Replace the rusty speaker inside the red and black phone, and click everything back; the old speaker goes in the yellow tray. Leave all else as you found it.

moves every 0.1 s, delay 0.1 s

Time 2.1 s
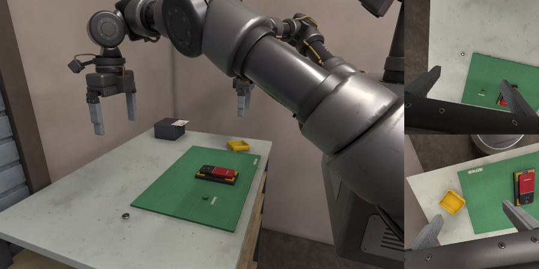C520 R541560472500600500464500407110e594488502 L449549393500600500536500593110e501491355

hold
R500497500 L500497500
R500491500e500491500 L500491500e500491500
R500482500e500482500 L500482500e500482500
R500475499e500475500 L500474499e500475500
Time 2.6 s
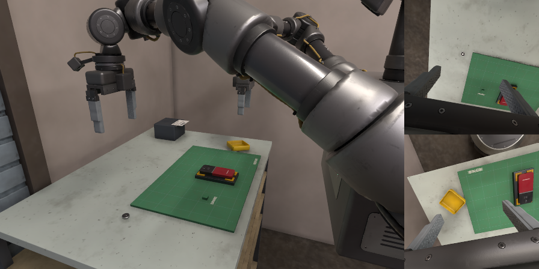C520 R541557472500600500464500407110e595485502 L449545393500600500536500593110e501487355

R501471499e501474499 L501471499e503474502
R500472500e501475499 L500472500e502475501
R500475500e500476500 L500475500e501476501
R500477500e500477500 L500477500e500477500
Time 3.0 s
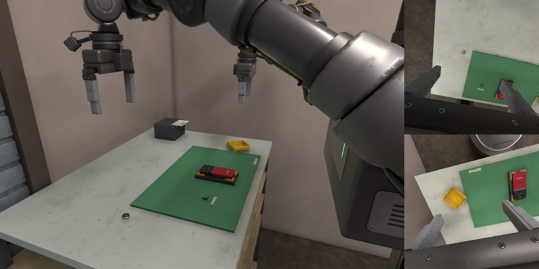C520 R541546472500600500464500407110e595475501 L449534393500600500536500593110e502478356

R500479500e500478501 L500480500e498478499
R500486500e499482502 L500486500e496482498
hold
hold
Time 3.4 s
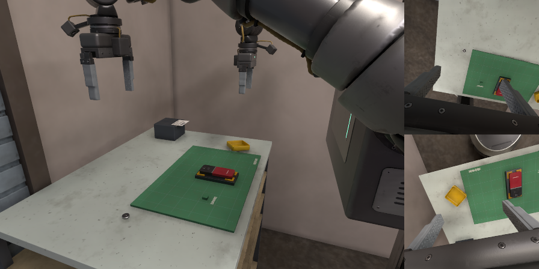C520 R541540472500600500464500407110e594468502 L449528393500600500536500593110e501471355

R500500500
hold
hold
B500500501
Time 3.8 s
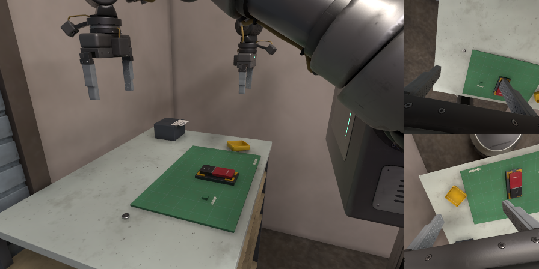C520 R541540472500600500464500407110e595468502 L449529393500600500536500593110e501471355

L500500499 B500500510
B500500527
R498500499 L499500498 B500500544
L498500496 B500500553
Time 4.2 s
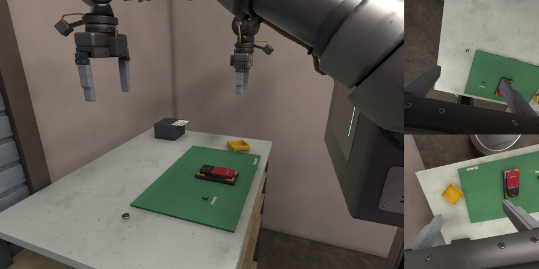C520 R533541468500600500470500405110e584468501 L447528383500600500530500596110e501471348

B500500549
B500500537
R502500501 B500500517
R503500503 L502499505
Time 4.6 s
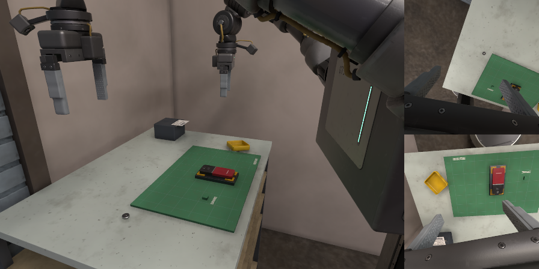C520 R521540459500600500481500402110e568468498 L444529364500600500519500598110e502471337

hold
R501500501
hold
hold
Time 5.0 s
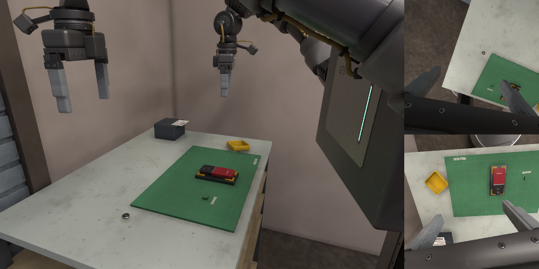C520 R522540460500600500480500402110e569468498 L444529366500600500519500598110e502471338

hold
hold
hold
hold
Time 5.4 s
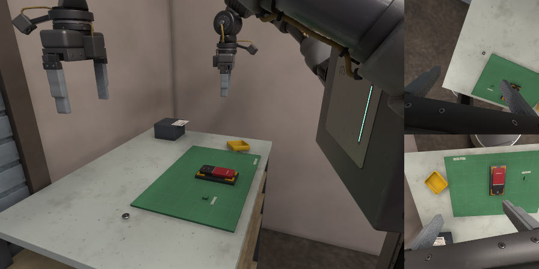C520 R522541460500600500480500402110e569468498 L445529366500600500520500598110e502471338

hold
R500500499500477500500e507486493 L492500478e494491479
R500500500500454500500e509481490 L485500458e491483459
R500498499500442500500e507486493 L480500445e491480450
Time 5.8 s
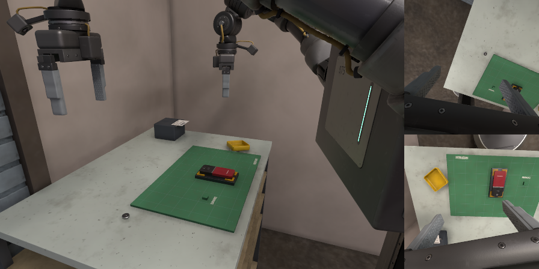C520 R522541460500600500518500402110e571464496 L441529356500600500520500598110e500468331

R500498497500440500500e503495497 L480501443
R500499499500439500500e501498499 L479500444e487503471
R500501502500439500500e501499500 L482500450e483517483
R500501502500439500500e501499500 L489501468e487516492
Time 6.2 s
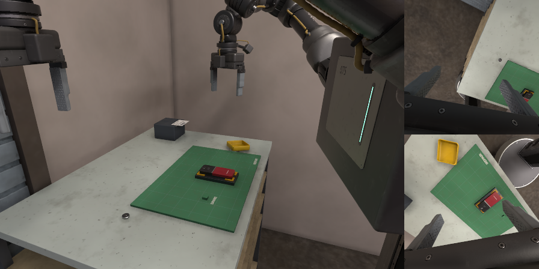C520 R522540460500600500579500439110e572463496 L434529337500600500520500598110e496468318

R500500500500440500500e501499499 L496501487e495508498
R500499499500440500500e501499499 Le499502502
R501500498500442500460e499499499
R500507489500456500460e493499497
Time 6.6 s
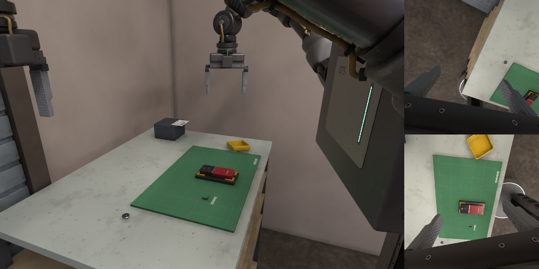C520 R522541459500600500597500523097e572463495 L433529334500600500520500598110e494469317

R499516478500470500460e485500494
R498529469500479500470e474504492
R498540466500481500500e466509491
R498548467500481500500e459515490 L500500499
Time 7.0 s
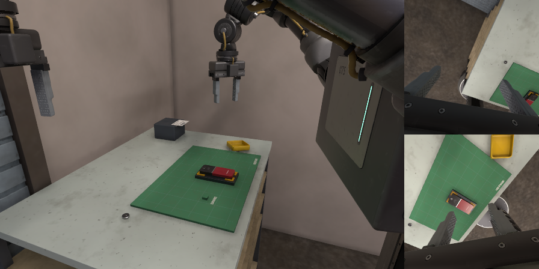C520 R521551449501600501587499549060e563464492 L433529334500600500519500598110e494470318

R497551470499481501500e456519488
R497551473499481500500e456522487
R498552475499481500500e455526485
R499554477500481500500
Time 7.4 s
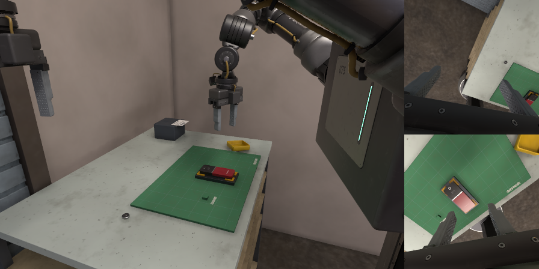C520 R520571438501600500571499570060e545472486 L433529334500600500519500598110e494470318

R499554479500481501500
R500551482499481501500
R500546485499481501500
R500534490500481501500e479526489
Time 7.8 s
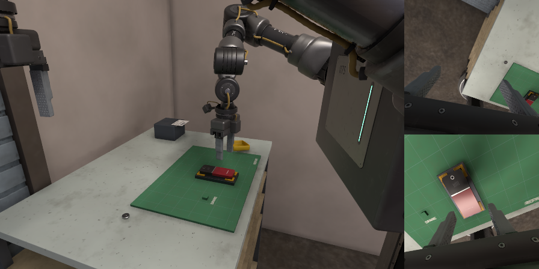C520 R520591431500600500551500586060e529487481 L433529334500600500519500598110e494469317

R500523493500482500500
R500510497500488500500
hold
hold
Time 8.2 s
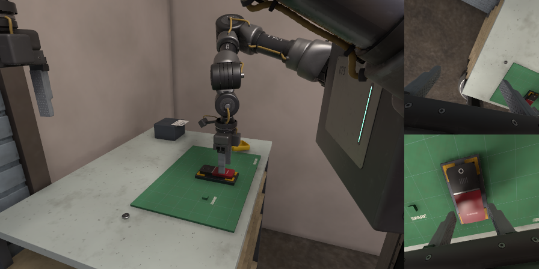C520 R520597429500600500535500594060e526492478 L433529334500600500520500598110e494470318

hold
hold
hold
R499505499500501501500
R499510499e496515501
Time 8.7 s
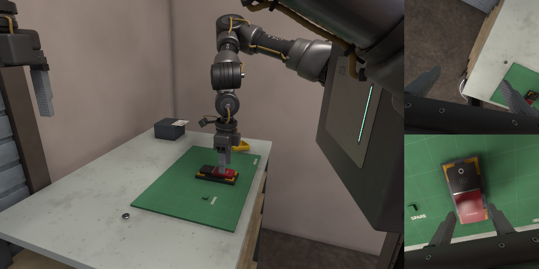C520 R519598429500600500536500593060e526492478 L433529334500600500520500598110e494470318

R499512499e496519502
R499509499e497517503
R499506499
R500502500
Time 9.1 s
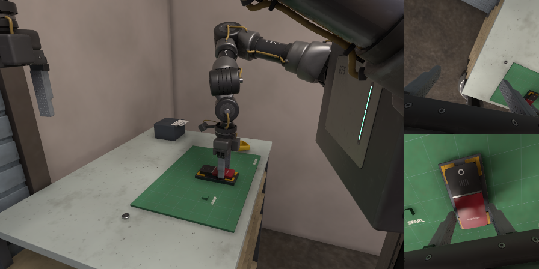C520 R519601429499600500536500593060e524498479 L433529334500600500520500598110e494469317

hold
R501499500500500500477
hold
hold
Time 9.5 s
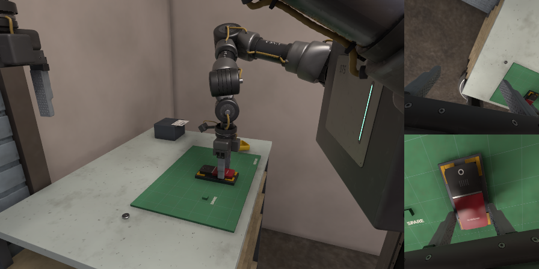C520 R519601429499600500536500593050e524498479 L433529334500600500520500598110e494469317

hold
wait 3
R500498499
R500495499
R500491499
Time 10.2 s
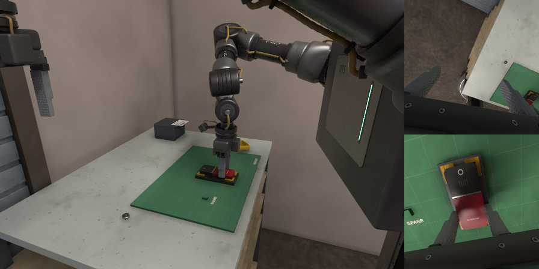C520 R519601429500600500536500593048e524498479 L433529334500600500520500598110e494469317

R500490500
hold
hold
hold
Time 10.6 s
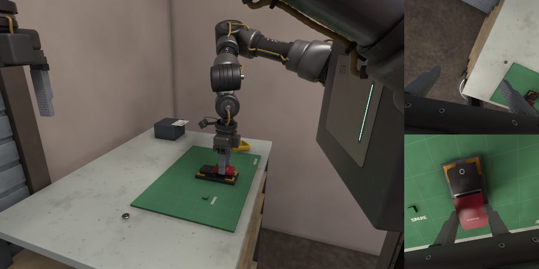C520 R519598429499600500536500593048e525496480 L433529334500600500519500598110e494469317

R503494510
R508488521
R513482533
R516483539
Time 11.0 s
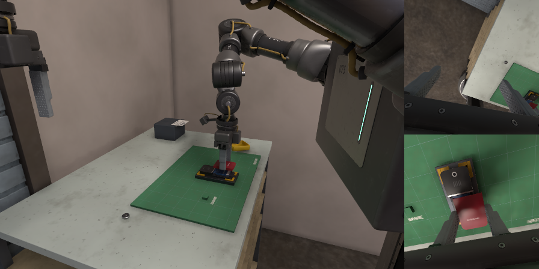C520 R522594436499600500536500593048e532493487 L433529334500600500519500598110e494469317

R515502537
R512524530e523530527
R507535518e509537516
R503531508
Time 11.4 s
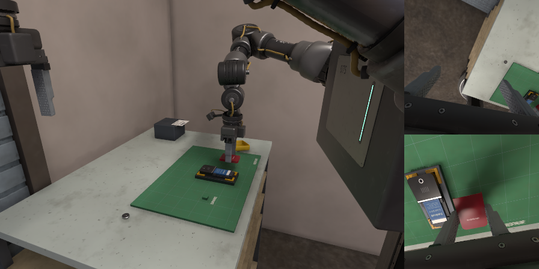C520 R527602448500600500536500593048e543501498 L433529334500600500519500598110e494470317

R501521502
R500511500500501500514
R500504499500500500512
hold
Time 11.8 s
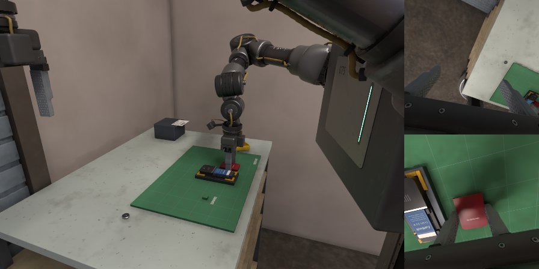C520 R527606448500600500536500593058e542506499 L433529334500600500520500598110e494470318

hold
hold
hold
hold
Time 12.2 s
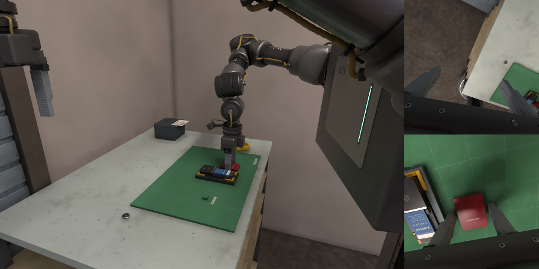C520 R527606448500600500536500593060e542506499 L433529334500600500519500598110e494470318

hold
hold
R500493500
R499486499500500500485
R498476497
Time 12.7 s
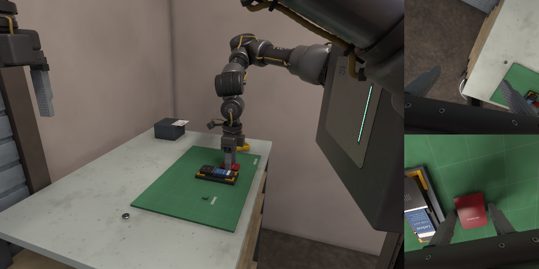C520 R526603448500600500536500593060e543504499 L433529334500600500520500598110e494470318

R497471493
R494466486
R490468478
R486478470
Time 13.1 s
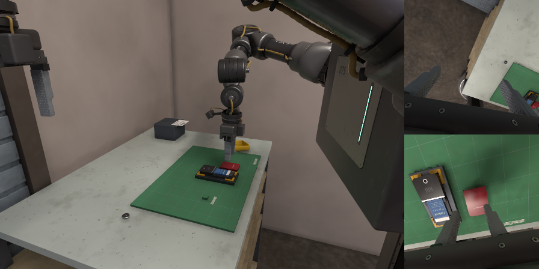C520 R524591443500600500536500593045e541495495 L433529334500600500520500598110e494470318

R484491465e469486466
R486508468500500500500
R489519475
R494522485
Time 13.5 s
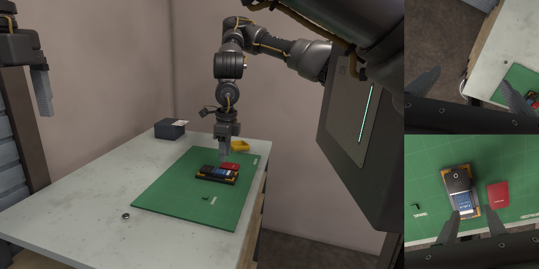C520 R518593430500600500536500593045e529494483 L433529334500600500519500598110e494470318

R497516494
R499508499
hold
R500500499
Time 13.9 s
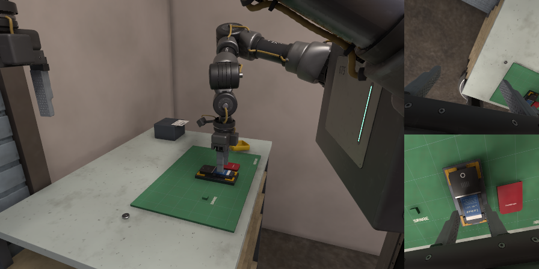C520 R518597430500600500536500593045e526497482 L433529334500600500520500598110e494469318

hold
hold
R500506500
R501511500
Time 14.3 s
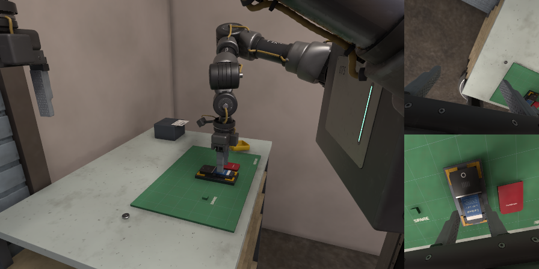C520 R518597429499600500536500593045e526498481 L433529334500600500520500598110e494469318

R501512500
R500508500
R500504500
R500502500
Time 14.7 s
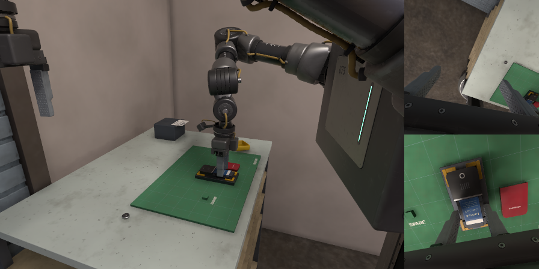C520 R518601429500600500536500593045e525501481 L433529334500600500519500598110e494470318

hold
R500500500500500500477
hold
hold
hold
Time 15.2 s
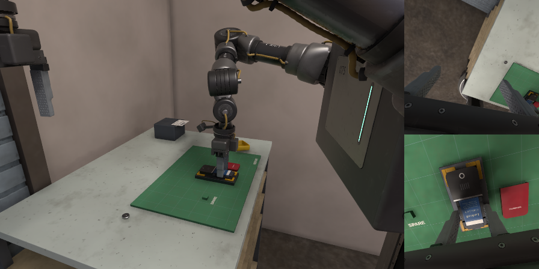C520 R518601429500600500536500593033e525501481 L433529334500600500519500598110e494470318

hold
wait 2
R500497499
R500495499
R500492500
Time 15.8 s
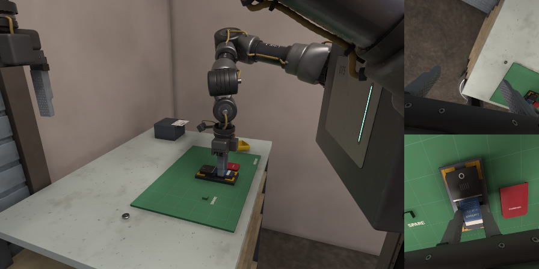C520 R518600429500600500536500593033e525501481 L433529334500600500520500598110e494470318

R501492500
R501494500
hold
hold
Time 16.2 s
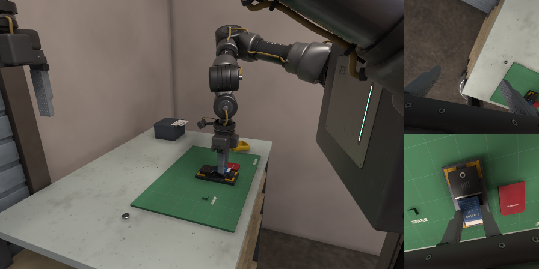C520 R518598429500600500536500593033e526499482 L433529334500600500519500598110e494470318

hold
R497493493
R494488484
R490488473
R487496466e479493466
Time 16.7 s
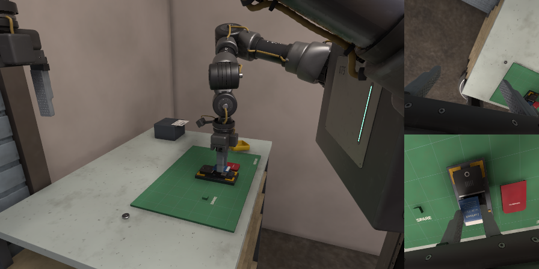C520 R516595426500600500536500593033e523496477 L433529334500600500520500598110e494469318

R486509466
R488521471
R493526481
R496524489
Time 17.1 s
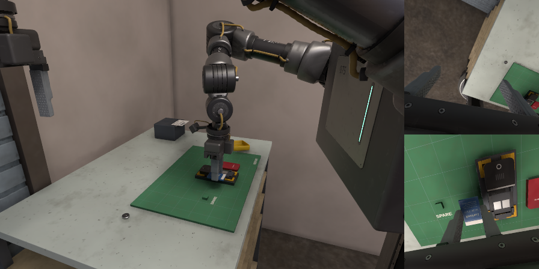C520 R511601412500600500536500593033e515501465 L433529334500600500519500598110e494469317

R499517496
R500510499500500501514
R500504500500500501512
R500501500500500500500
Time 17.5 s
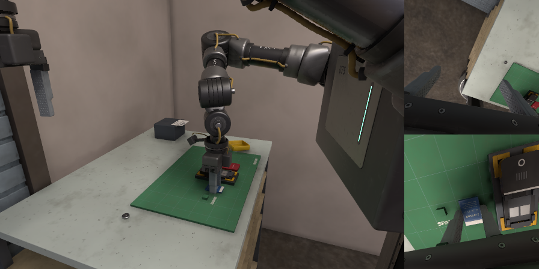C520 R511606411499600500536500593047e513505463 L433529334500600500520500598110e494469318

hold
hold
hold
R500493500
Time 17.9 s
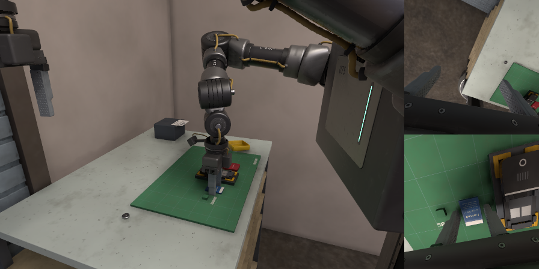C520 R511606412500600500536500593045e513505463 L433529334500600500519500598110e494469318

R500485501
R500475504
R499468509500500500515
R497463518e518467518
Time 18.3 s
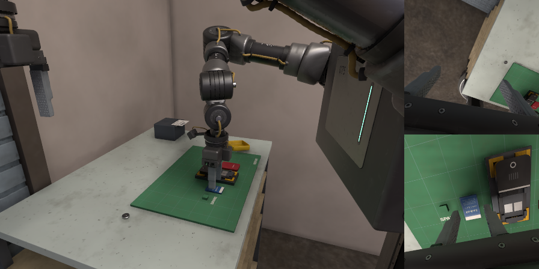C520 R511597413499600500536500593045e516498466 L433529334500600500519500598110e494469318

R494464527
R492475537
R491490541
R492510537
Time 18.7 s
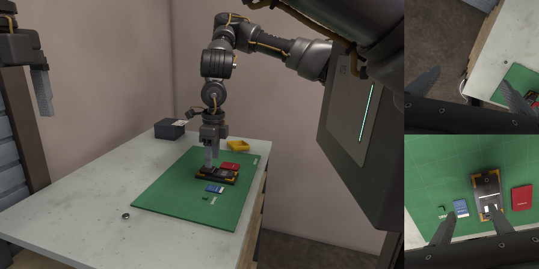C520 R507587428499600500536500593060e526490478 L433529334500600500519500598110e494469317

R494523527
R497526515
R498519507
R500510502
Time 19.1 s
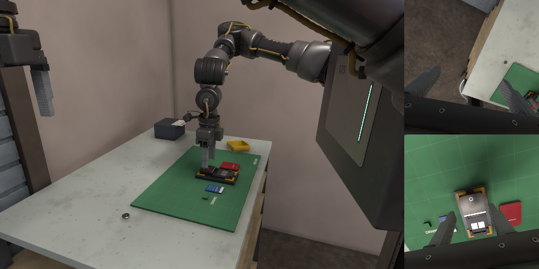C520 R506596434500600500536500593060e527497483 L433529334500600500519500598110e494469317

hold
R500500500
hold
hold
hold
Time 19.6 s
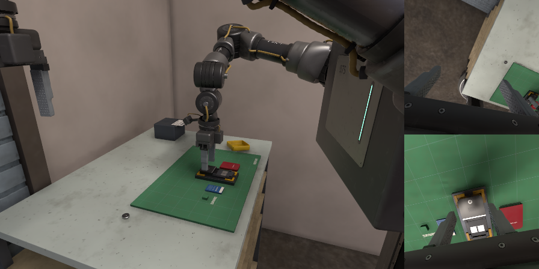C520 R506596434500600500536500593060e527498483 L433529334500600500519500598110e494469317

R500506500
R501512500
R501513500
R500509499
R500505499
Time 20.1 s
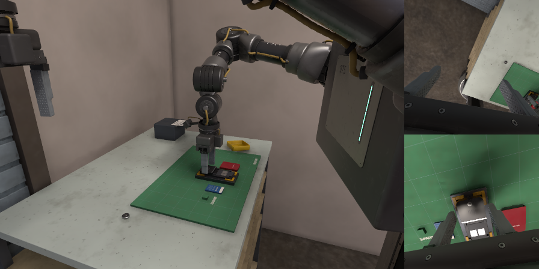C520 R506601434500600500536500593060e526501483 L433529334500600500520500598110e494469317

hold
hold
R500499500500500500477
hold
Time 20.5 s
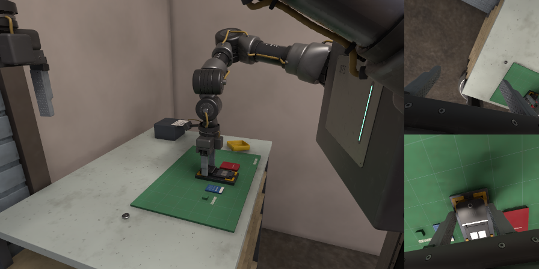C520 R506601434500600500536500593059e526502483 L433529334500600500520500598110e494469317

hold
hold
hold
hold
hold
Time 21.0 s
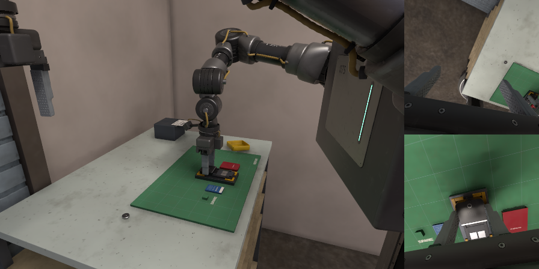C520 R506601434500600500536500593048e526502483 L433529334500600500520500598110e494469317

R500498499
R500495500
R500492500e502491499
R501490500
hold
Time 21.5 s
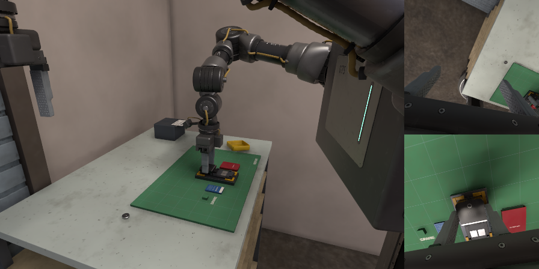C520 R506599434499600500536500593048e527499483 L433529334500600500519500598110e494469317

hold
hold
R500500500
hold
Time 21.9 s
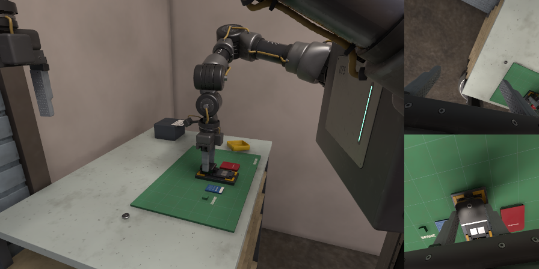C520 R506598434500600500536500593048e527499483 L433529334500600500519500598110e494469317

R500496506
R501491517
R501485530
R502480541
R502491543
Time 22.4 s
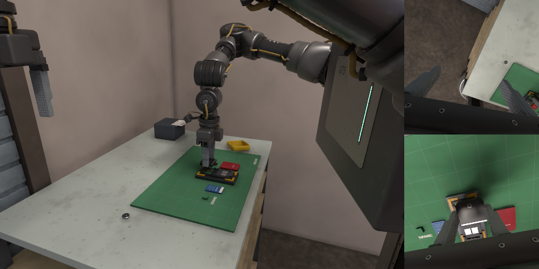C520 R506594442500600500536500593048e535496490 L433529334500600500519500598110e494469317

R501513537
R500531526e508520512
R500534514e500520505
R500527506e498517502
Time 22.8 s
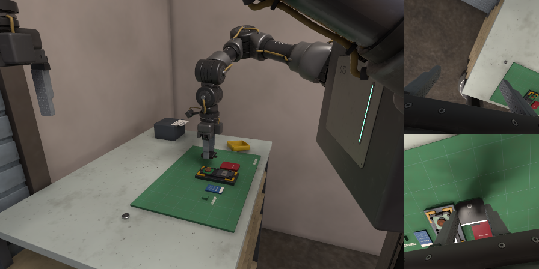C520 R507600455500600500536500593048e540501496 L433529334500600500519500598110e494470318

R501516501e499515502
R501508500500500501514e500510502
R500503500500500500512e500505501
hold
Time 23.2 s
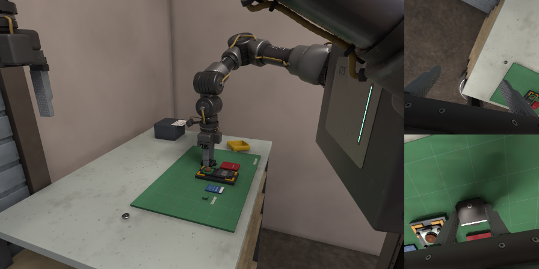C520 R507606456500600500536500593061e540506497 L433529334500600500519500598110e494469317

hold
hold
R501499500
hold
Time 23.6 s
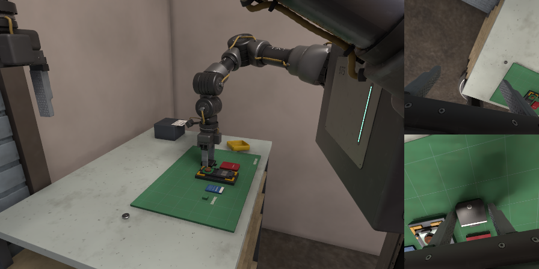C520 R507606456500600500536500593060e540506497 L433529334500600500519500598110e494470318

hold
hold
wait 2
R500493500
R500486499500500500472
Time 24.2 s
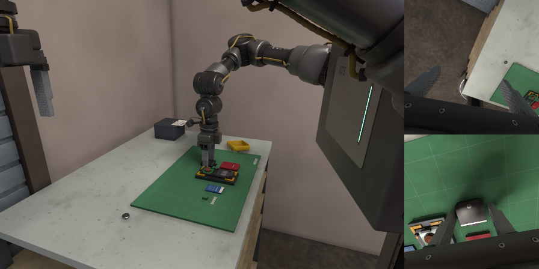C520 R507605456500600500536500593060e540505497 L433529334500600500520500598110e494470318

R500476496
R500470491
R499467483
R499468474
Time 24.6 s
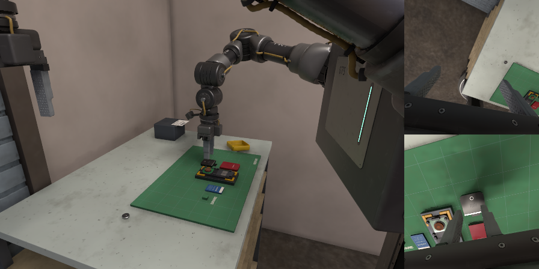C520 R507593451500600500536500593032e541499496 L433529334500600500519500598110e494470318

R498478465
R497491460e475489474
R498508464500500500500e473500474
R498519472
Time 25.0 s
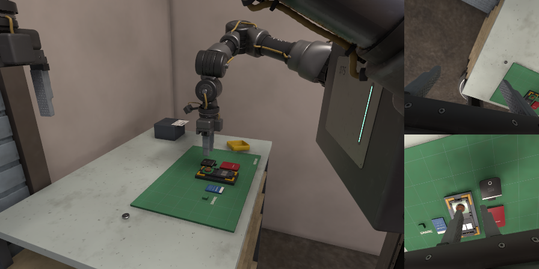C520 R506591437500600500536500593032e532494487 L433529334500600500519500598110e494469317

R499521483
R500516492
R500508498
hold
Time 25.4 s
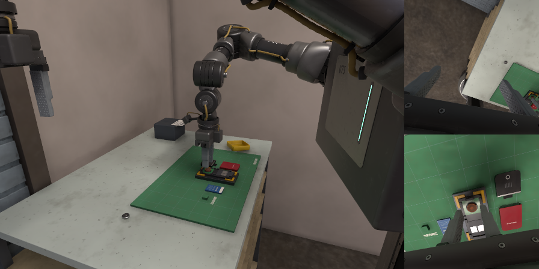C520 R506597434500600500536500593032e527499483 L433529334500600500519500598110e494469317

R500500500
hold
hold
R500505500
R501511500
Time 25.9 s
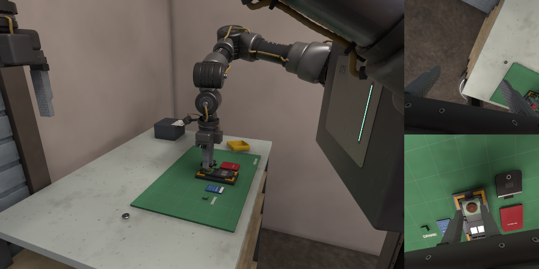C520 R506598434499600500536500593032e527499483 L433529334500600500520500598110e494469317

R501512500
R501509500
R500505500
hold
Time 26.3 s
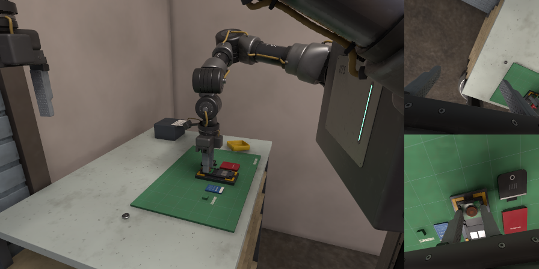C520 R506601434499600500536500593032e526502483 L433529334500600500519500598110e494469317

hold
hold
R500500500500500500482
hold
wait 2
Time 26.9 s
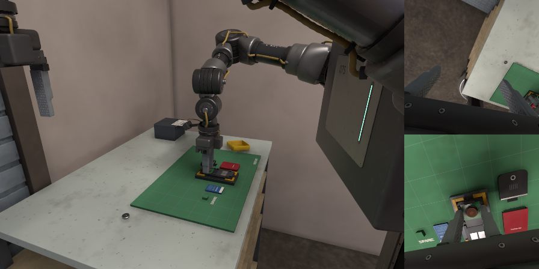C520 R506601434499600500536500593020e526503483 L433529334500600500519500598110e494469317

R500500500500500500492
hold
R500498500
R500496500500500500504
R500493500
R500492500
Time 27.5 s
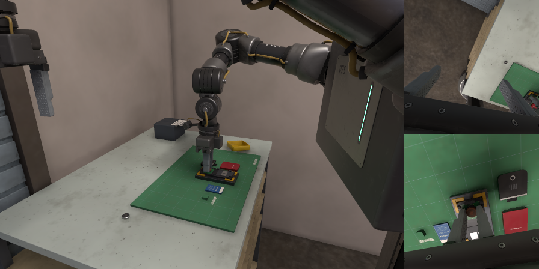C520 R506600434500600500536500593018e527502483 L433529334500600500519500598110e494469317

R500492500
hold
hold
hold
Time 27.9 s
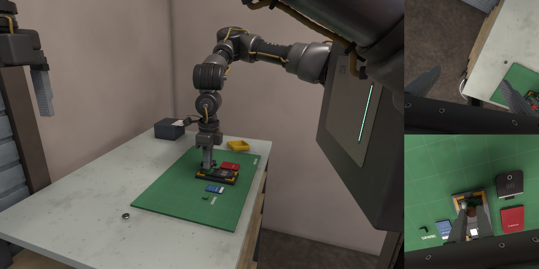C520 R506598434499600500536500593019e527500484 L433529334500600500520500598110e494469317

R500500500
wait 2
R506495510
R512490522
R519487535
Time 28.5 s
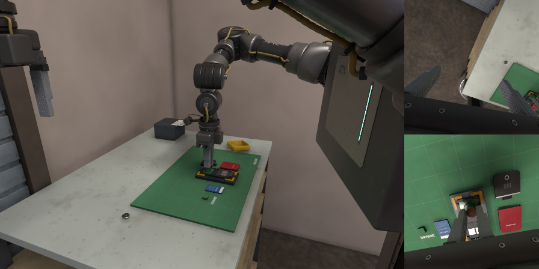C520 R509595439499600500536500593019e531499487 L433529334500600500519500598110e494469317

R523488543e540491534
R526490548
R527492548
R527495549
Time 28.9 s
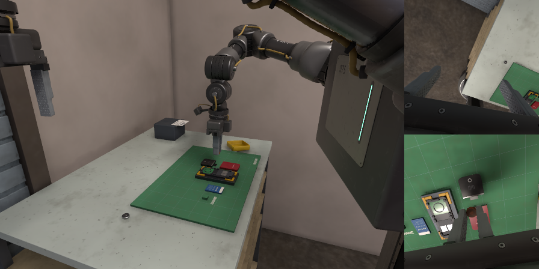C520 R518592455499600500536501593019e549497501 L433529334500600500520500598110e494469317

R526498549
R526500549
R527502549
R527505548e553514518
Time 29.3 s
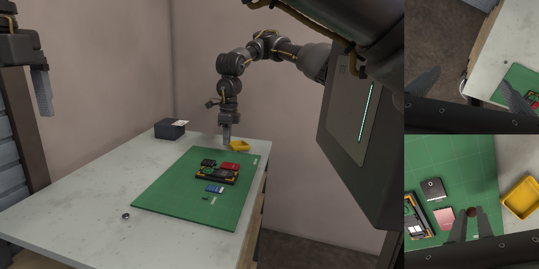C520 R529592477499600499536501593019e571502512 L433529334500600500520500598110e494469317

R526508548 Le500502501
R524511543
R521513538
R515512527
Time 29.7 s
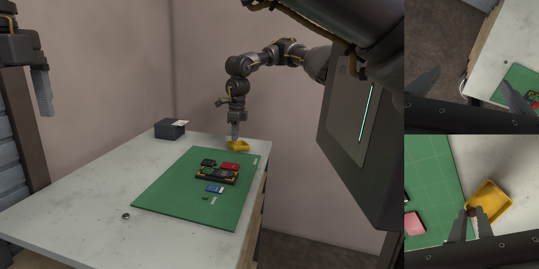C520 R538596492499600499536501593019e590509517 L433529334500600500520500598110e494470318

R509510517
R504505507
hold
R500500500
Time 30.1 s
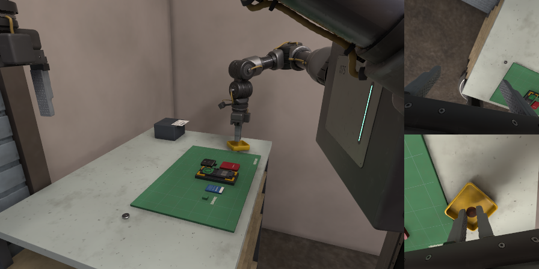C520 R540598496499600500536500593019e594512517 L433529334500600500520500598110e494470318

hold
hold
R501512498
R501523497
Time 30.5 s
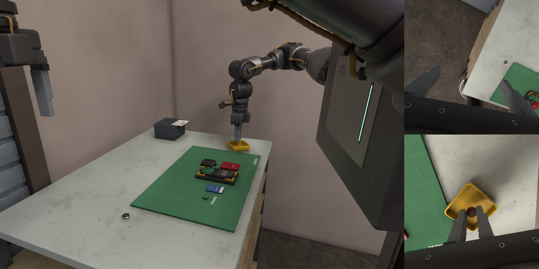C520 R540600496499600500536500593019e593512517 L433529334500600500520500598110e494470318

R502523498
R501515500500500500514
R500506501500500500512
hold
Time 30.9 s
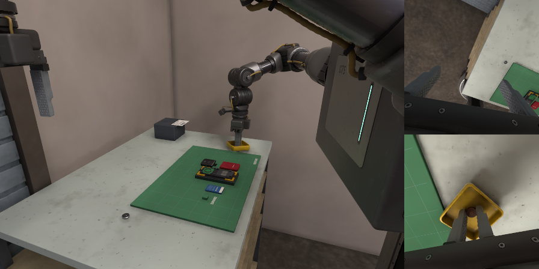C520 R541606496500600500536500593028e592514517 L433529334500600500520500598110e494470318

hold
hold
hold
hold
R500492501
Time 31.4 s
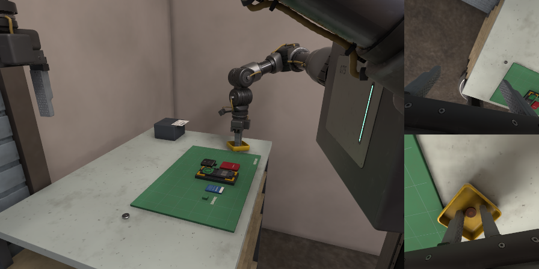C520 R541606496500600499536501593031e592514517 L433529334500600500519500598110e494470318

R498479499
R490466488
R482460476501500500505
R474461465
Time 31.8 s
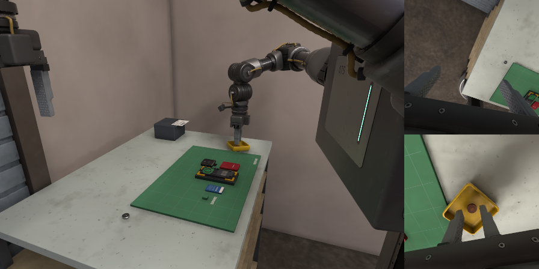C520 R537595492499600500536500593031e589510517 L433529334500600500520500598110e494470318

R469467460
R466475457500500499497e448466483
R464480456e446465478
R464483454e446469474
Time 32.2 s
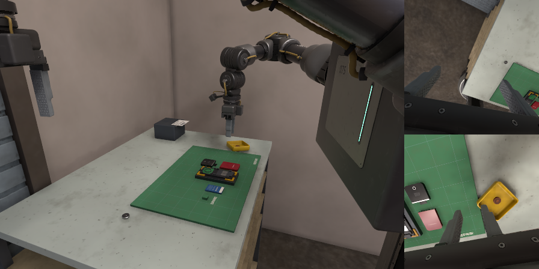C520 R526585478500600501536499593034e569497511 L433529334500600500519500598110e494470318

R464486452e447478472
R463490451e448483469
R463494452e450487466
R463496452e452491464
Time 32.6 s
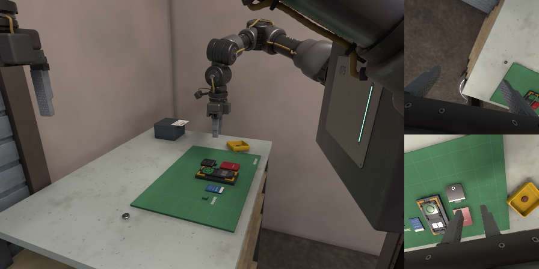C520 R512580459500600501536499593033e548490498 L433529334500600500519500598110e494469318

R463498452e454493461
R462500452
R462502452
R463503453
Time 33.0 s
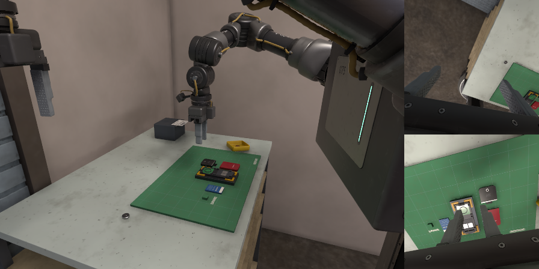C520 R495580438501600501536499593033e530488482 L433529334500600500519500598110e494469317

R463505453
R463507454
R463508453e471506451
R463510453e473507448
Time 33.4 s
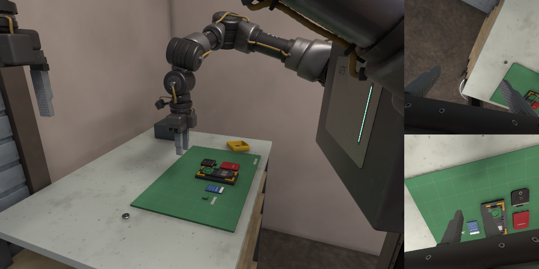C520 R482582422501600501536499593033e517491463 L433529334500600500519500598110e494469317

R464511453
R464514453
R463517453
R463520455
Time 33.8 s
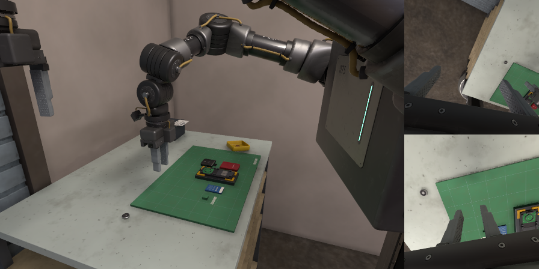C520 R468587404501600500536499593033e507496440 L433529334500600500519500598110e494469317

R464523457
R469526462
R475526469
R482522478
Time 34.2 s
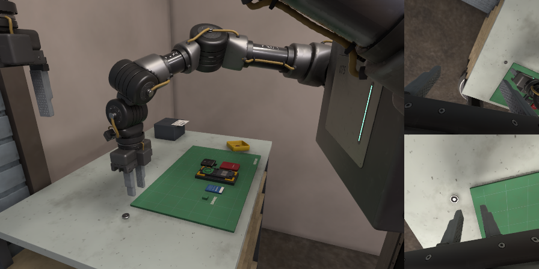C520 R453597386501600500536499593033e504508416 L433529334500600500519500598110e494469317

R489515488
R495508495
hold
R499501501500500501500
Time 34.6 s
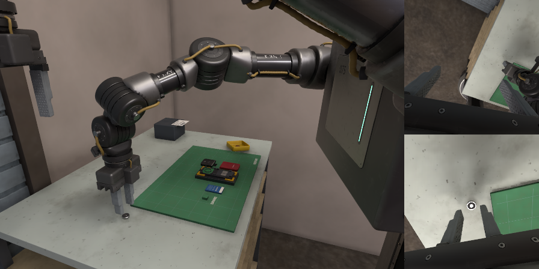C520 R450601382500600500536499593033e504513408 L433529334500600500519500598110e494469317

hold
hold
R501508500
R501516500
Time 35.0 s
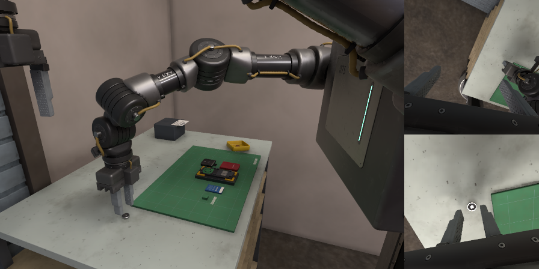C520 R450602382500600500536500593033e504513409 L433529334500600500520500598110e494469317

R501518500
R499511500
R499505500
hold
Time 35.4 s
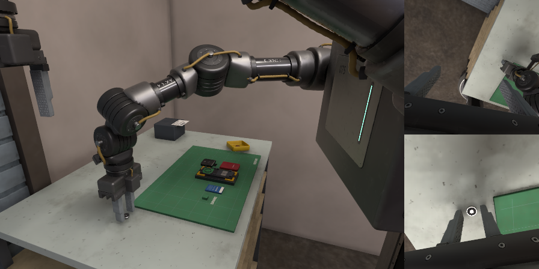C520 R450607382500600500536500593033e504517408 L433529334500600500519500598110e494469317

hold
hold
R500499500500500501482
hold
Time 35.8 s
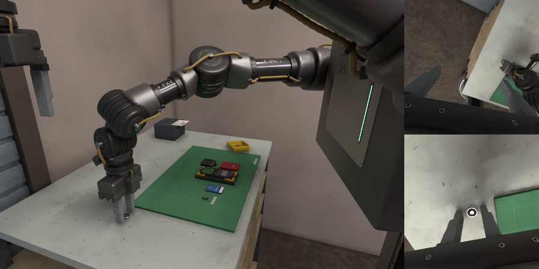C520 R450607382499600501536500593033e504517408 L433529334500600500519500598110e494469317

hold
hold
R500500500500500500492
hold
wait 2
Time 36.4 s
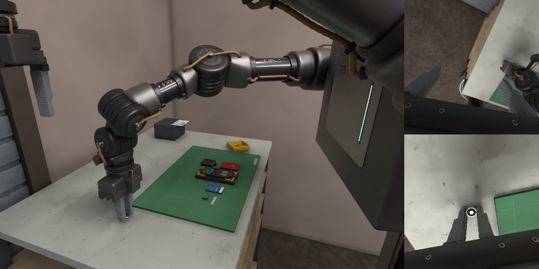C520 R450607382499600500536500593019e504517409 L433529334500600500519500598110e494469317

R501489500
R501479500
R500481501
R500491500
hold
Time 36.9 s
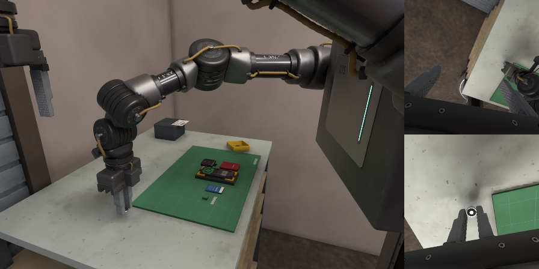C520 R450601382499600500536500593019e504513410 L433529334500600500519500598110e494469317

hold
hold
R510500510
R520499519
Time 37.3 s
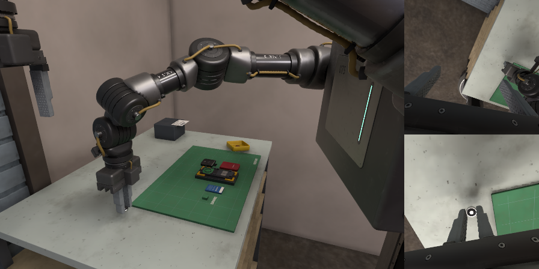C520 R450602382499600501536500593019e504512412 L433529334500600500519500598110e494469317

R529497529
R535496533499500499500
R539496537
R540495537
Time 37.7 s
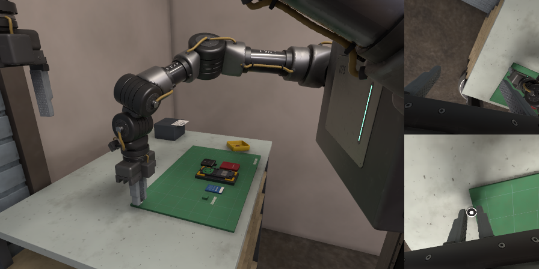C520 R464600395499600500536500593019e505507435 L433529334500600500520500598110e494469317

R541494537
R540494536
R540494537
R540494537
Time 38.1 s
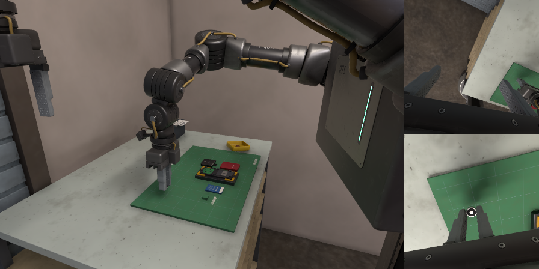C520 R480598410499600500536500593019e510504457 L433529334500600500519500598110e494469317

R540495537e521491543
R540496536 Le500502501
R541496537
R539498537
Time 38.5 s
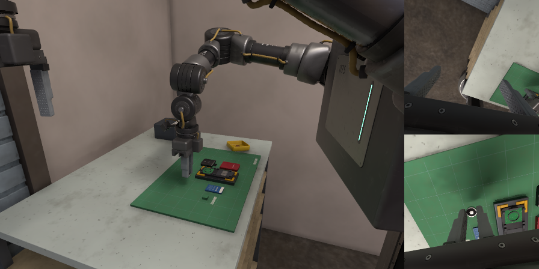C520 R495596424499600500536501593019e520501474 L433529334500600500520500598110e494470318

R533501532
R526505525
R515507513
R506508505
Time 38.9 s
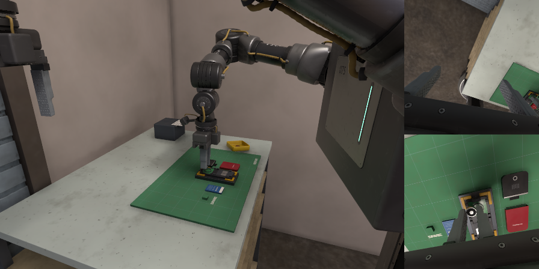C520 R506597434499600500536501593019e528502484 L433529334500600500520500598110e494470318

R501506500
hold
hold
hold
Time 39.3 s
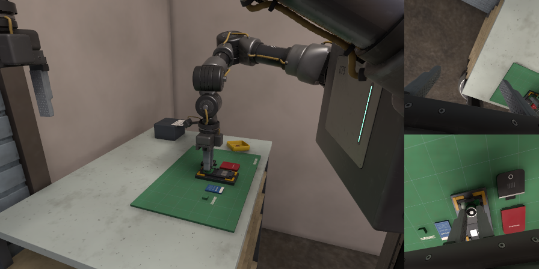C520 R506599434500600500536500593019e527504484 L433529334500600500519500598110e494470318

R500502500
R500504500
R500505500
R500504500
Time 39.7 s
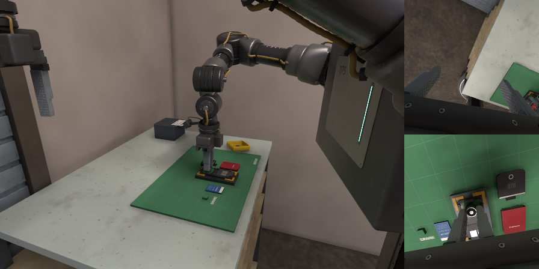C520 R506600434500600500536500593019e527505484 L433529334500600500520500598110e494470318

hold
R500501500
hold
hold
R500501500500500500514
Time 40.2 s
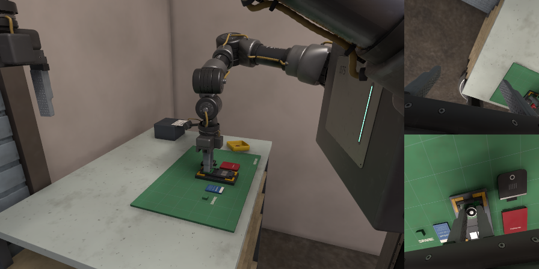C520 R506601434499600500536500593019e527505484 L433529334500600500520500598110e494470318

R500501500500500500508
hold
hold
R500499500
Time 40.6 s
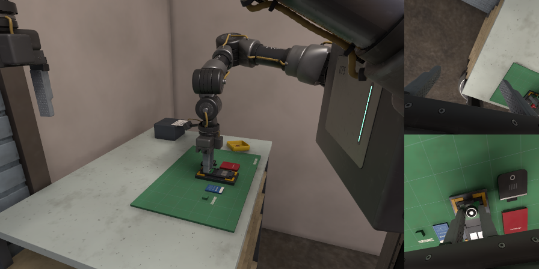C520 R506601434500600500536500593027e527505484 L433529334500600500519500598110e494470318

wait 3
R500493500
R500486501
R501480511e511483507
R502480523500500500533
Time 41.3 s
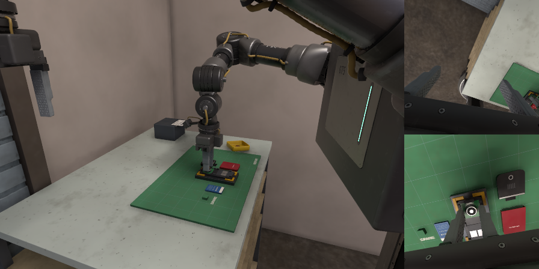C520 R506598434499600500536500593027e529502486 L433529334500600500520500598110e494470318

R502486537
R502495543
R502510541
R501520530
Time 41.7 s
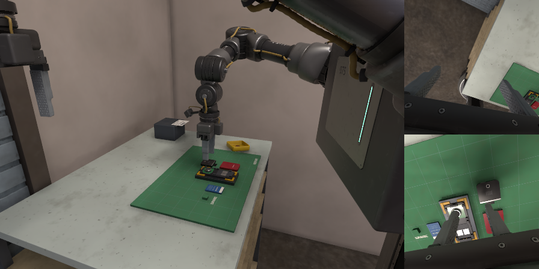C520 R507593449499600500536500593060e540501496 L433529334500600500519500598110e494470318

R500523518
R499517508
R500509503
hold
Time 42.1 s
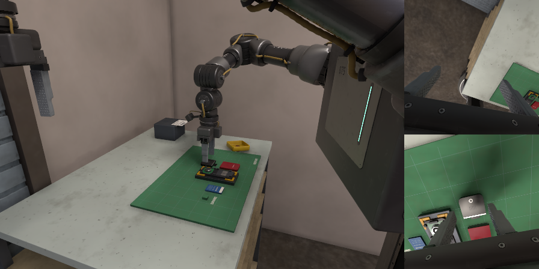C520 R507601455500600500536500593060e541506498 L433529334500600500519500598110e494470318

hold
hold
hold
R500506500
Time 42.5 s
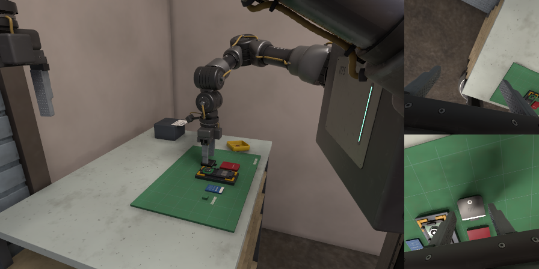C520 R507601455500600500536500593060e542506498 L433529334500600500519500598110e494470318

R500511500500499500500
R501512500e496504497
R500509499e496502497
hold
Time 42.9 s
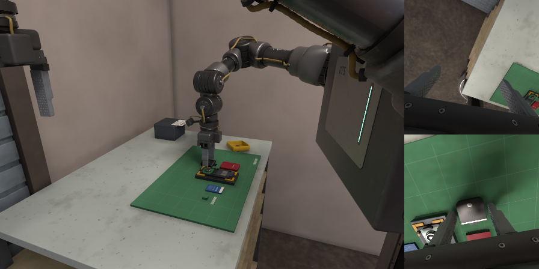C520 R507605456500600500535500594060e540507497 L433529334500600500520500598110e494470318

hold
hold
R500500501500500500477
hold
hold
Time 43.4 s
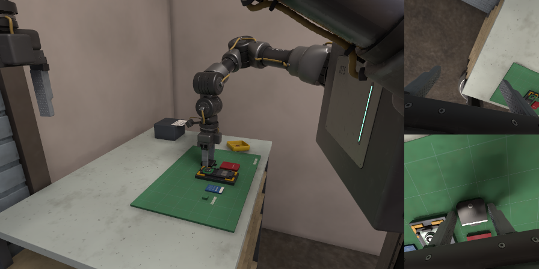C520 R507606456500600500535500594060e540508497 L433529334500600500520500598110e494470318

hold
hold
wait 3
R500494499
R500488498
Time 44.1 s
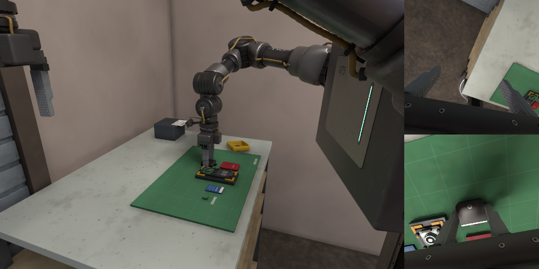C520 R507606456500600500535500594048e540507497 L433529334500600500519500598110e494470318

R500480494
R501476487
R500474477
R499477468
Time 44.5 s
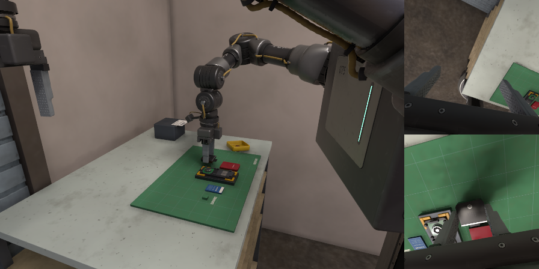C520 R507597451499600500535500594048e539502496 L433529334500600500520500598110e494470318

R498486462
R498497461
R499509468
R499515479500501500500e482507483
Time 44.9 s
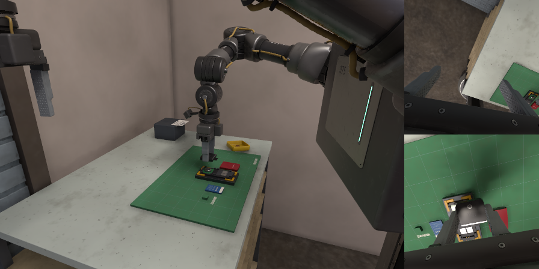C520 R506594438500600500535500594048e530500486 L433529334500600500519500598110e494470318

R500515489
R500511497
R500506500
hold
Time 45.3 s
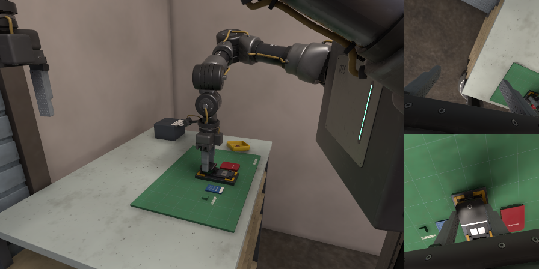C520 R506599434500600500536500593048e527503484 L433529334500600500520500598110e494469317

R500500500
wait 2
R500501500
R500503500
R500505500
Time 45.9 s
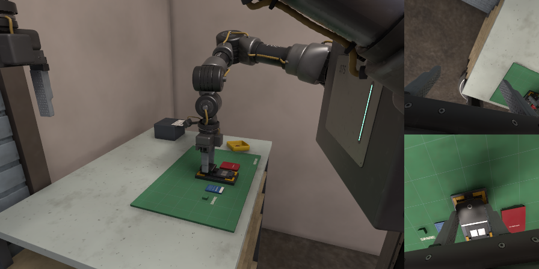C520 R506599434500600500536500593048e527503484 L433529334500600500519500598110e494469317

R500506500500499500500
R500505500
hold
hold
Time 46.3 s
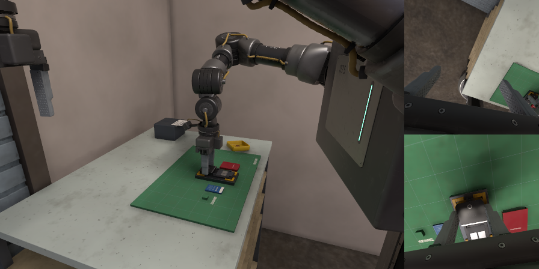C520 R506601434500600500535500594048e527505484 L433529334500600500520500598110e494469317

R500502500
R500503500
hold
R500503500500500500514
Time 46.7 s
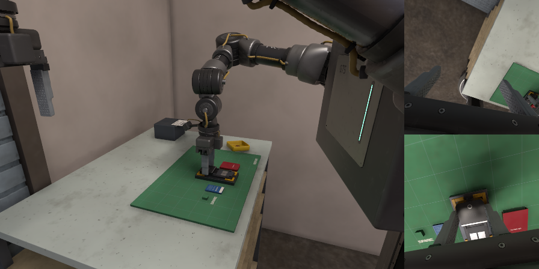C520 R506601434500600500535500594048e527505484 L433529334500600500520500598110e494469317

R500503500500500500512
hold
hold
hold
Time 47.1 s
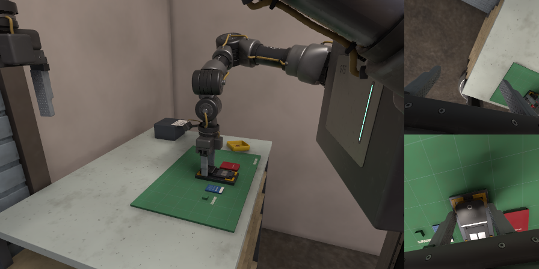C520 R506602434500600500535500594060e527506484 L433529334500600500519500598110e494469317

R501499500
hold
hold
hold
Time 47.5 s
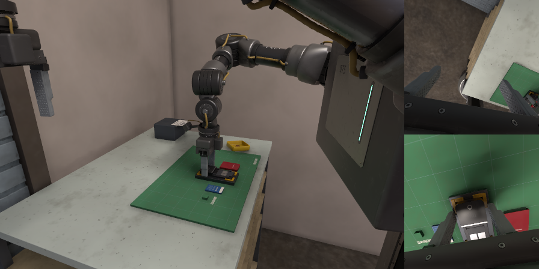C520 R506602434500600500535500594060e527505484 L433529334500600500519500598110e494469317

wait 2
R500491500
R500482499500500500485
R501472495
R503469488
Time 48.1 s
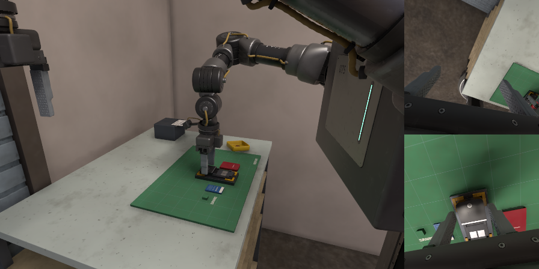C520 R506598434500600500535500594049e528501484 L433529334500600500520500598110e494469317

R506474476
R508484465e484484473
R508501460
R508515462
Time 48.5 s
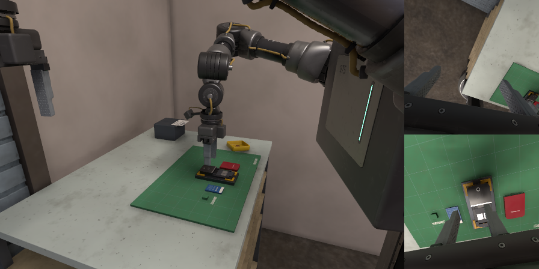C520 R508589424499600500535500594045e522495475 L433529334500600500519500598110e494470318

R507525470500501500500
R505528478500501500500
R503524486
R502517492
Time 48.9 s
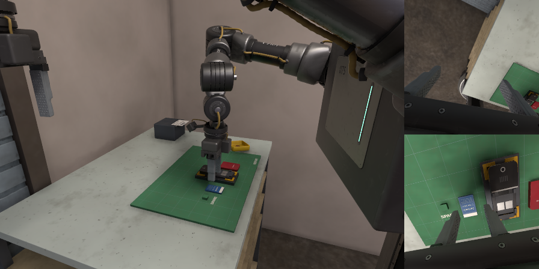C520 R511598413500600500536500593045e515504466 L433529334500600500520500598110e494470318

R501508497
hold
hold
R501506500
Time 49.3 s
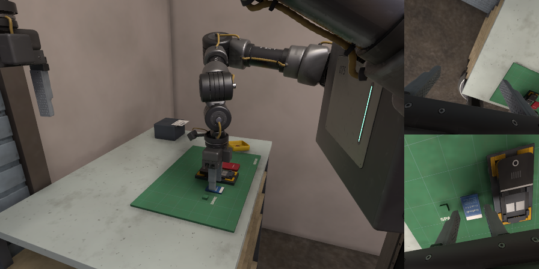C520 R511602411500600500536500593045e514505465 L433529334500600500520500598110e494470318

R500511500
R500513500
R500509501
R501505500
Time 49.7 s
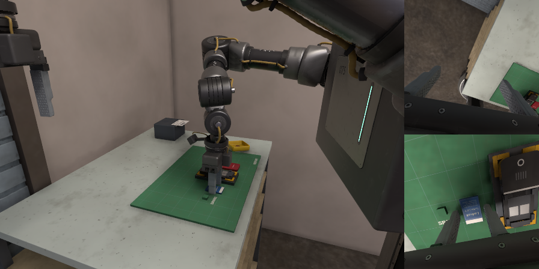C520 R511606411500600500536500593045e514509465 L433529334500600500520500598110e494470318

R500502500
hold
R500500500500500500477
hold
hold
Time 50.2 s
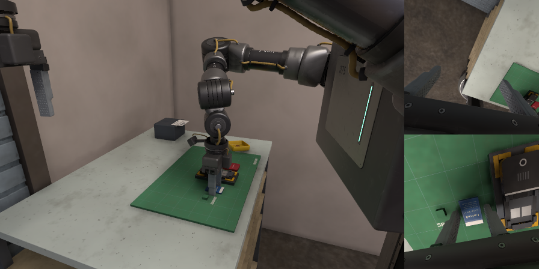C520 R511606411500600500536500593045e514510465 L433529334500600500519500598110e494470318

hold
hold
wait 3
R500494500
R501487501
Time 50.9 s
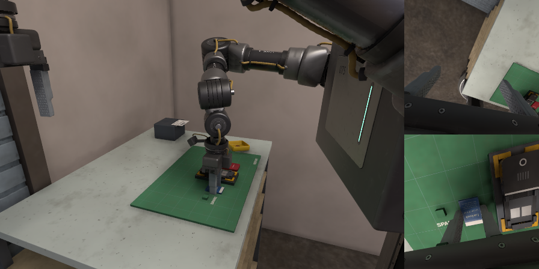C520 R511606411500600500536500593033e514509465 L433529334500600500520500598110e494470318

R503478507
R506474515e512475515
R510476529
R515483539
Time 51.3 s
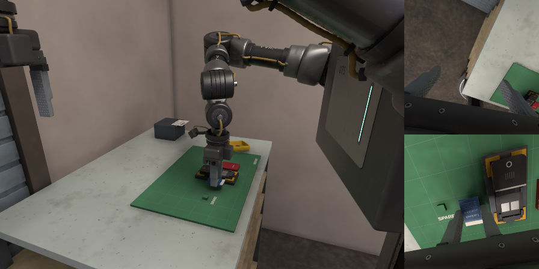C520 R512598415499600500536500593033e518501471 L433529334500600500520500598110e494469317

R515497538
R512507530
R507511517
R502509506
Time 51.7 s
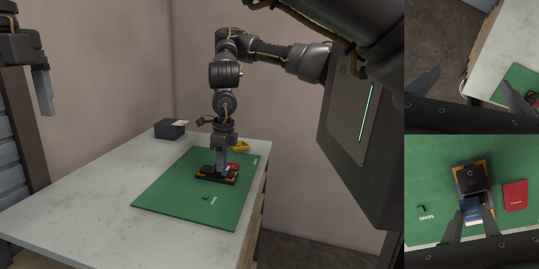C520 R518597429500600500536500593033e526502483 L433529334500600500520500598110e494469317

R500505500
hold
hold
hold
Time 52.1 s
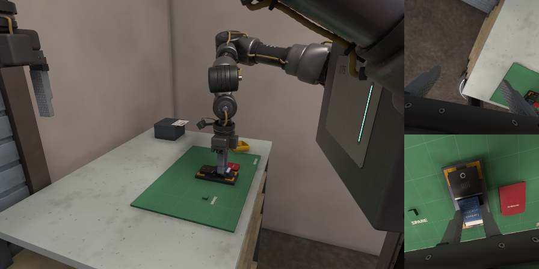C520 R518599429500600500536500593033e526503483 L433529334500600500519500598110e494469317

R501502500
R501504500
R501506500
R500507500
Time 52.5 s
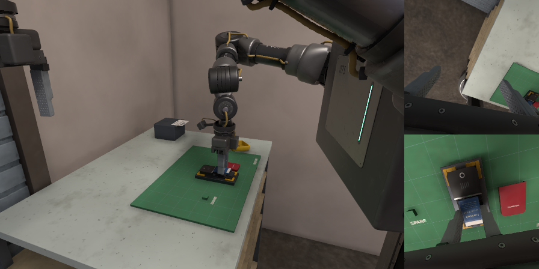C520 R518600429500600500536500593033e526505483 L433529334500600500519500598110e494469317

R500505500
hold
R500501500
hold
hold
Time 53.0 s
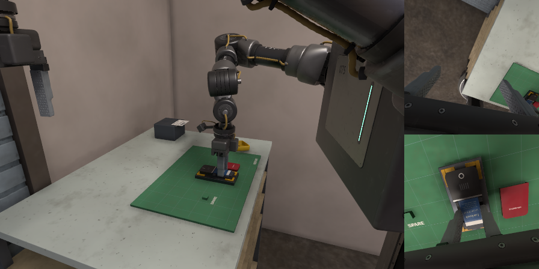C520 R518601429500600500536500593033e526506483 L433529334500600500520500598110e494469317

R500502500
hold
R500503500
R500503500500500500514
R500503500500500500512
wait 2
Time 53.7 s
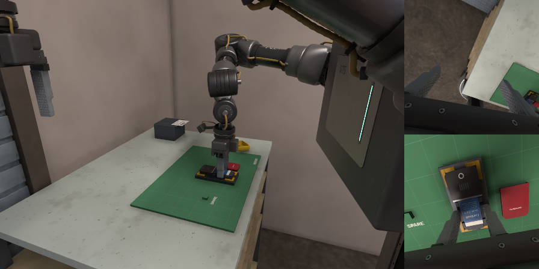C520 R518602429500600500536500593045e526506483 L433529334500600500519500598110e494469317

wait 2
R500493500
R501482501
R502468506e512471506
R506460512500500500515
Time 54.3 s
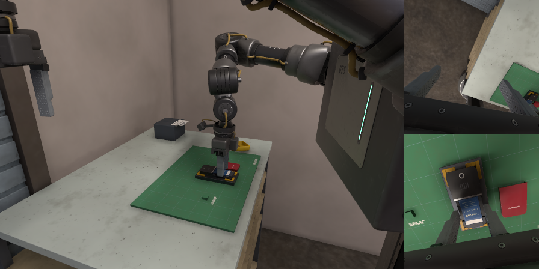C520 R518598430500600500536500593045e528501484 L433529334500600500519500598110e494469317

R510457523
R515464533e542469528
R516491538e538486528
R515520535e527511525
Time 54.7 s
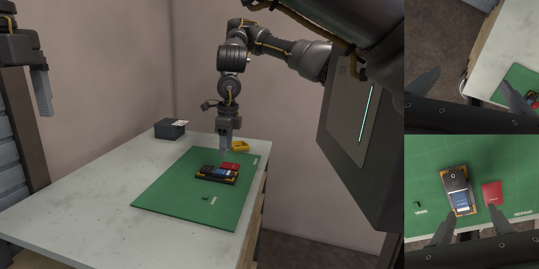C520 R523583442499600500536500593060e542490494 L433529334500600500520500598110e494469318

R510539524
R506543514
R502534506
R501523502
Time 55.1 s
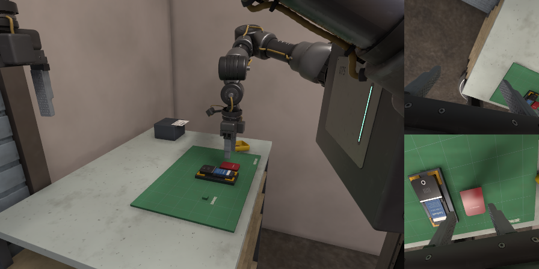C520 R526597448500600500536500593060e544502499 L433529334500600500520500598110e494470318

R501511500
hold
hold
hold
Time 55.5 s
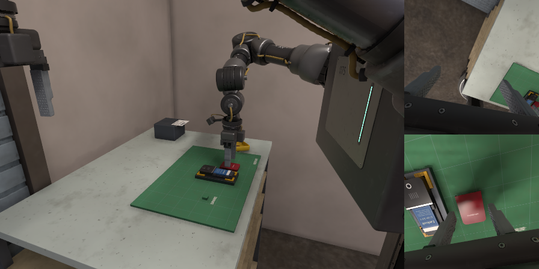C520 R526601449500600500536500593060e544504499 L433529334500600500520500598110e494470318

R500505499
R500511499
R500513499500501500500
R500510500
hold
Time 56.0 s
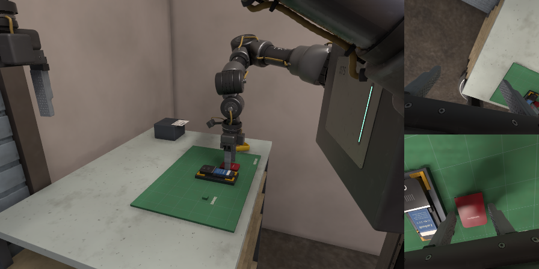C520 R526605448500600500537500593060e543507499 L433529334500600500520500598110e494470318

hold
hold
R500500500500500500477
R500500500
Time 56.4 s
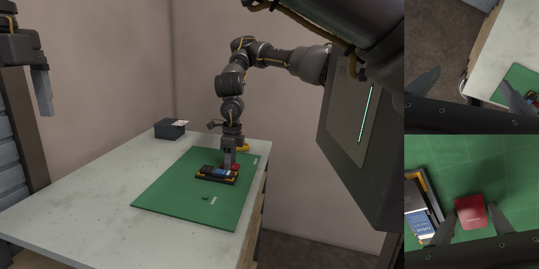C520 R526606448500600500537500593060e543508499 L433529334500600500520500598110e494470318

hold
hold
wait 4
R501494500
R500487499
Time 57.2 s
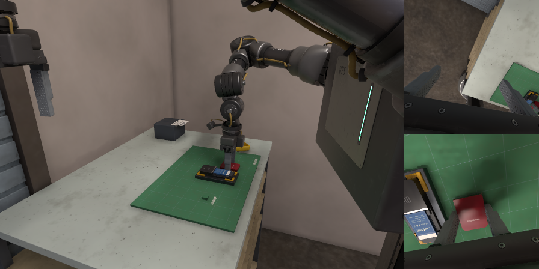C520 R526605448500600500537500593048e543507499 L433529334500600500519500598110e494470318

R498477493
R494471484
R488474468500499500500
R484484457
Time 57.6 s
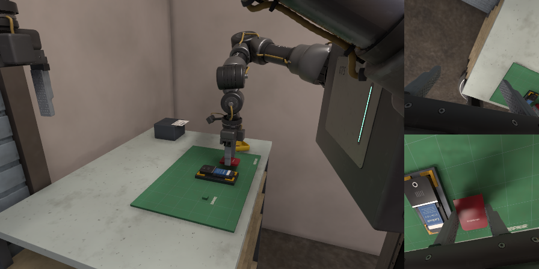C520 R525596445499600500537500593048e539500495 L433529334500600500520500598110e494470318

R483498456
R487509466
R493513482
R498511494
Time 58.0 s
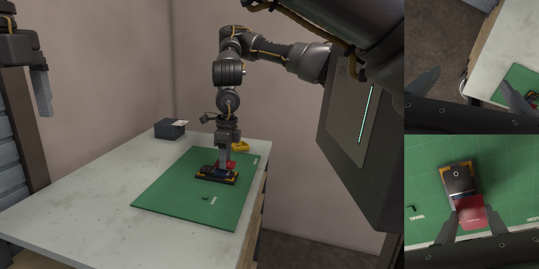C520 R519597429500600500536500593048e526501483 L432529333500600500519500598110e494470318

hold
hold
hold
hold
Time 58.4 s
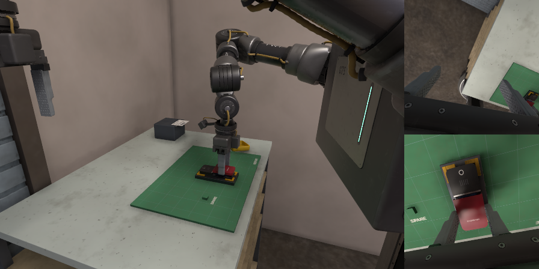C520 R519598429500600500536500593048e526502483 L433529334500600500520500598110e494470318

R500500500
hold
R500502500
R500504500501499500500
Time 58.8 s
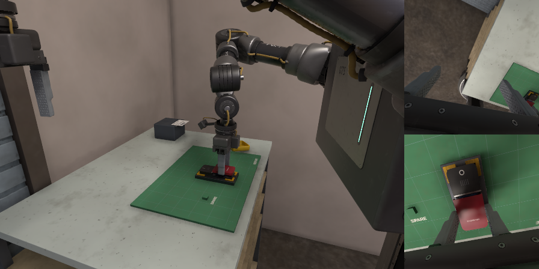C520 R519598429500600500536500593048e526502483 L433529334500600500520500598110e494470318

R499506500
R500508500
R500506501
hold
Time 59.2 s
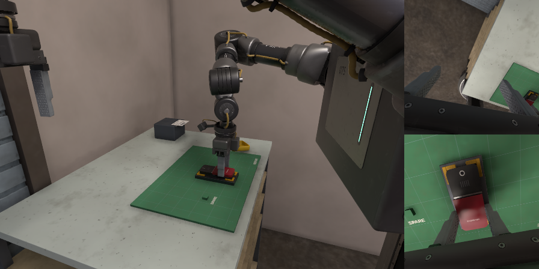C520 R519601429500600501535499594048e525504482 L433529334500600500520500598110e494470318

hold
R500501500
hold
hold
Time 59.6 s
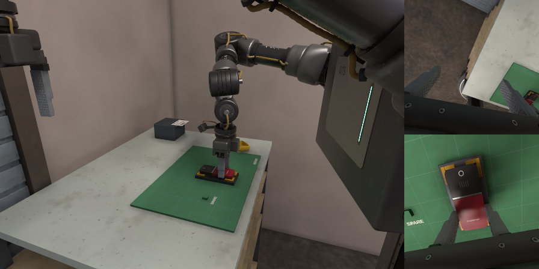C520 R519601429499600500535500594048e525504482 L433529334500600500520500598110e494470318

R500502500
hold
hold
R500503500500500500514
R500503500500500500512
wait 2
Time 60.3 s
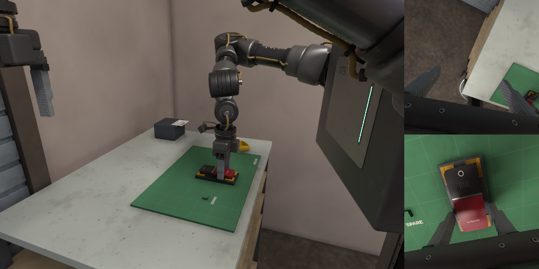C520 R519602429499600500535500594061e525505482 L433529334500600500519500598110e494470318

hold
hold
hold
hold
R500491500
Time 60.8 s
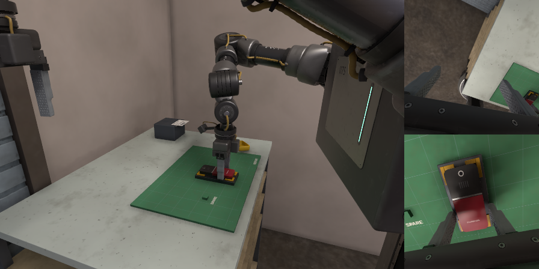C520 R519602429499600500535500594060e525505482 L433529334500600500520500598110e494470318

R500481500500500500460
R496473502e507474501
R490472503
R480479507
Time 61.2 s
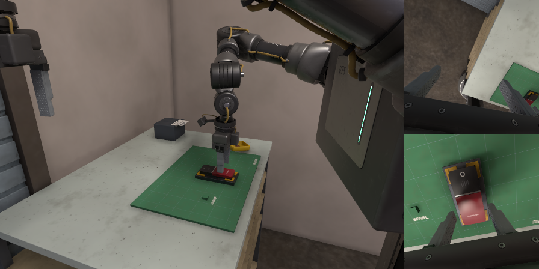C520 R517593430499600500535500594046e528497483 L433529334500600500520500598110e494469318

R474490510
R476506510
R482519507
R490521504
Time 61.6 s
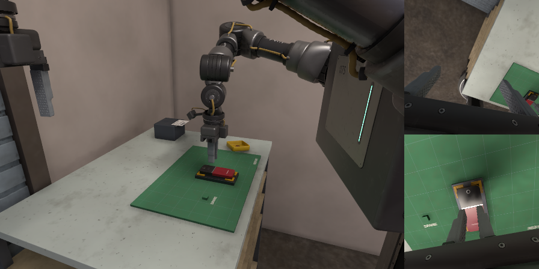C520 R508594433500600500535500594020e528498484 L433529334500600500520500598110e494469317

R496516501
R499511500
R500510500500501500500
R500507500
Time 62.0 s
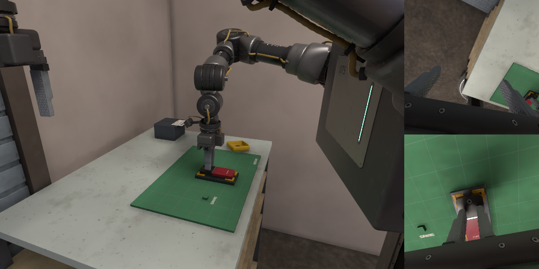C520 R507599434500600500536500593020e527502484 L433529334500600500519500598110e494469317

R500505500
hold
hold
hold
R500494500500500500540
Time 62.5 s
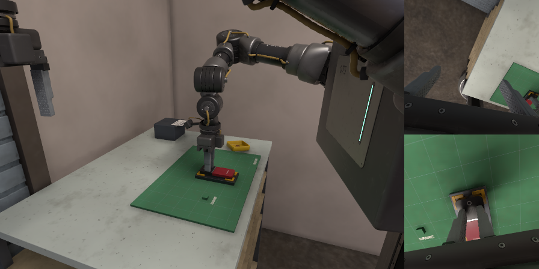C520 R507600434500600500536500593020e527503484 L433529334500600500520500598110e494469317

R501484502500500500540
R505476511500500500540
R511474522500500500540e524480519
R515474531500500500535e532481526
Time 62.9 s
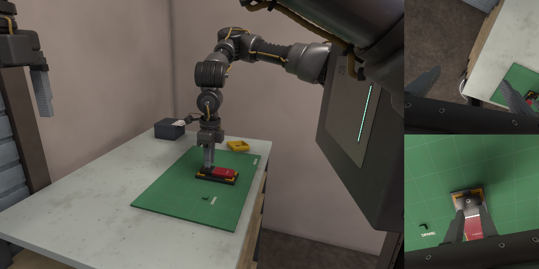C520 R509592438500600500536500593049e532497488 L433529334500600500519500598110e494470318

R517474536e538483529
R517476538e541487529
R517479536
R515485531
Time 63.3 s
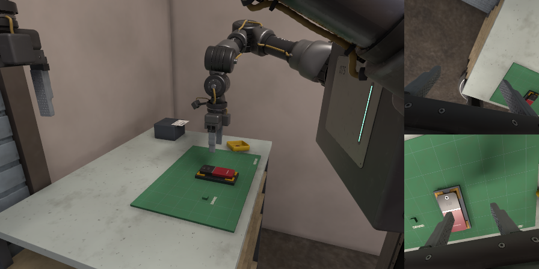C520 R515583452499600500536500593070e548492499 L433529334500600500519500598110e494470318

R512493524
R507498514
R502500505
hold
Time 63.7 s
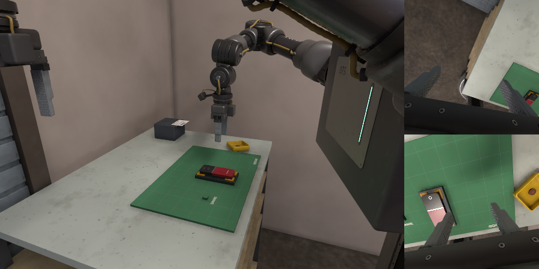C520 R519581459500600500536500593070e555492503 L433529334500600500519500598110e494470318

hold
hold
hold
hold
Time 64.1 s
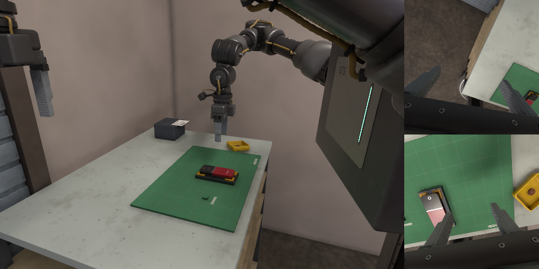C520 R519581458500600500536500593070e554492503 L433529334500600500519500598110e494470318

hold
hold
hold
hold
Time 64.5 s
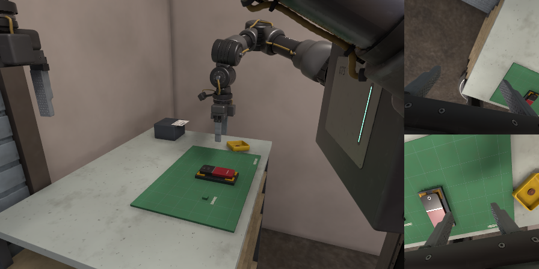C520 R519581458500600500536500593070e554492503 L433529334500600500519500598110e494470318

hold
hold
hold
hold
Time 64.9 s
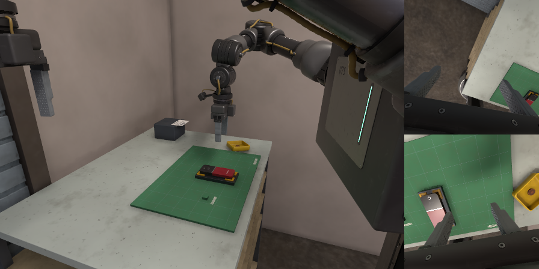C520 R519581458500600500536500593070e554492503 L433529334500600500520500598110e494470318

done
